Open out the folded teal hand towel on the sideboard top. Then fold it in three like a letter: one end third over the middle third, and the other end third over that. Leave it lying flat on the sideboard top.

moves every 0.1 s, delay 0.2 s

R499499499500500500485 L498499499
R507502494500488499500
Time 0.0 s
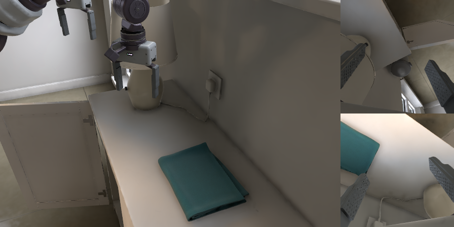C533 R477599428500600500407500538104e486499374 L422579491500600500407500538104e362483464

R520506486500470498476
R528510480500459497500
R530513478499456495500
R530515478499455493500
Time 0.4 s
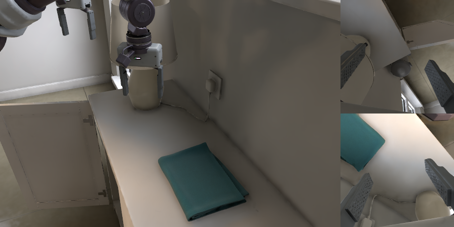C533 R483601424502600500400502509085e487502371 L421579491500600500407500538104e362483464

R530518479498455491500
R529522479497456489500
R529525479496457487500
R530529479494458486500
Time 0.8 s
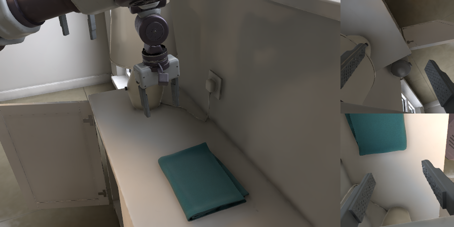C533 R497609415511599503417511445080e489511361 L422579490500600500407500538104e362483464

R529532480493459484500
R528533480492462483500
R526534481491464482500
R525536482490465481500
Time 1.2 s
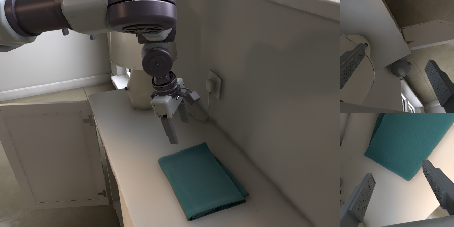C533 R512625406531595507476515404080e489520353 L422579490500600500407500538104e362483464

R524537484490467481500
R517526487492477485500
R507511492496490492500
hold
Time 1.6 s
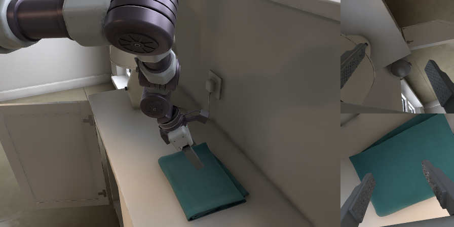C533 R521639400548587512521502402080e490525352 L422579491500600500407500538104e362483464

hold
hold
hold
hold
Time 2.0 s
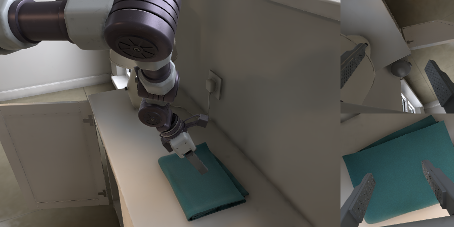C533 R522640399551585513525500403080e490527351 L422579491500600500407500538104e362483464

R499498499
hold
R498498499
hold
hold
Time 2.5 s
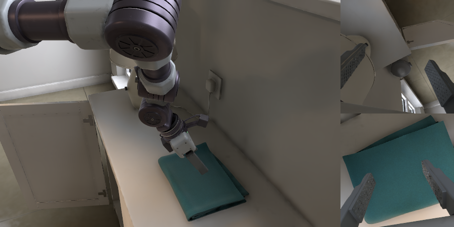C533 R522640399551585513525500403080e490527351 L422579490500600500407500538104e362483464

R499507500
R499515500
R499519500
R499517500
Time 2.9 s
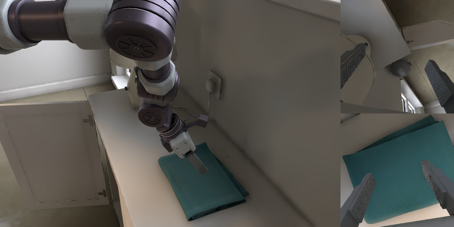C533 R522641399551585513525500403080e490528351 L422579491500600500407500538104e362483464

R499509499
R499502499
hold
hold
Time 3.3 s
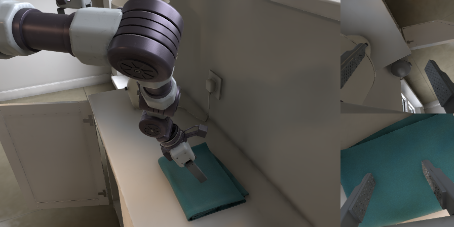C533 R522648399551585513525500403080e491535351 L422579490500600500407500538104e362483464

hold
R499501500
R499503500
R498504500
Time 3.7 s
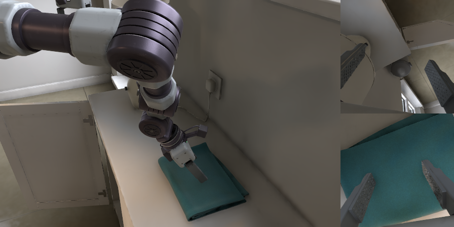C533 R522649400551585513525500403080e491536351 L422579491500600500407500538104e362483464

R498505500
R498505499
R499504499
R499504499
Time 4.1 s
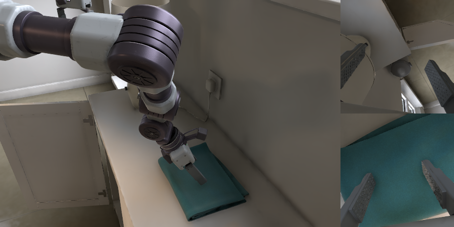C533 R522651400551585513525500403080e491538351 L422579490500600500407500538104e362483464

R499504500
R499505500
R499505500
R498504499
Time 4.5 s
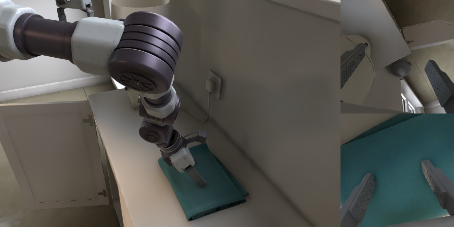C533 R522653400551585513525500403080e491540350 L422579490500600500407500538104e362483464

R498505499
R499499500
hold
hold
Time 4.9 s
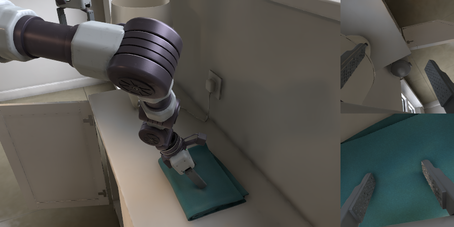C533 R522655400552585513525500403079e491542350 L421579490500600500407500538104e362483464

hold
hold
hold
R489499511
R480499522
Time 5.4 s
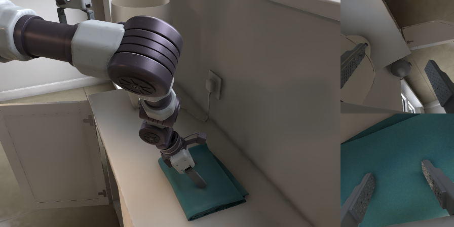C533 R522654400551585513525500403080e491542350 L422579490500600500407500538104e362483464

R476500528
R476500528
R476500528
R478497526
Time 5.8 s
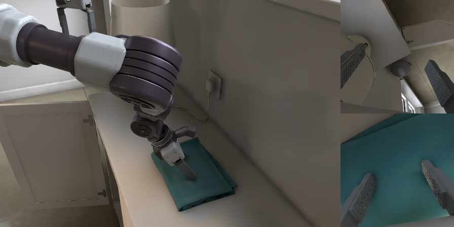C533 R514654410551585513525500403080e490552352 L422579491500600500407500538104e362483464

R486485517
R497473504501500500490
R515472486
R531477473500500500500
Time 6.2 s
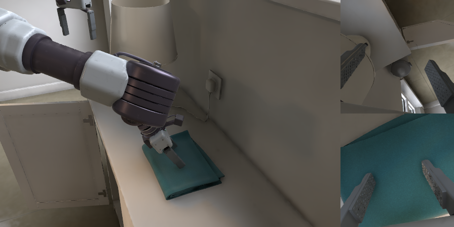C533 R508648417551585514525500403080e490557355 L422579491500600500407500538104e362483464

R539480468
R537481470
R522487482
R507494494
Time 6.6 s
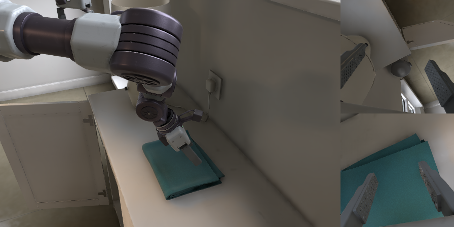C533 R524640405551585514525500403070e491533351 L422579490500600500407500538104e362483464

hold
hold
hold
hold
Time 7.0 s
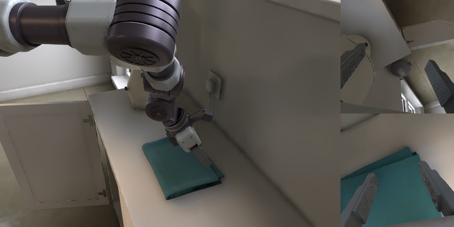C533 R526639404551585514525500403070e490530351 L422579491500600500407500538104e362483464

R498499499
hold
R498499499
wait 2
R503503498500499498493
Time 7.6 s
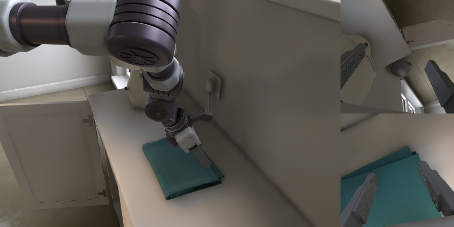C533 R526639403551585514525500403070e490530351 L422579491500600500407500538104e362483464

R507507496501498496485
R508509496501498496500
R509508497501499496487
R509508497501499496500
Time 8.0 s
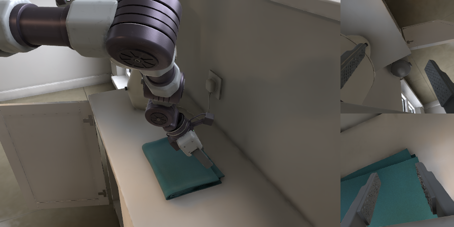C533 R528642402554583515527500404055e490531351 L422579490500600500407500538104e362483464

R509508496501498495489
R508508496501498496500
R508508496502498496491
R506508497501499496500
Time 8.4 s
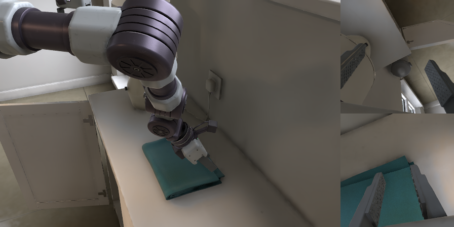C533 R533646401559579518529500404039e491535351 L422579491500600500407500538104e362483464

R504509498501499497494
R502509499
R500509499
hold
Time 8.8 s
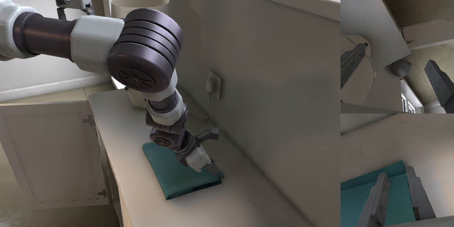C533 R535650401561577520531500405029e491539350 L422579490500600500407500538104e362483464

R499500499
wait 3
R499499500
hold
R499498501
hold
hold
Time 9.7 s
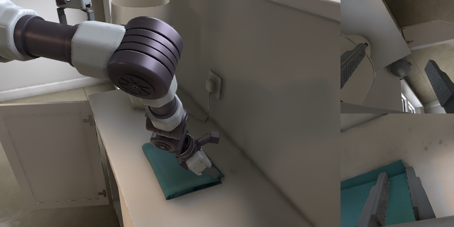C533 R536652401561577520531500405029e490542350 L422579491500600500407500538104e362483464

R499499499
hold
R499501499
R499504499500501500500
R499505499
R499504499
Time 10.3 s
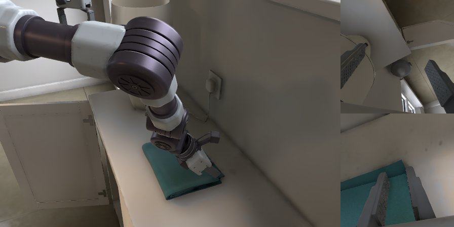C533 R536652401561577520531500405029e490542350 L422579490500600500407500538104e362483464

R499504499
R498504499
R498505499
R499499499
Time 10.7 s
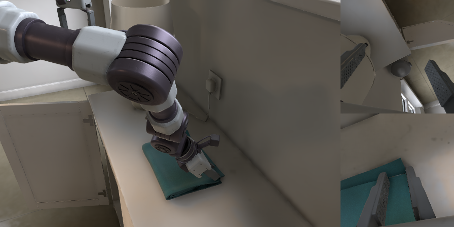C533 R536655401561577519530500405029e490545350 L422579490500600500407500538104e362483464

hold
hold
hold
hold
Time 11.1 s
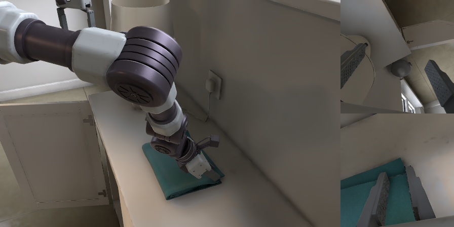C533 R536655401561577520530500405029e490545350 L422579490500600500407500538104e362483464

hold
R499499500500500500491
hold
R499500500500500500490
R500500500500500500490
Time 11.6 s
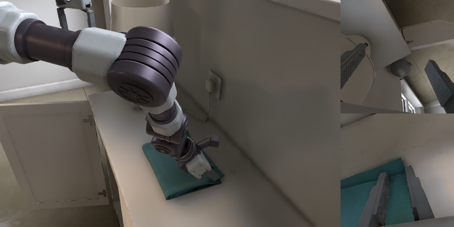C533 R536655401561577519530500405024e490545350 L422579490500600500407500538104e362483464

R500499500500500500491
R499499499500500500494
hold
hold
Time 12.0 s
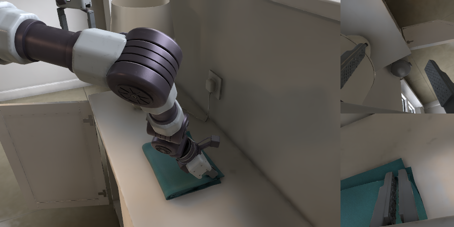C533 R536655401561577519530500405006e490546350 L422579490500600500407500538104e362483464

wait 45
R499499500
R500500500
hold
R499498500
hold
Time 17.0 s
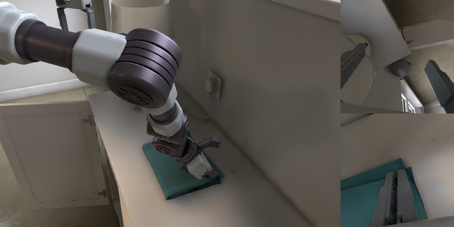C533 R536656401561577519530500405005e490546350 L422579490500600500407500538104e362483464

R499497499
R498493500
R495489501
R493483502
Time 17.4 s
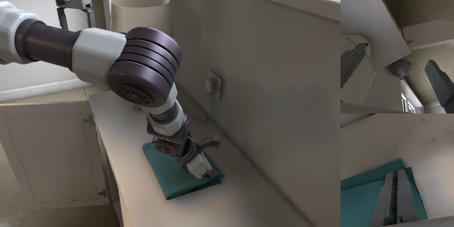C533 R536654401561577519530500405005e490545350 L422579490500600500407500538104e362483464

R492479502
R494486502
hold
hold
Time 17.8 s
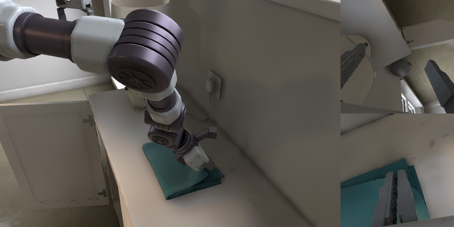C533 R534648402561577519530500405005e491539350 L422579491500600500407500538104e362483464

R500499499
hold
hold
hold
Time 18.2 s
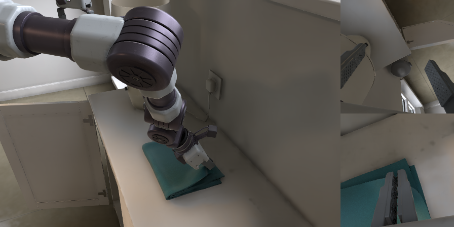C533 R534648402561577519530500405005e491538350 L422579490500600500407500538104e362483464

R481485507498497500500 L495517486500492500477
R464472514495494502500 L493536472500485500460e502515515
R458470517494493503500 L490542467499480499460e501524525
R457476517494493503500 L490539470497477499465e500527526
R456486517494492504500 L491537470494471498500
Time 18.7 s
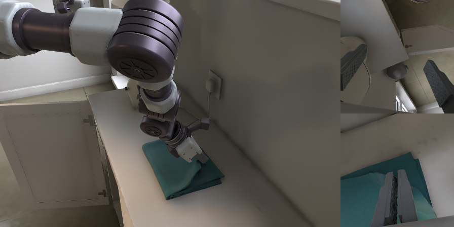C533 R524641405559579519536496407005e491532351 L420589483500600500403500524091e362488470

R456497517493491505500 L493533470492465497500
R455504516493490505500 L493531470490462497500
R457506516493490505500 L493530472489462496500
R467505513494492504500 L495522478490468496500
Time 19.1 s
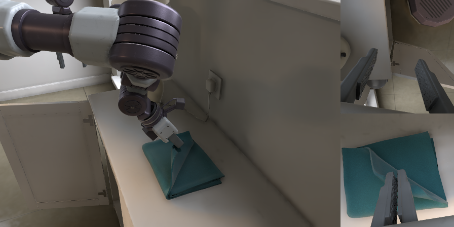C533 R505637413551584519548491412005e491544352 L417605470505599491403503477060e359501482

R477505509496494502500e499530518 L496515485493476496500
R481506507497495502500e501513520 L497512488495481497500
R482506507497496502500e505505524 L497511488495481497500
R481510507496495502500e504506526 L498513488495475493500
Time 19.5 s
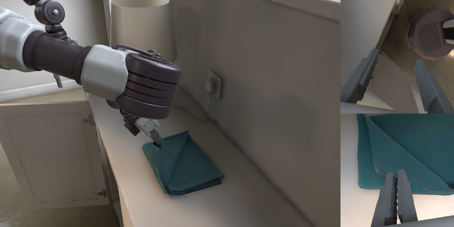C533 R493639417545587518557488419005e491557357 L416614462516597484420503440060e355509490

R479517507496495502500e502511524 L498515488495467489500
R478522507496495502500e501514521 L497515487494462487500
R479524507497495502500e498514520 L497515488495460486500
R481523506497495502500e498512517 L497513490496462486500
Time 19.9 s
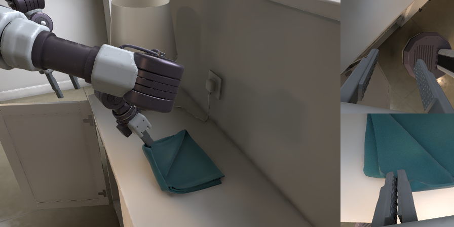C533 R486644420541590517563485424005e492560367 L416620457531594486449504414060e350518496

R483521505498496502507e497511516 L497512491496465487500
R487514503498497501500e500507513 L498509494497474491500
R492506502499498501518e499502509 L498505496499485494500
R495500501e500499504 L498501499500494497500
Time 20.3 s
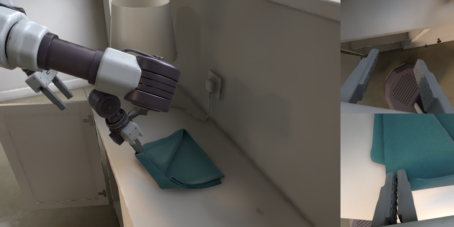C533 R478655423537591515569484429006e491566375 L415626453553585504505502400060e352531497

R496496500500500500511e501498504
R496491500501500500500e503492503
R496485501502500501500e505486501 L499500499500500500500
R498479500504500501500e506480495 L500500499
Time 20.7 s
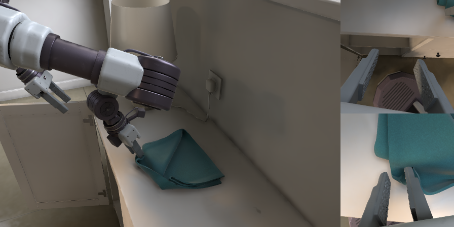C533 R476656424536592515570484430028e491566378 L415627452557582510518500402060e357533494

R501474499506501501505e505476487 L502500498
R512473495506505501500 L508500496501502498500
R526477490506508499506 L516502493501503497500
R539481486506511498500 L522504492500504496500
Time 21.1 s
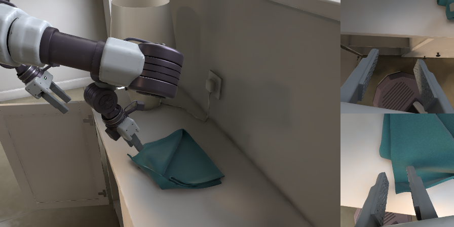C533 R476648424535591520570489429034e493558376 L415628452556582510518500402060e357533494

R547483483506513497507 L526504491500505496500e502515499
R550484483506513496500 L526504491500505495500e503514497
R550484483506513496506 L526505490500505495500e504516496
R547486483506513496500 L528506487500505494500
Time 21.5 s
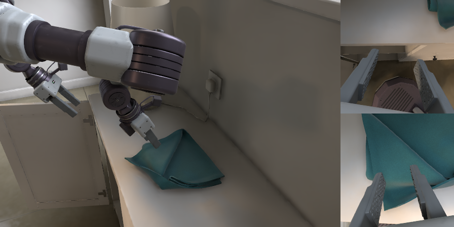C533 R492640419541589522557494418045e492546358 L425630449561579508513500401060e358539493

R543490483505511496504 L530505483500506493500
R538497483504508496500 L534507477500508492500e504534492
R533503484503506496503 L538509469500510490500e502546489
R528508485502505496500 L539510465499510489500e503549484
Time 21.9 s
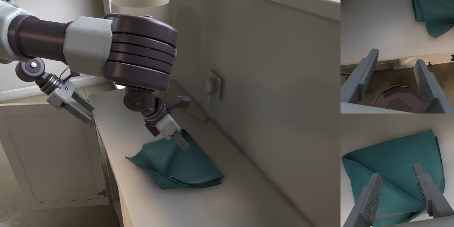C533 R515634411550584520539499408055e488537344 L440633443569573502503500400060e361551490

R527510485501505496503 L540509463498511488500e503550479
R526510485501504496500 L540508463499511487500e502552474
R525510486502504496500 L539509463499510487500e502553468
R517506490 L526506473499507491500e501537475
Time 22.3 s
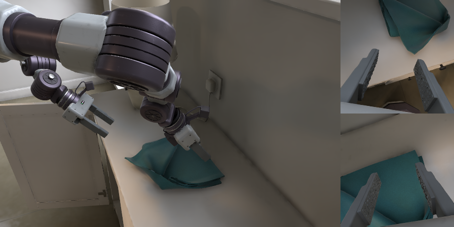C533 R527638405556581519533499406060e488536343 L456637430577563491489499401060e363567484

R506501495 L509502489e500515489
hold
hold
hold
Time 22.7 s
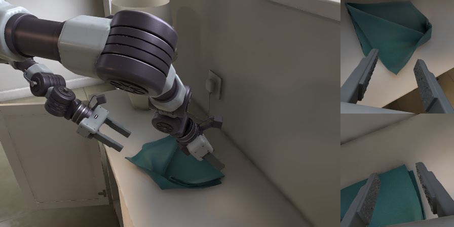C533 R535641401559579518529500404060e488537343 L468640419583553483479500402060e363582475

hold
L500499498
R499500500 L499499498
hold
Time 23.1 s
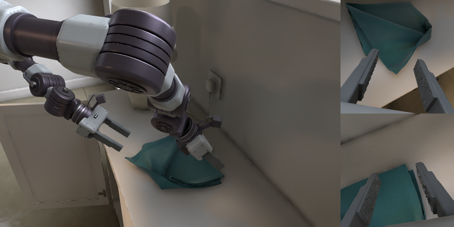C533 R535641401559579518529500404060e488537343 L467640420583553482479500402060e363582475

hold
hold
hold
R505510500500500500486 L503509497500500500495e499512491
R512521501499500501472 L506519494500501500490e498522482
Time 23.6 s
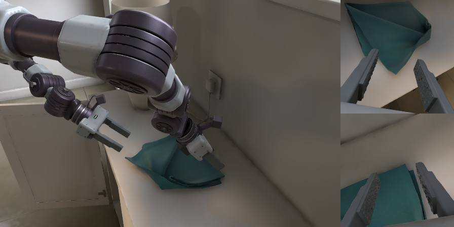C533 R535641401559579518529500404060e488537344 L468640419583553482479500402060e363582475

R515526502499499502500 L508524493e501521479
R514523503500499502500 L507522495e501518480
R508517501 L503516496e499516485
R502509499 L500509498e498511490
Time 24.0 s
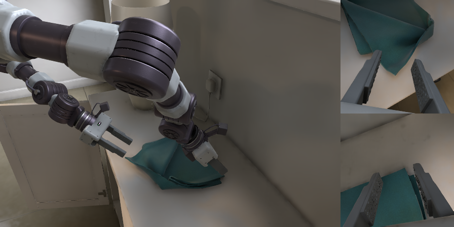C533 R540649402557580518530499405048e490542348 L470647418583553482478500402050e363588469

R498506500500500500500 L498507499
R498506500 L498507500
R499507500 L499508500
R499507500 L499507500
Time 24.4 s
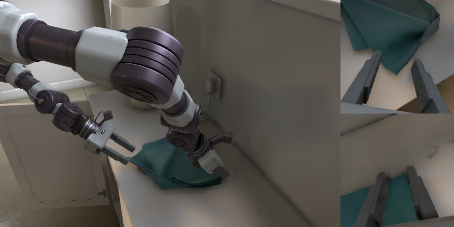C533 R542655403556581518530500405032e491546352 L472653417583553482478500402050e362594465

R499504499 L499504499
R499501499500500500490 L499501499500499500484
R498500501 L500500499
R498501503500500500490 L501500499500500500471
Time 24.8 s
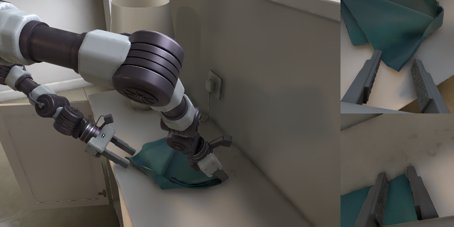C533 R542658403556581518530500405032e491547353 L472656417583553482478500402050e362595463

R499501505500500500490 L501501499
R499501505500500500490 L501501500500500499490
R498500505500500500492 L501501499500500499490
R498500505500500500495 L501500498500500500491
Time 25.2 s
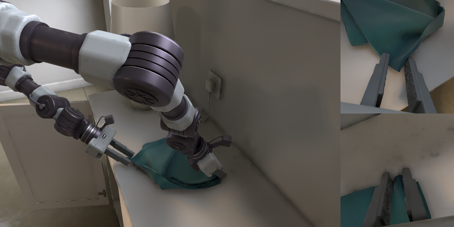C533 R542659405556581518530500405012e491549355 L472657417583553482479500402019e363595462

L501499499500500500490
L500499500500500500493
R499498500 L499498500500500500495
R499495500 L499495499500500500495
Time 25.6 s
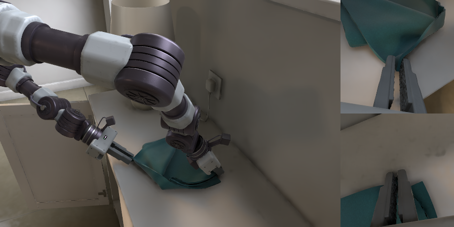C533 R542659406556581518530500405006e492549356 L473657417583553482479500402010e363596461

R499484500500500499490 L499484499
R499473500 L498474500
R499479500 L498479500
R499492499
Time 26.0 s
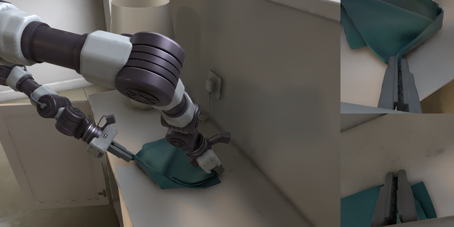C533 R542656406556581518530500405005e491548354 L474654416583553482479500402003e363594463

hold
R500499499
hold
R499498500500500500500
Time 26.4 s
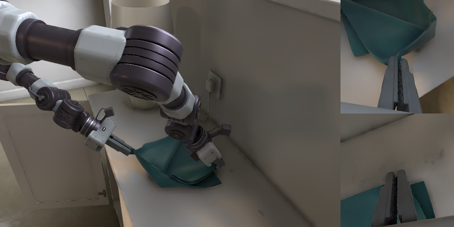C533 R542651406557580518530500405004e491545352 L473649416583553482479500402003e363592465

hold
hold
hold
hold
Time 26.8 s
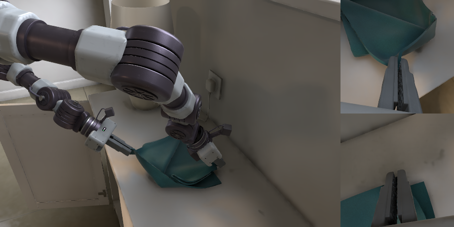C533 R542651406556581518530500405004e491545352 L473649416583553482479500402003e363592465

R498499499
R498500499
R499507498
R499515498500500500510
R499515497500500500504
R500509497500500500508
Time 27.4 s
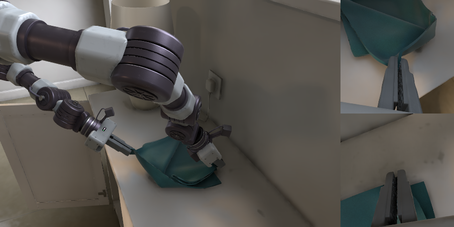C533 R542654406556581518530500405005e491547353 L473649416583553482479500402003e363592465

R499503495
R499498494500500500518
R499496494
R499496495500500500514
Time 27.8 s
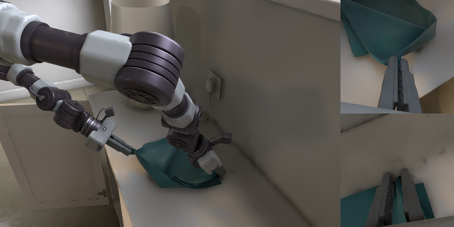C533 R542658404556581518530500405021e491548354 L473649416583553482479500402003e363592465

R500494496
R501492497500500500512
R501489498500500501500
R500487499499499503510
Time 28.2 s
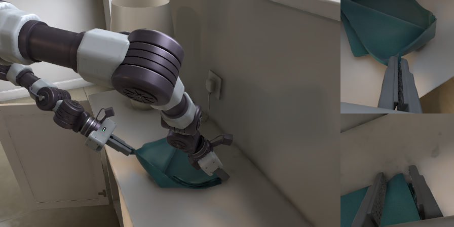C533 R543656403556581518530500405040e491546352 L473649416583553482479500402003e363592465

R499487500498499507500
R497488501496498511509
R496488501495498514500
R496489501495498514500
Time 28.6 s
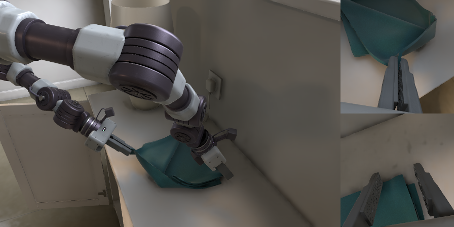C533 R543652402551584517531500405053e490544351 L473649416583553482479500402003e363592465

R496492501497499509500
hold
R498499499
hold
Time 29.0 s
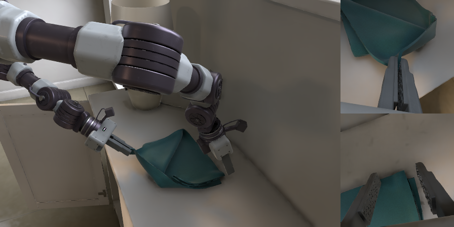C533 R542648403535593512534500406060e491543352 L473649417583553482479500402003e363592465

hold
R499507500498498506482
R499514501496496511472
R500515502496496511500
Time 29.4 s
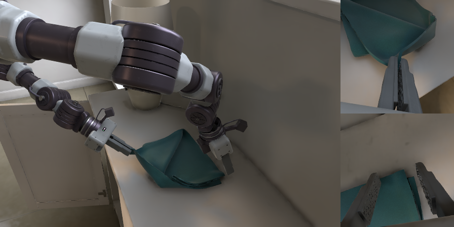C533 R542648403534593512534500406060e491543352 L473649416583553482479500402003e363592465

R499512501497497508500
R498508500
R498506498
R498506499
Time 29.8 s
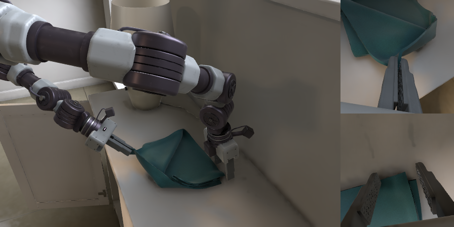C533 R542655404519598508539500408056e493549361 L474649417583553482479500402003e363592465

R498506500
R499507500
R499507499
R499503499
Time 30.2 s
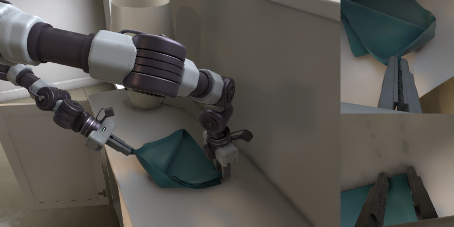C533 R542658404519598508539500408032e493550362 L473649416583553482479500402003e363592465

R499500500500500500491
R498500502
R497501504500500500481
R497501504
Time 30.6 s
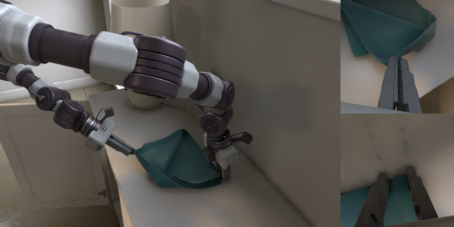C533 R542660404519598508539500408030e493551363 L473649416583553482479500402003e363592465

R497501504500500500491
R497500505500500500494
R497500505
hold
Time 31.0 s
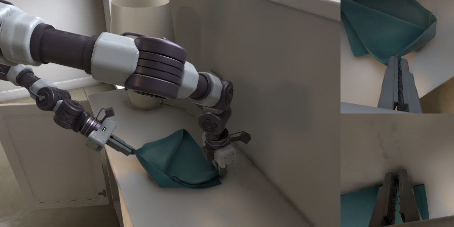C533 R541661406519598508539500408007e493552364 L473649416583553482479500402003e363592465

hold
hold
R499496500
R499484500
R499473500
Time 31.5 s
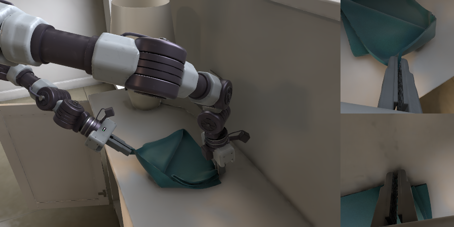C533 R541661407519598508539500408005e493553365 L473649416583553482479500402003e363592465

R498479499
R498492499
R499498499
hold
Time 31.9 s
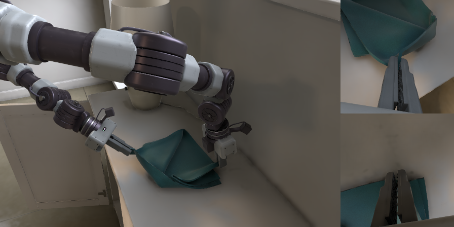C533 R540653407519598508539500408005e493549362 L473649416583553482479500402003e363592465

hold
hold
R494483486502496496500 L497485503500500499500
R489469473504492493500 L495471506500499498500
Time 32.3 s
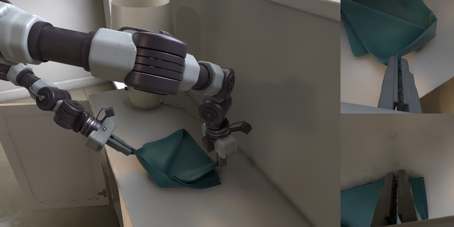C533 R541653407519598508539500408005e493549362 L473649417583553482479500402003e363592465

R486462466506490492500 L493465507500498498500
R485462467506489493500e479469450 L494466507500498498500
R487462467505489493500 L495467508500499498500
R488464469505490493500 L496467508499499498500
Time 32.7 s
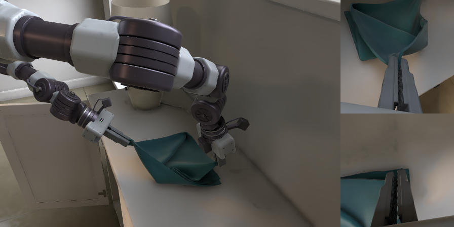C533 R538643398526595515548501412005e489538346 L472640419584551483480500402003e362589471

R487464468505490492500 L495467509499499498500
R486463469506490492500 L494468507500499498500
R485462469506489493500 L493466507500499498500
R484463469505489494500e460480468 L493465506500499498500
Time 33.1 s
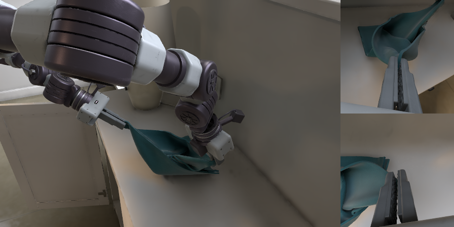C533 R532625382534590528562501422005e472522322 L470624423586549485482500402003e359582479

R482463471505489495500e459482472 L492464506499499497500
R480463472505488497500e460482477 L491462506499499497500
R478463473505488497500 L490461505500500497500
R477462473505488497500 L489461505500500496500
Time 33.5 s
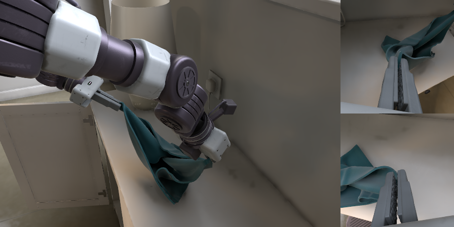C533 R526611371536585539573500431005e458515311 L467611425588546485484500401003e358577483

R477463472504488498500 L489461504499500496500
R478464474504489498500 L490463503499500497500
R483472480504491498500e482475505 L492471503499500498500
R489482486503494499500e504457525 L494480502500500498500
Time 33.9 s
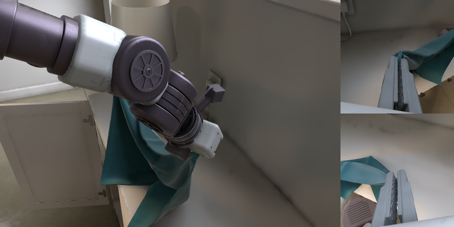C533 R517595359532580550584501446005e441506304 L463594428590541485484500401003e356569488

R491485488502495499500e516453535 L496483502
R491485489502495499500e514467529 L496485502500500499500
R489483488502494499500e510479522 L494483502500500498500
R483476482504492498500e509482520 L490475501499500497500
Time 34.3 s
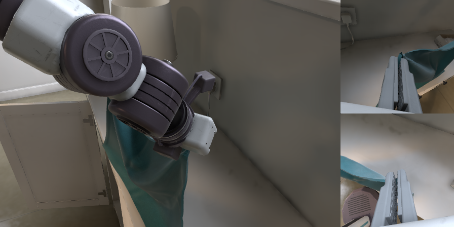C533 R512586351528577557589501455005e438490312 L460584429591539485484500401003e355563491

R476470476505489498500e507486516 L487469501499500497500
R468474474505487498500e503495506 L483473499500500498500
R463484477505485498500e499505496 L479482495500500499500
R460492480505484499500e496510489 L475491491
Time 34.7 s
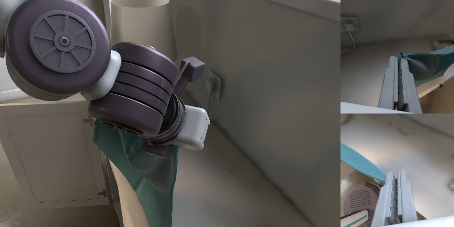C533 R503574342521574564595500468005e441480322 L456572430592535485484500401003e354554495

R460497482504485499500e495512486 L475497490
R474500489503490500500e497509490 L484499494
R490501497e500506494 L494499498
Re502504497
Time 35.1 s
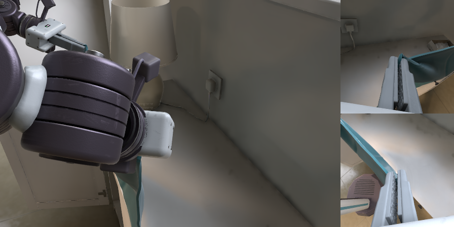C533 R489571334509570570599499487005e439482319 L447569426593534485484500401003e353549496

hold
hold
hold
hold
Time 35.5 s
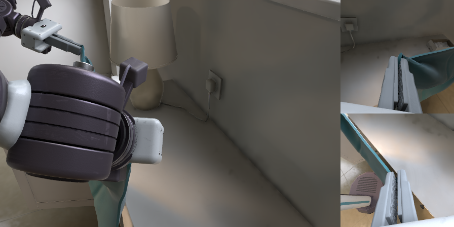C533 R487572334506569572600500491005e439483318 L446569426593535485484500401003e353548496

R498498499 L497499499
R498498499 L497499500
L497499500
hold
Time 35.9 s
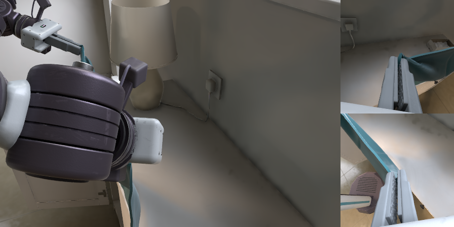C533 R487571334507569572600500491005e439483318 L446569426593535485484500401003e353548496

hold
hold
hold
hold
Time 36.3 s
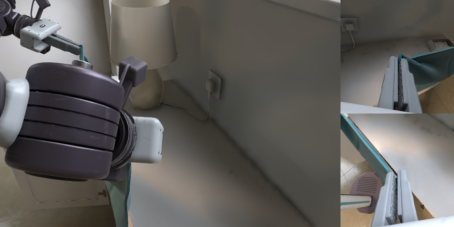C533 R487571334507569572600500491005e439483318 L446569426593535485484500401003e353548496

hold
hold
hold
hold
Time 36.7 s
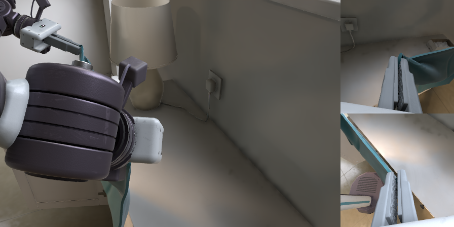C533 R487571334507569572600500491005e439483318 L446569426593535485484500401003e353548496

hold
hold
hold
hold
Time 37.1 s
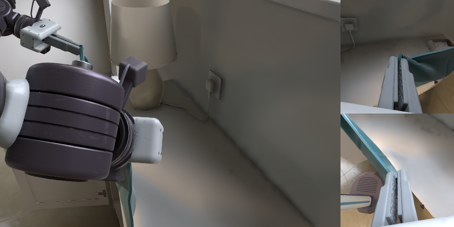C533 R487571334507569572600500491005e439483318 L446569426593535485484500401003e353548496

hold
hold
hold
hold
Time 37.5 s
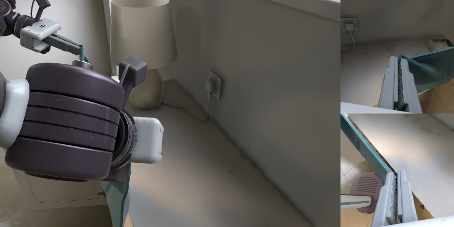C533 R487571334507569572600500491005e439483318 L446569426593535485484500401003e353548496

hold
hold
hold
hold
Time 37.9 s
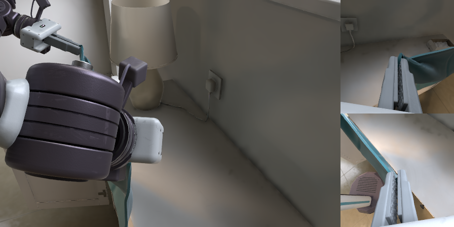C533 R487571334507569572600500491005e439483318 L446569426593535485484500401003e353548496

hold
hold
hold
hold
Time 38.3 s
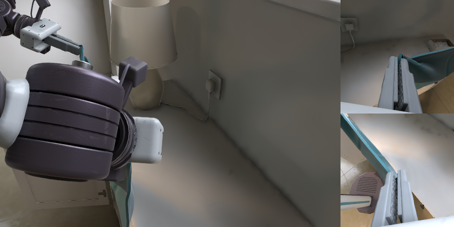C533 R487571334507569572600500491005e439483318 L446569426593535485484500401003e353548496

hold
hold
hold
hold
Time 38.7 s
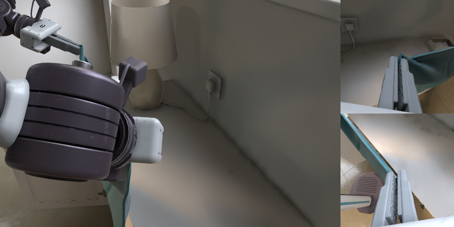C533 R487571334507569572600500491005e439483318 L446569426593535485484500401003e353548496

hold
hold
hold
hold
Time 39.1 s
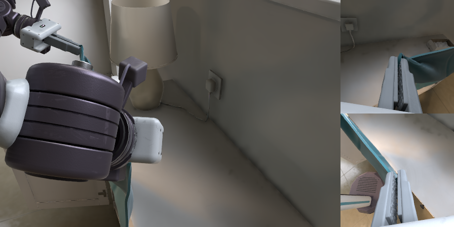C533 R487571334507569572600500491005e439483318 L446569426593535485484500401003e353548496

hold
hold
hold
hold
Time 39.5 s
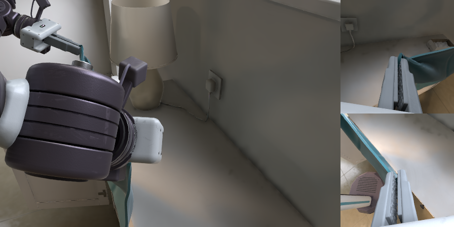C533 R487571334507569572600500491005e439483318 L446569426593535485484500401003e353548496

hold
hold
hold
hold
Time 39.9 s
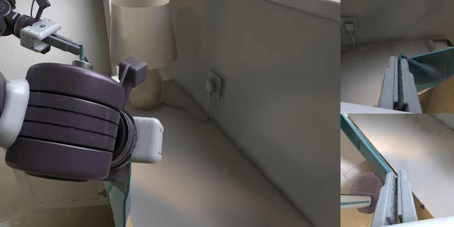C533 R487571334507569572600500491005e439483318 L446569426593535485484500401003e353548496

hold
hold
hold
hold
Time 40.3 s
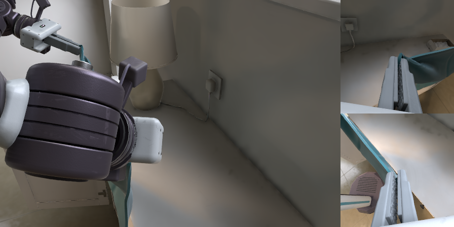C533 R487571334507569572600500491005e439483318 L446569426593535485484500401003e353548496

hold
hold
hold
hold
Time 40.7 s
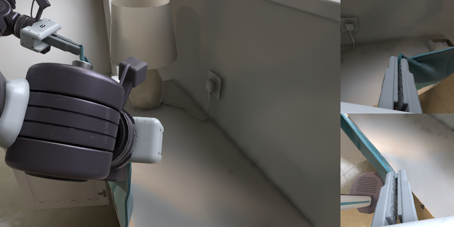C533 R487571334507569572600500491005e439483318 L446569426593535485484500401003e353548496

hold
hold
hold
hold
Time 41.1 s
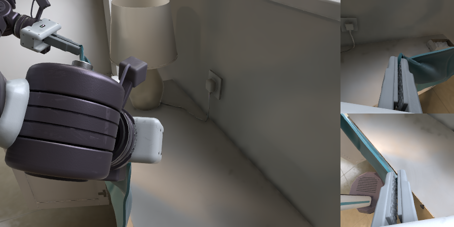C533 R487571334507569572600500491005e439483318 L446569426593535485484500401003e353548496

hold
hold
hold
hold
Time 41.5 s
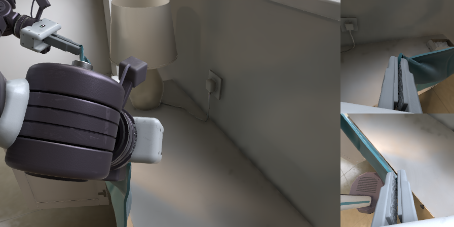C533 R487571334507569572600500491005e439483318 L446569426593535485484500401003e353548496

hold
hold
hold
hold
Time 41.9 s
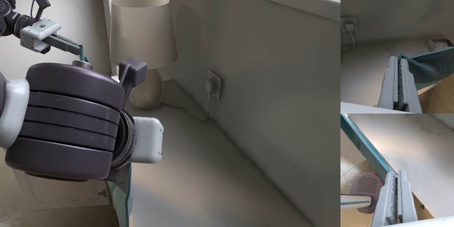C533 R487571334507569572600500491005e439483318 L446569426593535485484500401003e353548496

hold
R500521502498503500500 L494521499
R503543506496506500500 L491542499500500499500
R510546511496509500500 L494548501
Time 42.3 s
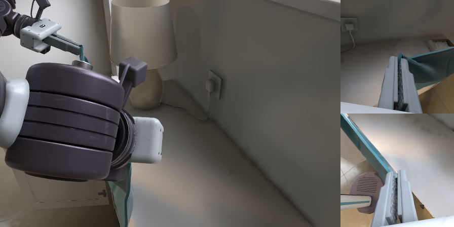C533 R487571334507569572600500491005e439483318 L446569426593535485484500401003e353548496

R518537514497512500500 L500542504
R527529517498515500500 L506536505501500500500e480546483
R535522520498517500500 L511530507501500501500e489527488
R539519522498518501500 L514527508e494520489
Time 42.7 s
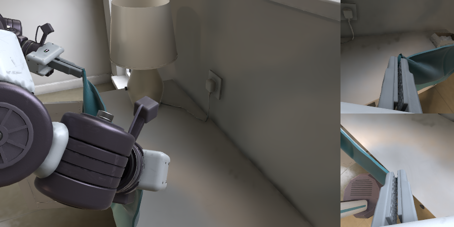C533 R492589338515573567597500478005e449488320 L444588427593534484484500401003e341580491

R540518524499518501500 L515527509e496516490
R540517524499519500500 L514527509500500501500e499513490
R539517523498519500500 L514526508e502510490
R538519521498518500500 L515526508
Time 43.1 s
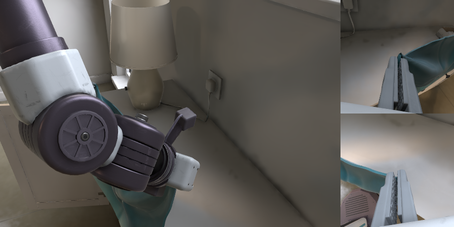C533 R510600350533574559587501451005e460493325 L452603431592536485484500401003e338591485

R536522519499518501500 L517526508500500501500
R534525517499519501500 L518527508
R532527516498519502500 L520527509501499501500
R530529515498518502500 L520527510
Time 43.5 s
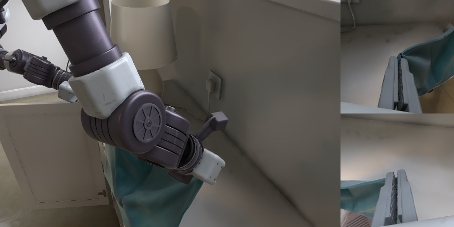C533 R527610359545576546571501429005e469499330 L459614435591538484483500401003e340594481

R530529515498518502500 L520527510500500501500
R530529515498519502500 L520527509
R529529514498518502500 L520527509500500501500
R528531513498517503500 L520528509
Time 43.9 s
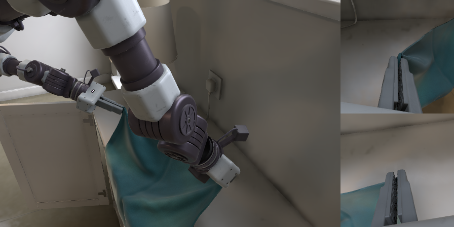C533 R539622365552579533552501415005e477508334 L468626439591539485484500401003e344596477

R527533512498516503500 L520528509501500501500
R525537511499514502500 L520531509
R523540510499512502500 L520533508500499501504
R519538507499509502500 L516529507500499502500
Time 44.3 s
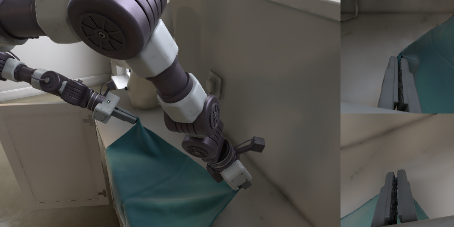C533 R553639372555582516527500404005e487528343 L479640444590540485483500401003e355597469

R514532506500507501500 L512523505500500501515
R508518503500504500500 L505513504
R503507501 L499504502501499500526
L496499501
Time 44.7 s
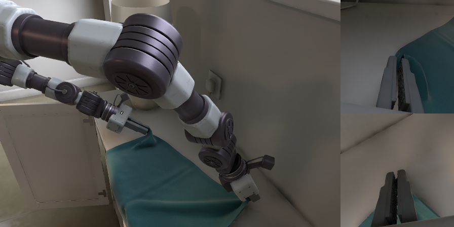C533 R560654375554584509515500401005e490542348 L485652447590542485483500401009e362596461

R499499499 L494497500500500500514
R502500496 L490492503500499500500
R505501493 L484488506500497500500
R506500491500501500500 L477484507500497499500
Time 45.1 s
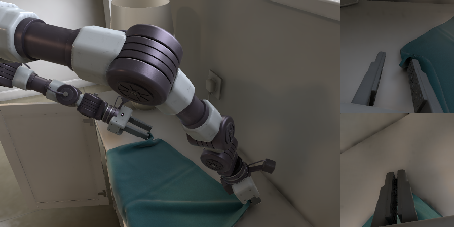C533 R561656376554584508514500401005e490544350 L485652447590542485484500401040e362597461

R506499491 L471482508500496499500
R506498494500502499500 L465483507500496501500
R507498496500503498500 L460484505500497502500
R507498498500503498500 L458486505500497503500
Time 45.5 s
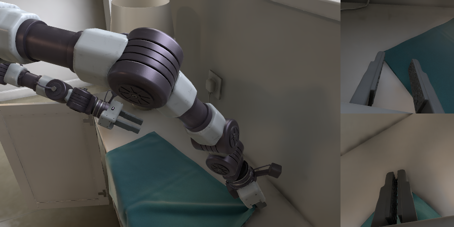C533 R564657373554584507513500401005e490546350 L476647450590541490489501401040e350599470

R507498499500503498500 L457487504500497503500
R506499499500503498500 L456486503500497503500
R506499499500503498500 L456487504500497504500
R507498499500503499500 L457487504500498504500
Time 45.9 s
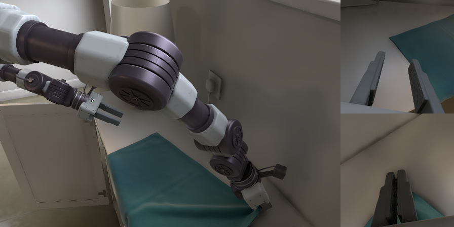C533 R568656372557582505509500400005e490548352 L455640453589546495495500400040e330599481

R507498499500503499500 L457487504500498503500
R506498500500503498500 L456487504500497504500
R506498500500503498500 L456487504500497504500
R507498499500503498500 L456487504500497503500
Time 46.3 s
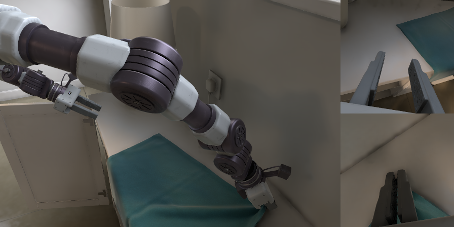C533 R571656372558582503505500400005e491550353 L439635454587550498498500400040e318597485

R506499499500503499500 L458488504500497503500
R505498500500503499500 L463490503500497503500
R503497500500502499513 L471492502500498503500
R501497499 L482495501
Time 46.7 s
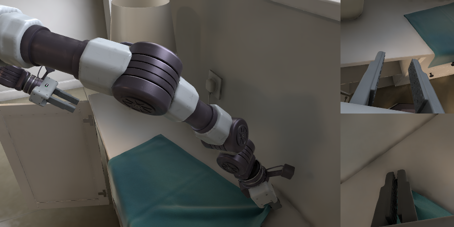C533 R574656372560580500500500400005e491553355 L420629456584555503503500400040e303593489

R499497499500501499524 L492498500
R499495499
R499493499500500500513
R500486499
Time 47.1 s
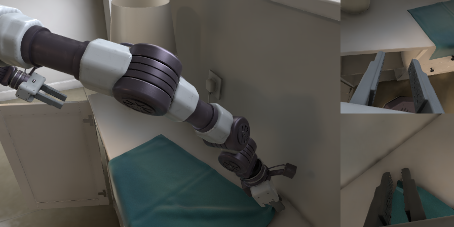C533 R576656372561580499498500400021e491553355 L412627457582557504505500400040e297590490

R500480500501499500504
R494476506500497501500
R485476515500495502508
R475480526500493503500
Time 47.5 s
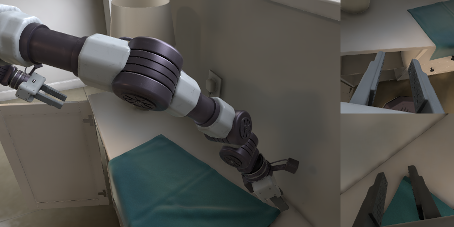C533 R576649372560580500499500400038e491547352 L412627457582557504505500400040e297590491

R467484535500491504511
R462486539499489505500
R461486539499489505510
R461488539499489505500
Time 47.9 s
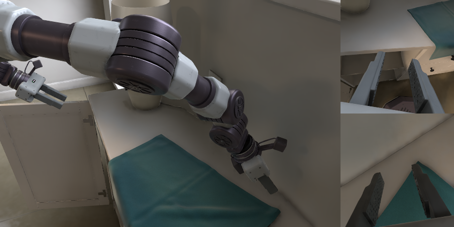C533 R566642382557582505509500400050e490540349 L412627456582557504505500400040e297590491

R461490539499489505506
R460495540499489505500
R461499540499490504503
R461501541499490504500
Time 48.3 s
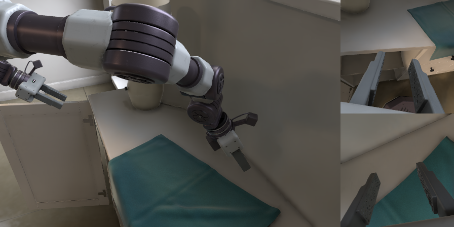C533 R547637401549586513527499404064e490536348 L412627456582557504505500400040e297590491

R460502541498489504503
R461502541498489503500
R461502540499490503504
R460502540499490504500
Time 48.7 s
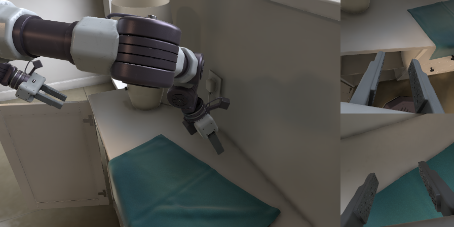C533 R530637418541589518542499409070e492543354 L412627457582557504505500400040e297590491

R460501540498489504503e505521530
R461501540498489503500
R461501540498490503503
R460503539498490504500
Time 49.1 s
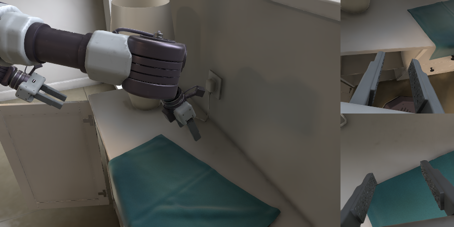C533 R515639434534591521554499416077e493550362 L412627456582557504505500400040e297590491

R464501537498490503500
R477500522499494502500
R492499506
R498499499
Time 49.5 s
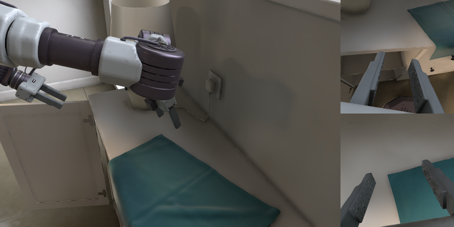C533 R499640451527594523567500426080e493559378 L412627457582557504505500400040e297590491

hold
hold
hold
R499499501 L499500501
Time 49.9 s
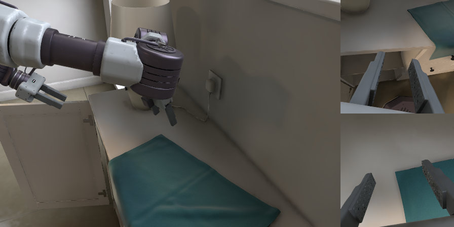C533 R497640452525594524568500427080e493560380 L412627456582557504505500400040e297590491

L500500501
R500499500
hold
hold
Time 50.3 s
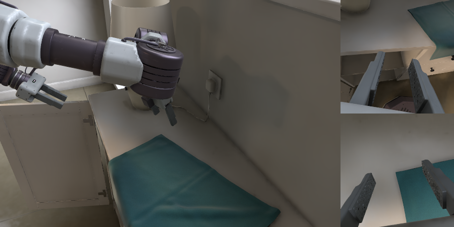C533 R497640453525594523568500427080e493560380 L412627457582557504505500400040e297590491

hold
R494511497499500501480
R491523495498500502460
R490528494497499503500
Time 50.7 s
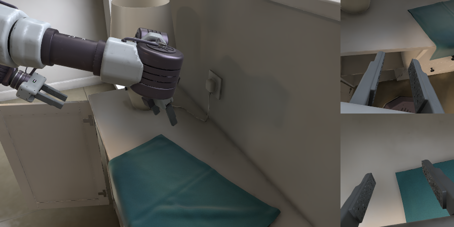C533 R497640453525594523568500427080e493560380 L412627457582557504505500400040e297590491

R490527493497500503462
R491523494498500502500
R494517496499500501500
R497511498
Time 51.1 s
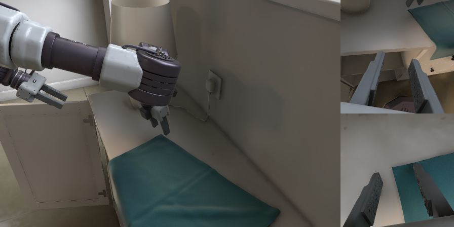C533 R493654450521596519568500427043e491566381 L412627457582557504505500400040e297590491

R498508499
R498507500
R499506500
hold
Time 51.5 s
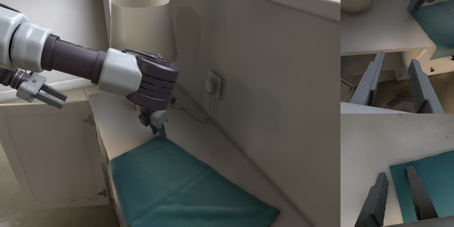C533 R492659450520596519568500427032e490568381 L412627457582557504505500400040e297590491

R499500499500500500491
R501500498
R503501496500500500482
R503501495
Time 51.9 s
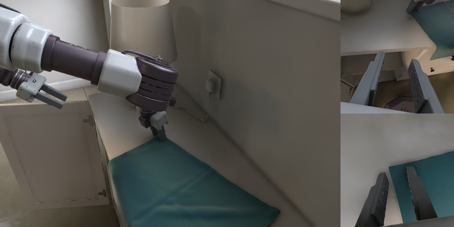C533 R493660450520596519568500427024e490568381 L412627457582557504505500400040e297590491

R502501496500500500492
R503501496500500500494
R503500496
R501500497
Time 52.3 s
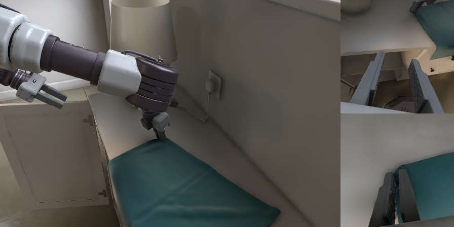C533 R494660448520596518568500427006e490568380 L412627457582557504505500400040e297590491

hold
R500499499
R500498499
R499495500
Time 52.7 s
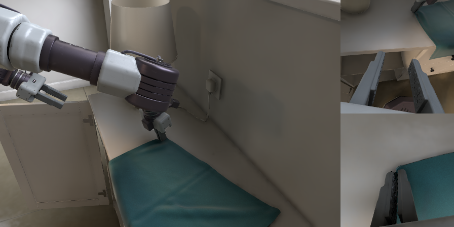C533 R495661447520596519568500427005e491568379 L412627457582557504505500400040e297590491

R499492500
hold
R499497499
hold
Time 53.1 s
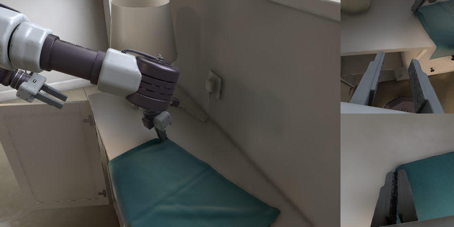C533 R495659447520596518568500427005e491567379 L412627457582557504505500400040e297590491

hold
R511498511505502494500
R524496522509505489500
R528496526510506487500
R529495526511505487500
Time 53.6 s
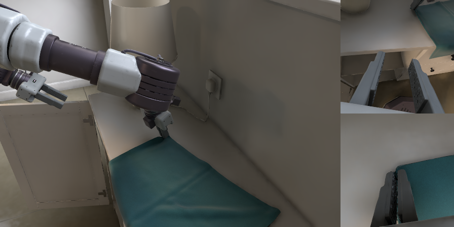C533 R499658450526594522566500425005e491567379 L412627457582557504505500400040e297590491

R529495524510505487500
R530495522510506487500
R529496521509505488500
R529496519508505489500
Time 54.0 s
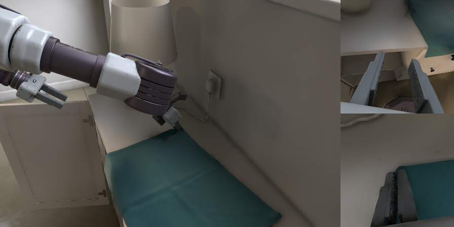C533 R513657463547582534559500419005e489571381 L412627457582557504505500400040e297590491

R528496517507505489500
R526496515506505490506
R517496510505503493500
R509495505503502495517
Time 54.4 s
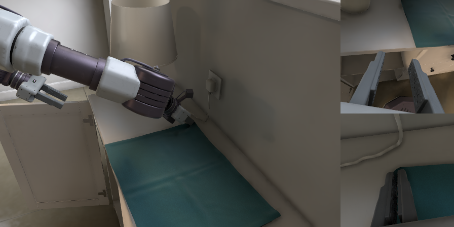C533 R525656471560571537553500415007e487575385 L412627457582557504505500400040e297590491

R503495501
R499495500501500499518
R497492500
R495488501500500500507
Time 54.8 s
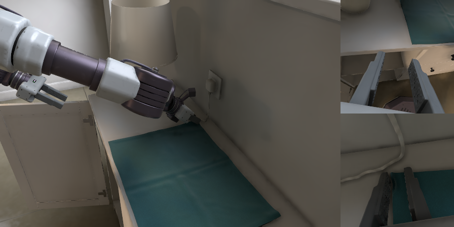C533 R528654472564567538551500414031e487576385 L412627457582557504505500400040e297590491

R493482502499500502500
R490478501498501504521
R485478496496502508500
R480480492494503511538
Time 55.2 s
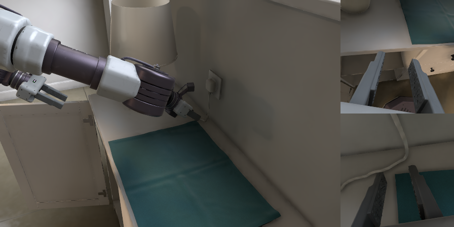C533 R526649473562569537551500414039e488574385 L412627457582557504505500400040e297590491

R477481490492504514500e501493519
R477484489492505514500e501493523
R485490492494503509500
R493496496
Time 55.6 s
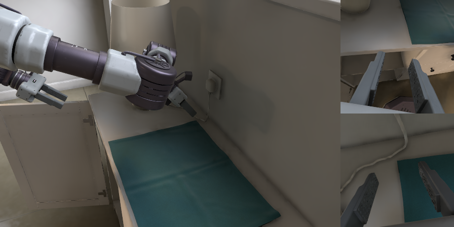C533 R518641470551581529547501412072e489571387 L412627457582557504505500400040e297590491

hold
hold
hold
hold
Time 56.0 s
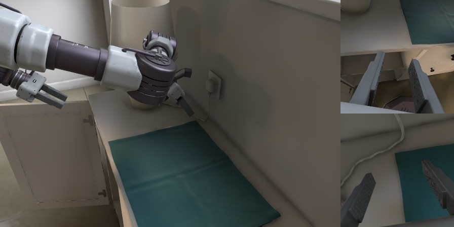C533 R515639468547585525546500411080e489569391 L412627457582557504505500400040e298590491

R500511500499502502480
R502524499498504504460
R502529499498505504460
R502527499498505504460
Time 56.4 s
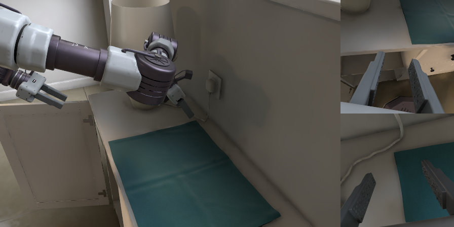C533 R516643468546586522544500410077e489570392 L412627457582557504505500400040e298590491

R501521500499503503467
R500515499
R499510499500501500500
R499507499
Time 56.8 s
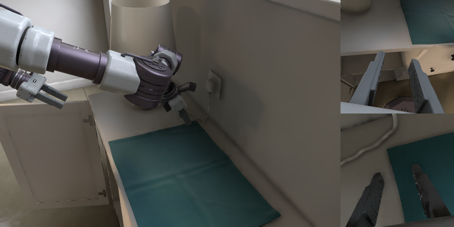C533 R517654468542589518538500408043e486575396 L412627457582557504505500400040e298590491

R499506500500500500500
R499505500
R498503500
R498500499500500500491
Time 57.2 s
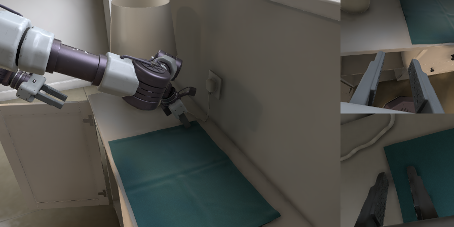C533 R517658468542589517538500407032e485577396 L412627457582557504505500400040e297590491

R500500497
R501500495500500500482
R502500494
R502500495500500500492
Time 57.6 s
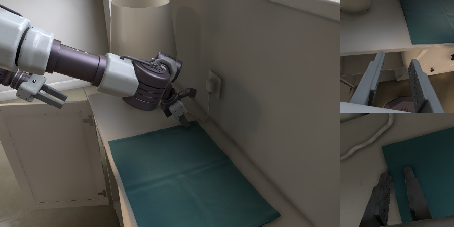C533 R517659468542589517538500407020e485577396 L412627457582557504505500400040e298590491

R502501495500500500494
R501501495
R500500496
hold
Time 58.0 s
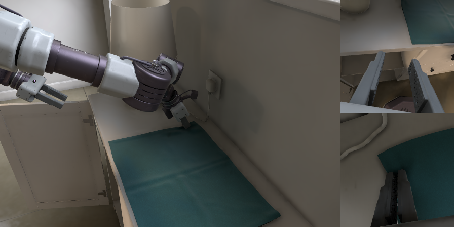C533 R519660466542589517538500407005e486576394 L412627457582557504505500400040e298590491

R499499499
R499497499
R499488499
R499481500
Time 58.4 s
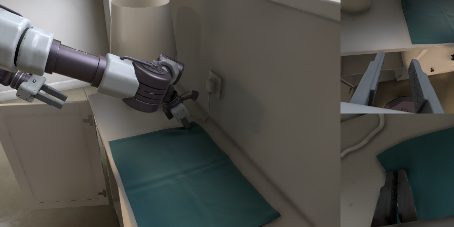C533 R519659465542589517538500407005e486576393 L412627457582557504505500400040e298590491

R500485500
hold
hold
hold
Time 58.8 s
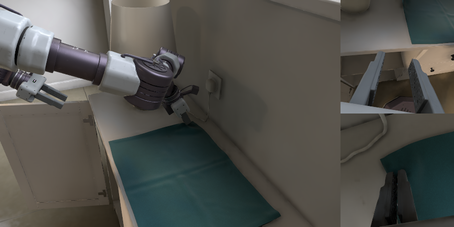C533 R519655465542589517538500407005e487574393 L412627457582557504505500400040e298590491

R504482486
R509465472501499501500
R513463463503499503500
R514470459506500504500
R515478457509500505500
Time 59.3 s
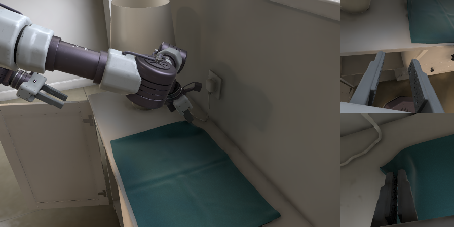C533 R522646458541589518539501408005e491567382 L412627457582557504505500400040e298590491

R516485456512500506500
R516494456512499506500
R516503457511499505495
R516511457510499504500
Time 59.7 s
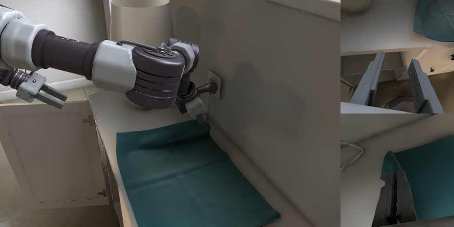C533 R529638442535589529538514408003e493555364 L412627457582557504505500400040e297590491

R516517458510499503500
R514522462509499503500
R511523469508500502500
R508522477506500501500
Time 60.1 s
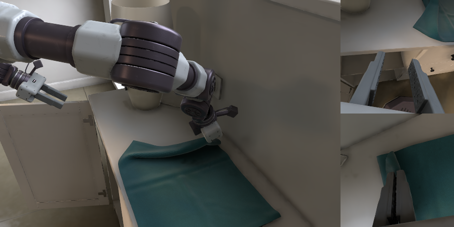C533 R537644422528586543537532413002e491541350 L412627457582557504505500400040e297590491

R504519483505500501511
R502512489
R500504494502500500522
R499499496
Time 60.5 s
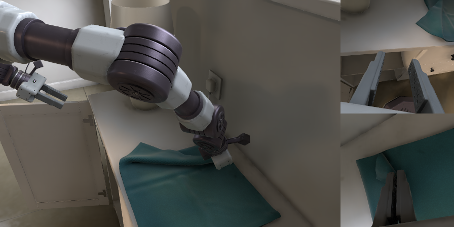C533 R541654413526582550536540416008e490546350 L412627457582557504505500400040e297590491

R499497496500500500514
R501494493
R502491489499500500505
R499487488497501499500
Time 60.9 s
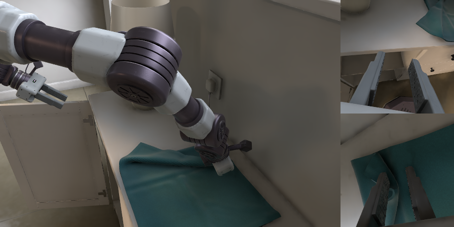C533 R541654411526582552537541417032e490545350 L412627457582557504505500400040e297590491

R493484491494501499508
R483483500489501499500
R474482511485501498512
R469481516483501498500
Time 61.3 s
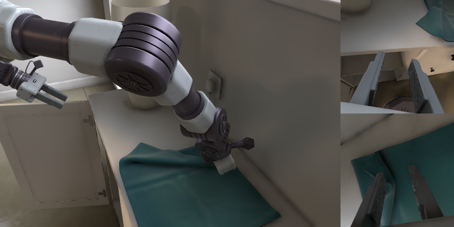C533 R540648407527585545536535413044e490536349 L412627457582557504505500400040e297590491

R468481517482501498512
R467483517483502499500
R466486518486505500507
R466492519491510502500
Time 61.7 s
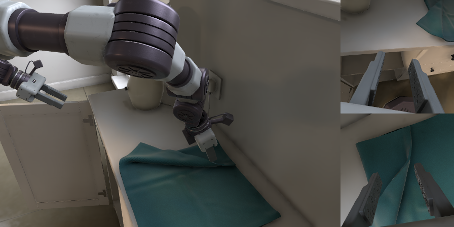C533 R529642413530592526535514408058e490535350 L412627457582557504505500400040e297590491

R466497520496514504504
R469500518498514504500e503533530
R473502516499513503500e503521530
R474502516500512503504e504508531
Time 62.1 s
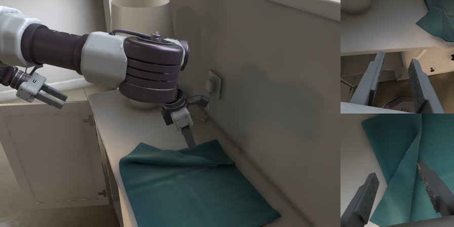C533 R514638421530595509522502403069e492551358 L412627457582557504505500400040e297590491

R474501515500512503500e506495531
R475500515500512503500e505491534
R473501516499512503504e504491537
R469502517499514504500e503490539
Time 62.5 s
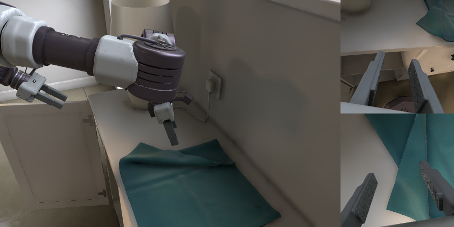C533 R502639428527596503501503400073e494553374 L412627457582557504505500400040e297590491

R466501520500517504504e501489542
R464501521500518504500e498492544
R467501518499516504500e496496539
R480500510499509503500e497499522
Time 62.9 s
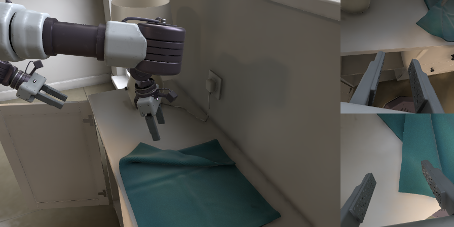C533 R490640435522598498482502402081e494550387 L412627457582557504505500400040e297590491

hold
hold
hold
R495512498501503501479e499502503
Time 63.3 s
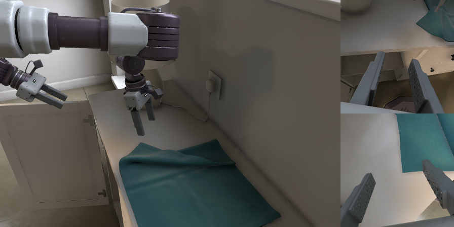C533 R482640440517598494467500406081e493548397 L412627457582557504505500400040e298590491

R492524496501507501460e499502505
R491527494501508501500e499500507
R492526494501507502460e498505506
R494521495501505502467e498509503
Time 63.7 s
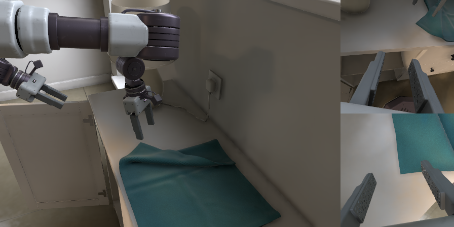C533 R480646439516599494463500407073e493549398 L412627457582557504505500400040e297590490

R496517496501504501500
R497511498
R498507499
R498507500
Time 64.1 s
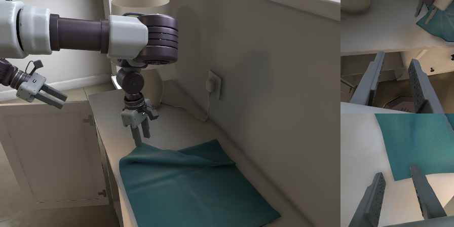C533 R478656437513599494455500411038e492552399 L412627457582557504505500400040e297590491

R499506500
R499503499
R499501499500500500491
R498500497
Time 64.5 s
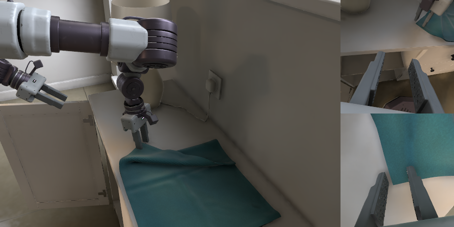C533 R478660437513599494454500411032e492554400 L412627457582557504505500400040e297590491

R497501495500500500483
R497501495
R497501495500500500492
R496501494500500500493
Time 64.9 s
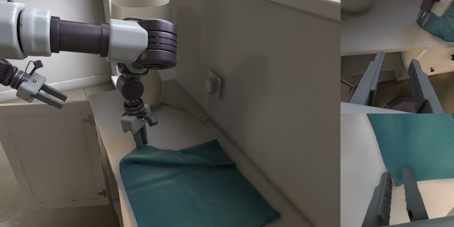C533 R477661436513599494454500411013e492554399 L412627457582557504505500400040e297590491

R496501494
hold
hold
R499500499
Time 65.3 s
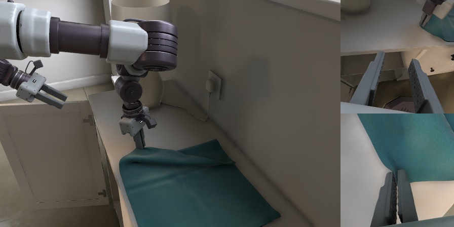C533 R476661434513599494454500411006e492555398 L412627457582557504505500400040e297590491

R499498499500500500490
R499490499
R499483500
R499486500
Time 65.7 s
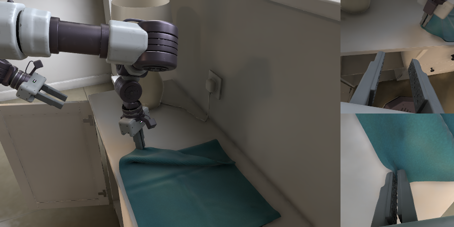C533 R476660434513599494454500411004e492554397 L412627457582557504505500400040e297590491

hold
hold
hold
R499481486500493499500
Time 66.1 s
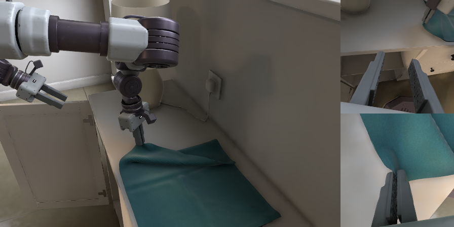C533 R476656434513599494454500411004e493552396 L412627457582557504505500400040e297590491

R498465472501486500500
R498464466503485501500
R498471465505485501500 L498499498
R498480466507485502500
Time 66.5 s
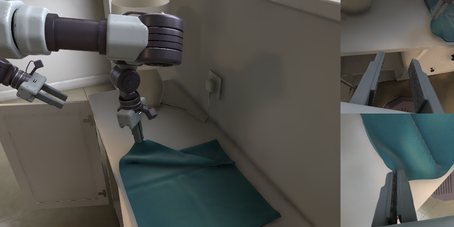C533 R476647427513599497466502406004e495548388 L412627457582557504505500400040e297590491

R498486467509485502500
R498491466510486503500
R497495465511486502500
R497502463510485501500e464491427
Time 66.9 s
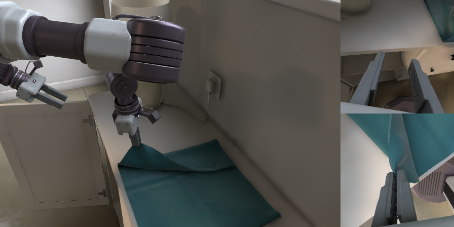C533 R476639410509599513490513401004e491542351 L412627457582557504505500400040e297590491

R498509462510484500500
R498514462510484499500
R498517461509485498500
R499520466509486498500e467503466 Le501500501
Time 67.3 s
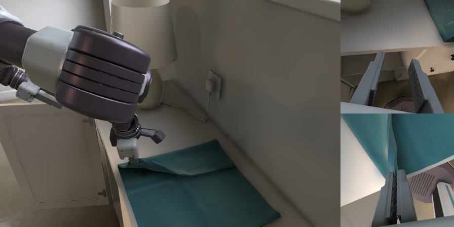C533 R476641396504596526509526404004e480539329 L412627457582557504505500400040e297590490

R499522473508487498500e475509477 Le501500501
R499521481507489498500
R499519488506491499511
R498512492504494499500
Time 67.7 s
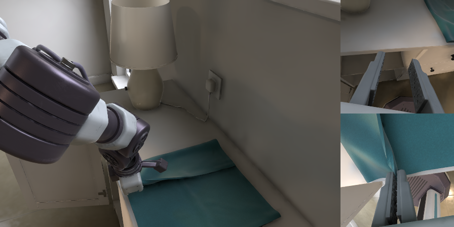C533 R476652382500592539530538412004e465541312 L412627457582557504505500400040e297590491

R499503496502497499521
R499498497
R499496496500500500513
R501494492
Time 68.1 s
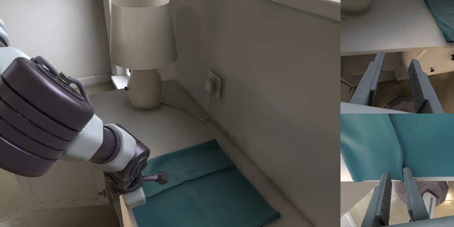C533 R476655380498590543536541416025e464542311 L412627457582557504505500400040e297590491

R505491488499500500504
R511487488497501499500
R517485491494503497508
R524484501490505496500
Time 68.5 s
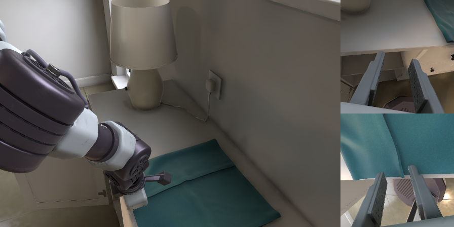C533 R479651376498591541535539415037e462538310 L412627457582557504505500400040e297590491

R528483511487506495511
R530483516485506494500e529497527
R531483516485507493511
R533483517486507493500
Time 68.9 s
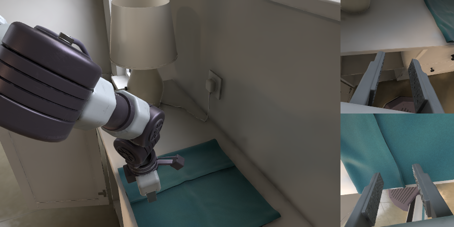C533 R489645378507596527531524408052e467534314 L412627457582557504505500400040e297590491

R535485518488506493509
R540490521492504492500
R544496524496502491506
R546499526500501490500
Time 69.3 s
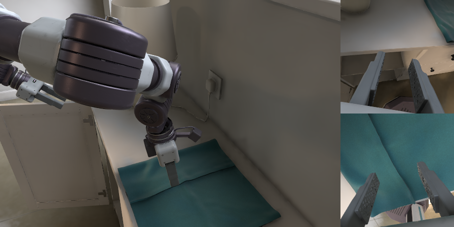C533 R504638386518598508524503403066e479535328 L412627457582557504505500400040e297590490

R548500526502501489505
R548501526502500489500
R548501527502500489505
R548500528502500490500
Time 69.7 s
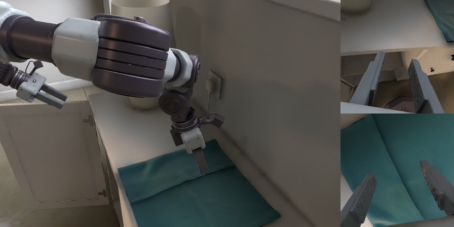C533 R525639397532594507522500402075e487538341 L412627457582557504505500400040e297590490

R545499526502500490500
R528499515501500493500
hold
R500498499
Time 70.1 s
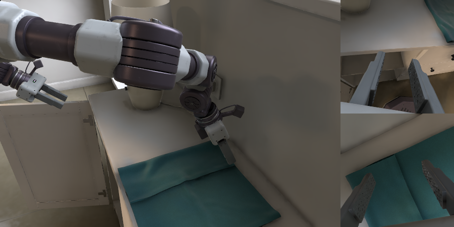C533 R545640409545589510522499402080e492542354 L412627457582557504505500400040e297590490

R498498499501500499500
hold
hold
R492510500500496501480
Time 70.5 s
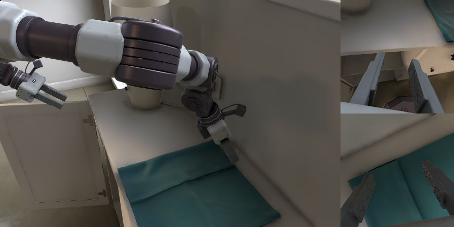C533 R545639409546588510522500402080e492542354 L412627457582557504505500400040e297590490

R485521499499492503461
R481526497499490504500
R482524497499491503460
R485521498499493502465
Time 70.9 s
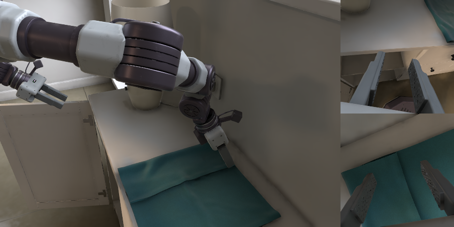C533 R542645409542590513529500404072e492543354 L412627457582557504505500400040e297590490

R489516500500495502500
R494512499500497501500
R498508499
R499506499
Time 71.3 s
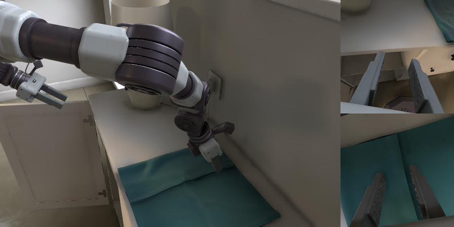C533 R536655408538591515538500408036e492545355 L412627457582557504505500400040e297590490

R498506500
hold
R499500500500500500490
R499500501
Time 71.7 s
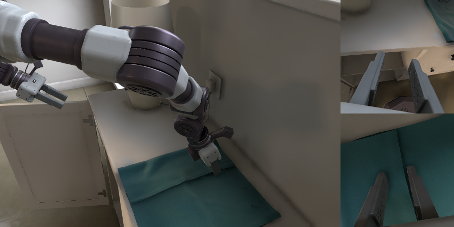C533 R536658409538591516539500408032e492546357 L412627457582557504505500400040e297590490

R498500503500500500482
R498500505
R498501506500500500492
R497501505500500500494
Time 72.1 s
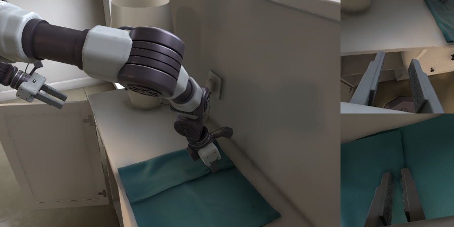C533 R536658410537591516539500408013e492547358 L412627457582557504505500400040e297590490

R497501505
hold
hold
R499499500
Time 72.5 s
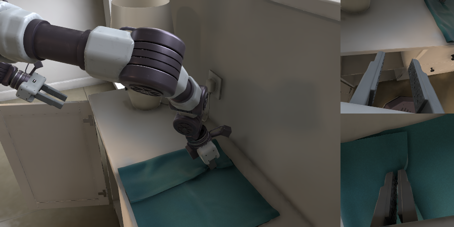C533 R535659412537591515539500408006e493548360 L412627457582557504505500400040e297590490

R499498500
R498493500
R498489500
R499491499
R499495499
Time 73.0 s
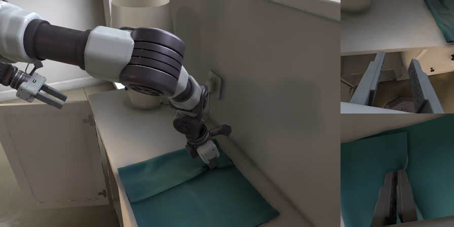C533 R535658412537592515539500408006e493547359 L412627457582557504505500400040e297590490

hold
R499499500
R500499499501500500500
R501499494505500502500
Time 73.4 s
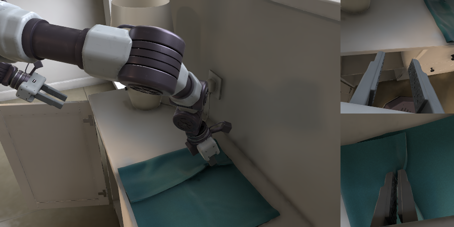C533 R535656412537591516539500408006e492547358 L412627457582557504505500400040e297590490

R503499488509500503500
R504498486510500503500
R504497487510500503508
R502497490507500502500
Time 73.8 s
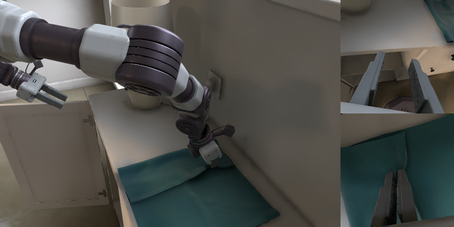C533 R536656410535591522539507408005e492545354 L412627457582557504505500400040e297590490

R501497492503500501520
R501498494
R501497493501500500515
R502494489
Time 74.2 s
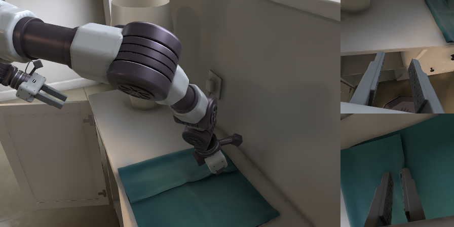C533 R538655405532590531538517409024e490543349 L412627457582557504505500400040e297590490

R504489484499500499509
R509481478497501498500e494492486
R514475472495503496521e492491482
R519472466493506493500e492491481
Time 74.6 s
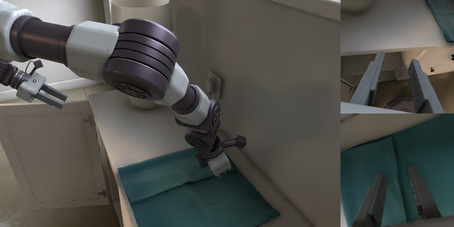C533 R539653401532590531538517409039e489541347 L412627457582557504505500400040e297590490

R522474461491507492523e493492485
R524481457493506493500e493494487
R525490455497505494517
R526496453500504494500
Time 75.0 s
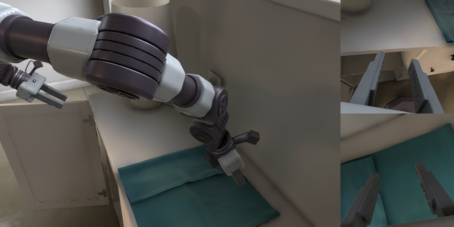C533 R548642387542589519532505406064e485537338 L412627457582557504505500400040e297590491

R524498455501503495500
R514498472500502496500
R503498491500501498500
hold
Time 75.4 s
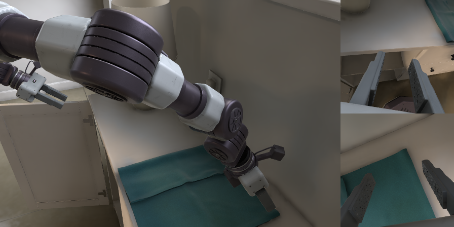C533 R560640367550585514527501404081e483535334 L412627457582557504505500400040e297590491

hold
R499511500500496500479
R500523500500493500460
R501528500500491500460
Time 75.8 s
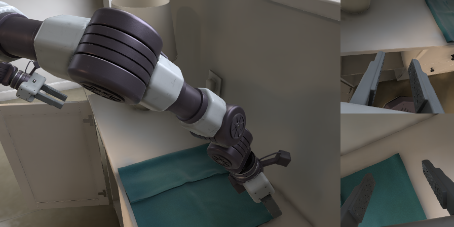C533 R561640365551585514526500403081e483535334 L412627457582557504505500400040e297590491

R500526500500491500460
R499520499500493500464
R498513499
R498509499500499500500
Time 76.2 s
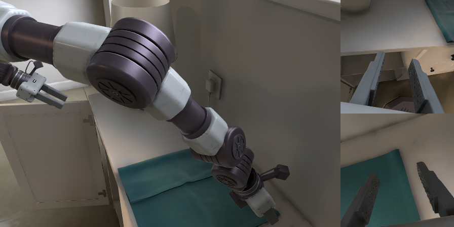C533 R561651365549585520538500407059e487541342 L412627457582557504505500400040e297590491

R498507500
R499507499
R499506500
R499503500
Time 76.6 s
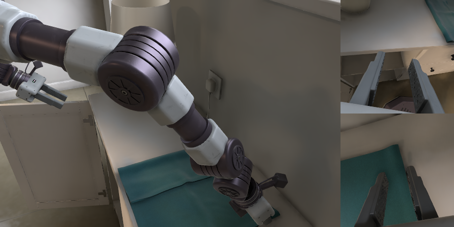C533 R561656365548585522541500409032e489544346 L412627457582557504505500400040e297590491

R498500500499500499490
R497500502
R497500504500500500490
R498501505500500500490
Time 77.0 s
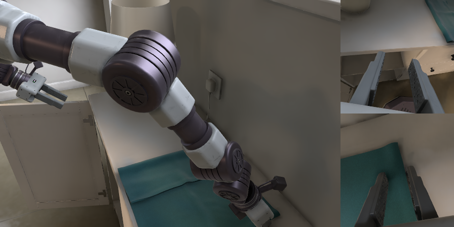C533 R561658365548585521541500409029e489546348 L412627457582557504505500400040e297590491

R498501505500500500490
R498500505500500500492
R498500505500500500494
R498500503500500500495
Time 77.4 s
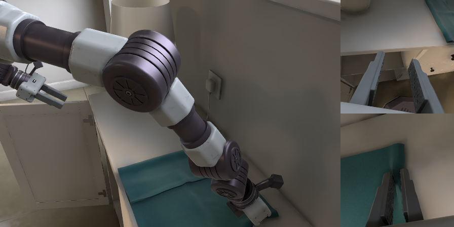C533 R561659367548585521541500409012e490546348 L412627457582557504505500400040e297590491

hold
R499499500
R499497500
R499488500
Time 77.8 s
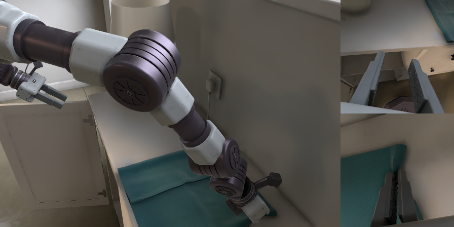C533 R560659368548585521541500409005e490546349 L412627457582557504505500400040e297590491

R499481500
R499485499
hold
hold
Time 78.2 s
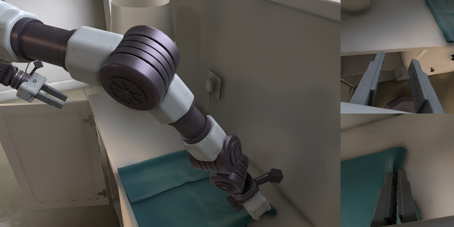C533 R560656368548585521540500409005e489543345 L412627457582557504505500400040e297590491

R499499500
hold
R496491506
R490477519500500502500
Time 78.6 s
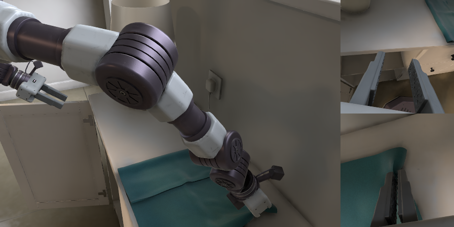C533 R561654368548585521541500409005e488542344 L412627457582557504505500400040e297590491

R485467530498500503500
R483467536496500502500
R482473538493500501500
R481480541490500500500
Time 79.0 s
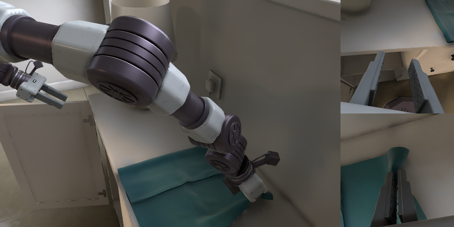C533 R557646376546586520540500409005e486538339 L412627457582557504505500400040e297590491

R481487543488500499500
R480493544488500498500
R480500543488501498500
R480507543490501498500
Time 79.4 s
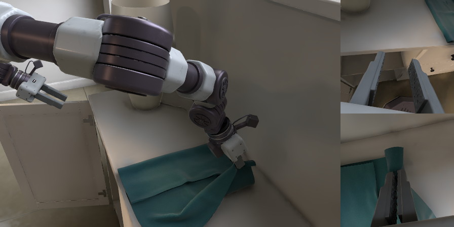C533 R548637395547588507541485410005e490540347 L412627457582557504505500400040e297590491

R481514542491500498500
R481518540491500498500
R482520537492501498500e504521561
R485520530493501498500e500518554
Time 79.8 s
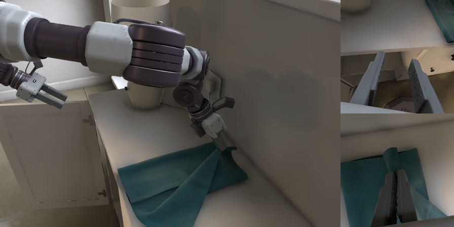C533 R540642414550587494540471413005e494549370 L412627457582557504505500400040e297590491

R488518524494500498510
R491515516496500498503
R494510510497500499510
R495504504
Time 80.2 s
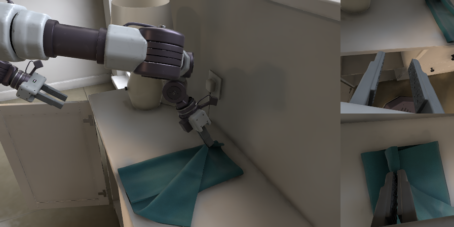C533 R534651426552584485538462416010e493555389 L412627457582557504505500400040e297590490

R496499501499500499523
R497496501
R495494505501500500528
R493491510
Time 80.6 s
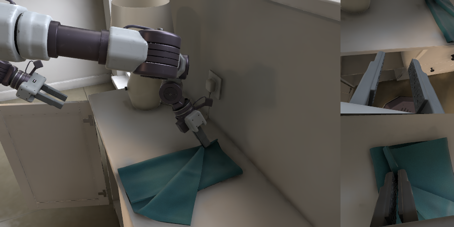C533 R533652428553583483538459417006e493557392 L412627457582557504505500400040e297590490

R491488509502500501531
R490486502504501503500
R490484489508503505524
R491484474512504507500
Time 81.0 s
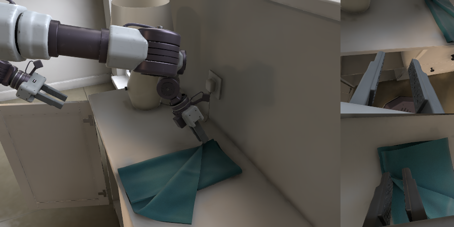C533 R530649432552584485538461416022e493556393 L412627457582557504505500400040e297590490

R491484465514504508514
R491484461514505509500
R491485462514503509510
R492487463512500508500
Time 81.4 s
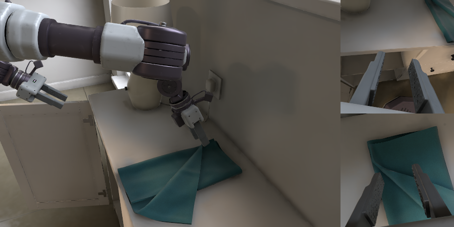C533 R527643422543590496536478409051e495549373 L412627457582557504505500400040e297590490

R492490463509496506506
R492495463505490504500
R492499462501485502503
R493501463500483502500e482489467
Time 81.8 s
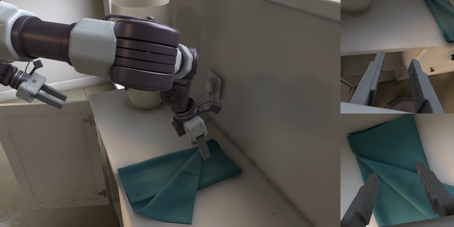C533 R524638404532594512539499408065e487537342 L412627457582557504505500400040e297590491

R493501463500483501503e482490471
R493501463499483501500
R492502461499482501503
R492501462500482501500
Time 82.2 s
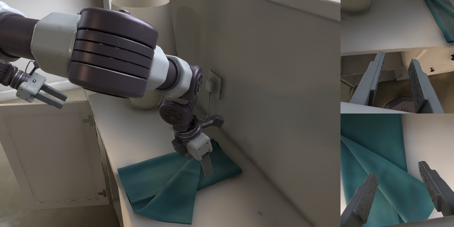C533 R521638388526595519561499421071e480531329 L412627457582557504505500400040e297590491

R492501461499483501503
R492501462499483501500e487493486
R492501463499483501504
R492501462499482501500
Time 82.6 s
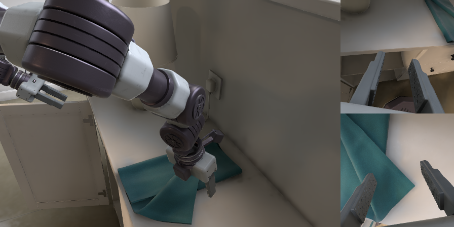C533 R519639373519595523578500437077e475527324 L412627457582557504505500400040e297590491

R493501469499486501500
R496500484500493500500
hold
R499499500
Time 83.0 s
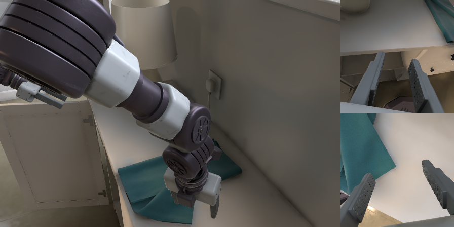C533 R516640358512596526591500458081e471524320 L412627457582557504505500400040e297590490

hold
R498504502499497500481
R495515508499491500500
R493524514498487501464
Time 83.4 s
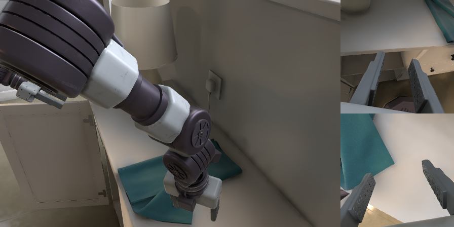C533 R516640357511596526591500460081e470524319 L412627457582557504505500400040e297590490

R494526516498485501500
R494524513498486500470
R494520510499489500500
R495515506499493500500
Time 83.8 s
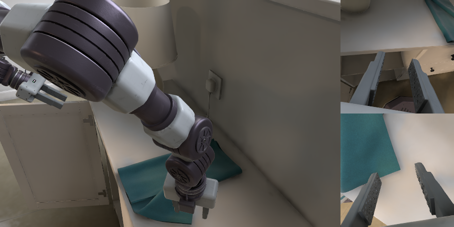C533 R514649362506597525597500476053e477529326 L412627457582557504505500400040e297590490

R497511502
R499508501
R499507499
R499505500
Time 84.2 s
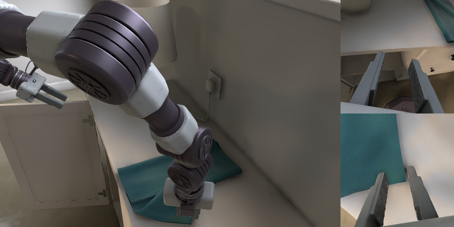C533 R512658365503597524599500488032e482533332 L412627457582557504505500400040e297590490

hold
R498500500500500500491
R496501500
R494501501500500500481
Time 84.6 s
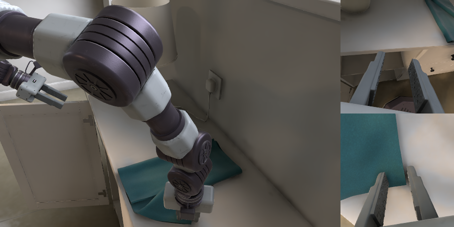C533 R512660366503597524599500487032e483534333 L412627457582557504505500400040e297590490

R493501501e499502498
R494501501500500499491e498501497
R494501501501500499494
R494500500
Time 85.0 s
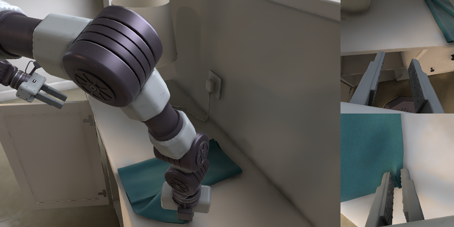C533 R511660366502597524599501487013e482535333 L412627457582557504505500400040e297590490

hold
hold
R499499500
R499494500
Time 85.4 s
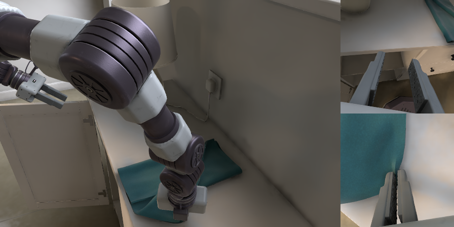C533 R509661366503597525599500487005e482535332 L412627457582557504505500400040e297590491

R499485500
R499483499
R499490499
hold
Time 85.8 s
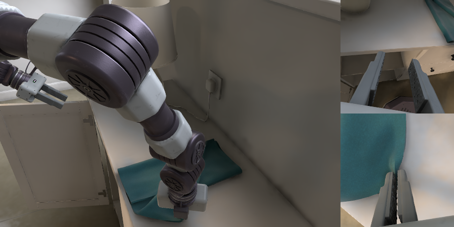C533 R509657366503597525599500487005e480532330 L412627457582557504505500400040e297590491

hold
R499499500
hold
hold
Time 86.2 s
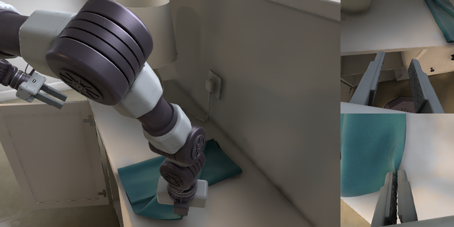C533 R509656366503597525599500487005e480532329 L412627457582557504505500400040e297590491

R490484507497507501500
R481470515494514502500
R476467518492516501500
R476473518492516499500e497496497
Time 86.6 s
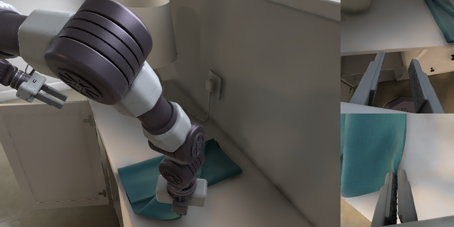C533 R507651368504598522598501480005e478528327 L412627457582557504505500400040e297590491

R476480519491516498500
R477487519491515497500
R476490518490515496500
R475491519490515496500
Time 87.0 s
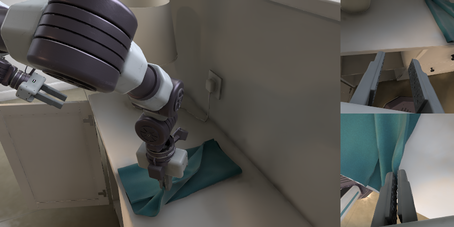C533 R496641376509599508591495458005e479528329 L412627457582557504505500400040e297590491

R474496520491515495500
R475501519493514495500
R482503514495511496500
R488503509497507497500
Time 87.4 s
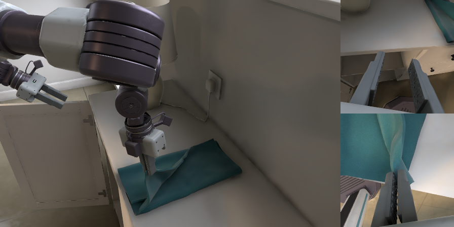C533 R486638385516598493578482440005e488537344 L412627457582557504505500400040e297590491

R490504506498505498500
R491504505498504498500
R491504506499504498500e507510521
R488505507499504499500e507505525
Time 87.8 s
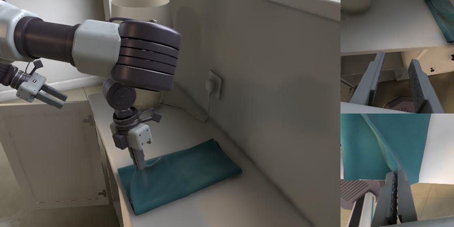C533 R481640389519597487571477433005e491543353 L412627457582557504505500400040e297590491

R490504507499504499500e507497530
R489504509497507497500e510494547
R483508514496512494500e508500574
R478514517495515493500e499507590
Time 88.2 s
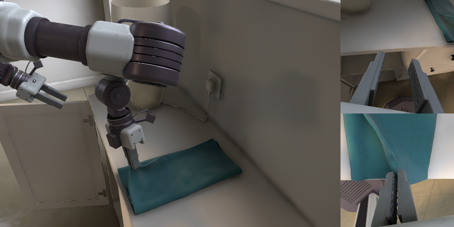C533 R477642391520597484567475430005e494545363 L412627457582557504505500400040e297590490

R478519516495515492500e491514586
R481520512496514493503e485516569
R485517507498512494500e485512550
R491510504499508496513e488505533
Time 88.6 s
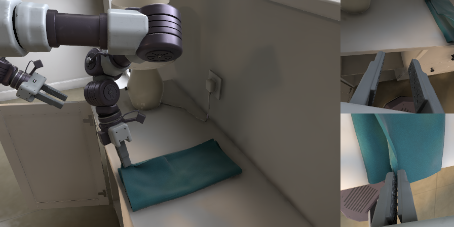C533 R470648399526593474548464420005e493547398 L412627457582557504505500400040e297590490

R495503502499504498500e494501517
R498498502499501500521
R498496503500500500500
R496493507501500500508
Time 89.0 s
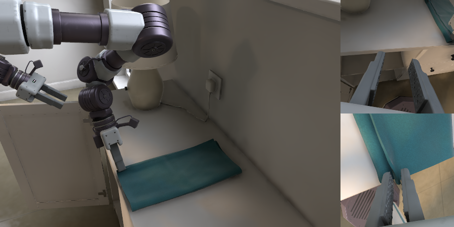C533 R466654401528590468535459416018e488551413 L412627457582557504505500400040e297590490

R494490514
R494485522503499501509
R497480529506497503500
R501476533510496505516
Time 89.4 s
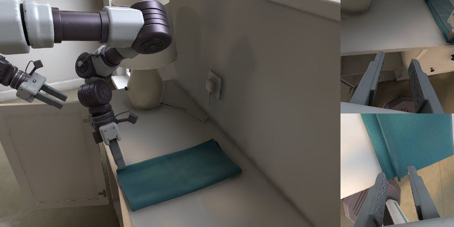C533 R464650406528591469536460416035e487547417 L412627457582557504505500400040e297590490

R505472536513496506500
R510471537515495507520
R513471538514494507500
R516471539513494506521
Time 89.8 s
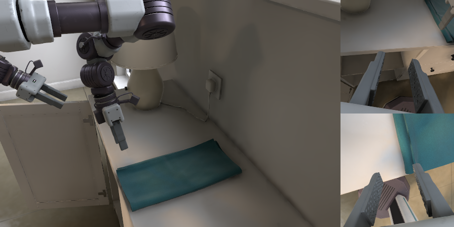C533 R465639421522597486543477413056e492536404 L412627457582557504505500400040e297590490

R519470541512493505500e504485469
R516477532508494504500
R507489515504497502500
R501497503
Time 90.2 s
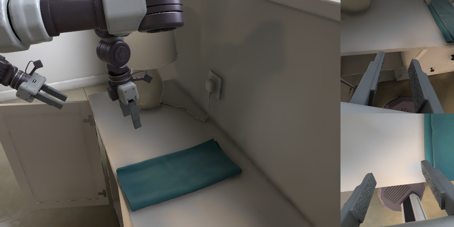C533 R473627438513599505553498415080e494530391 L412627457582557504505500400040e297590491

hold
hold
hold
hold
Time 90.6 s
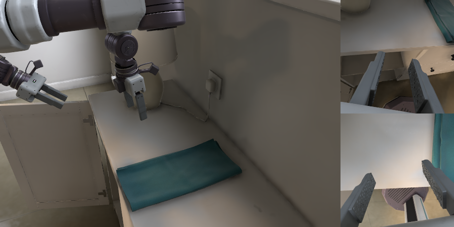C533 R474626440511599508554500416080e494530390 L412627457582557504505500400040e297590491

R498500499
hold
hold
hold
hold
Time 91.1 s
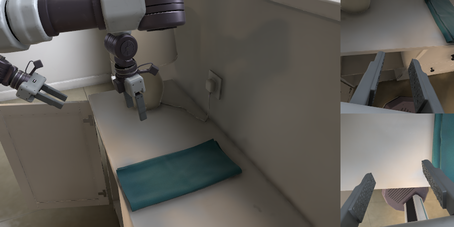C533 R474626440512599508554500416080e494530390 L412627457582557504505500400040e297590491

hold
hold
hold
hold
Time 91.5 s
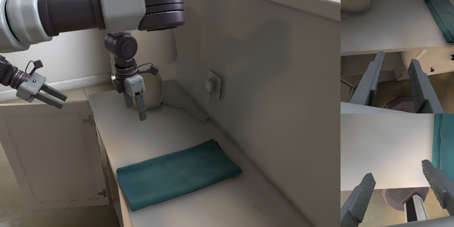C533 R474626440512599508554500416080e494530390 L412627457582557504505500400040e297590491

hold
hold
hold
hold
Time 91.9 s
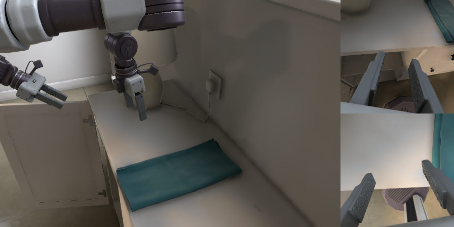C533 R474626440512599508554500416080e494530390 L412627457582557504505500400040e297590491

done
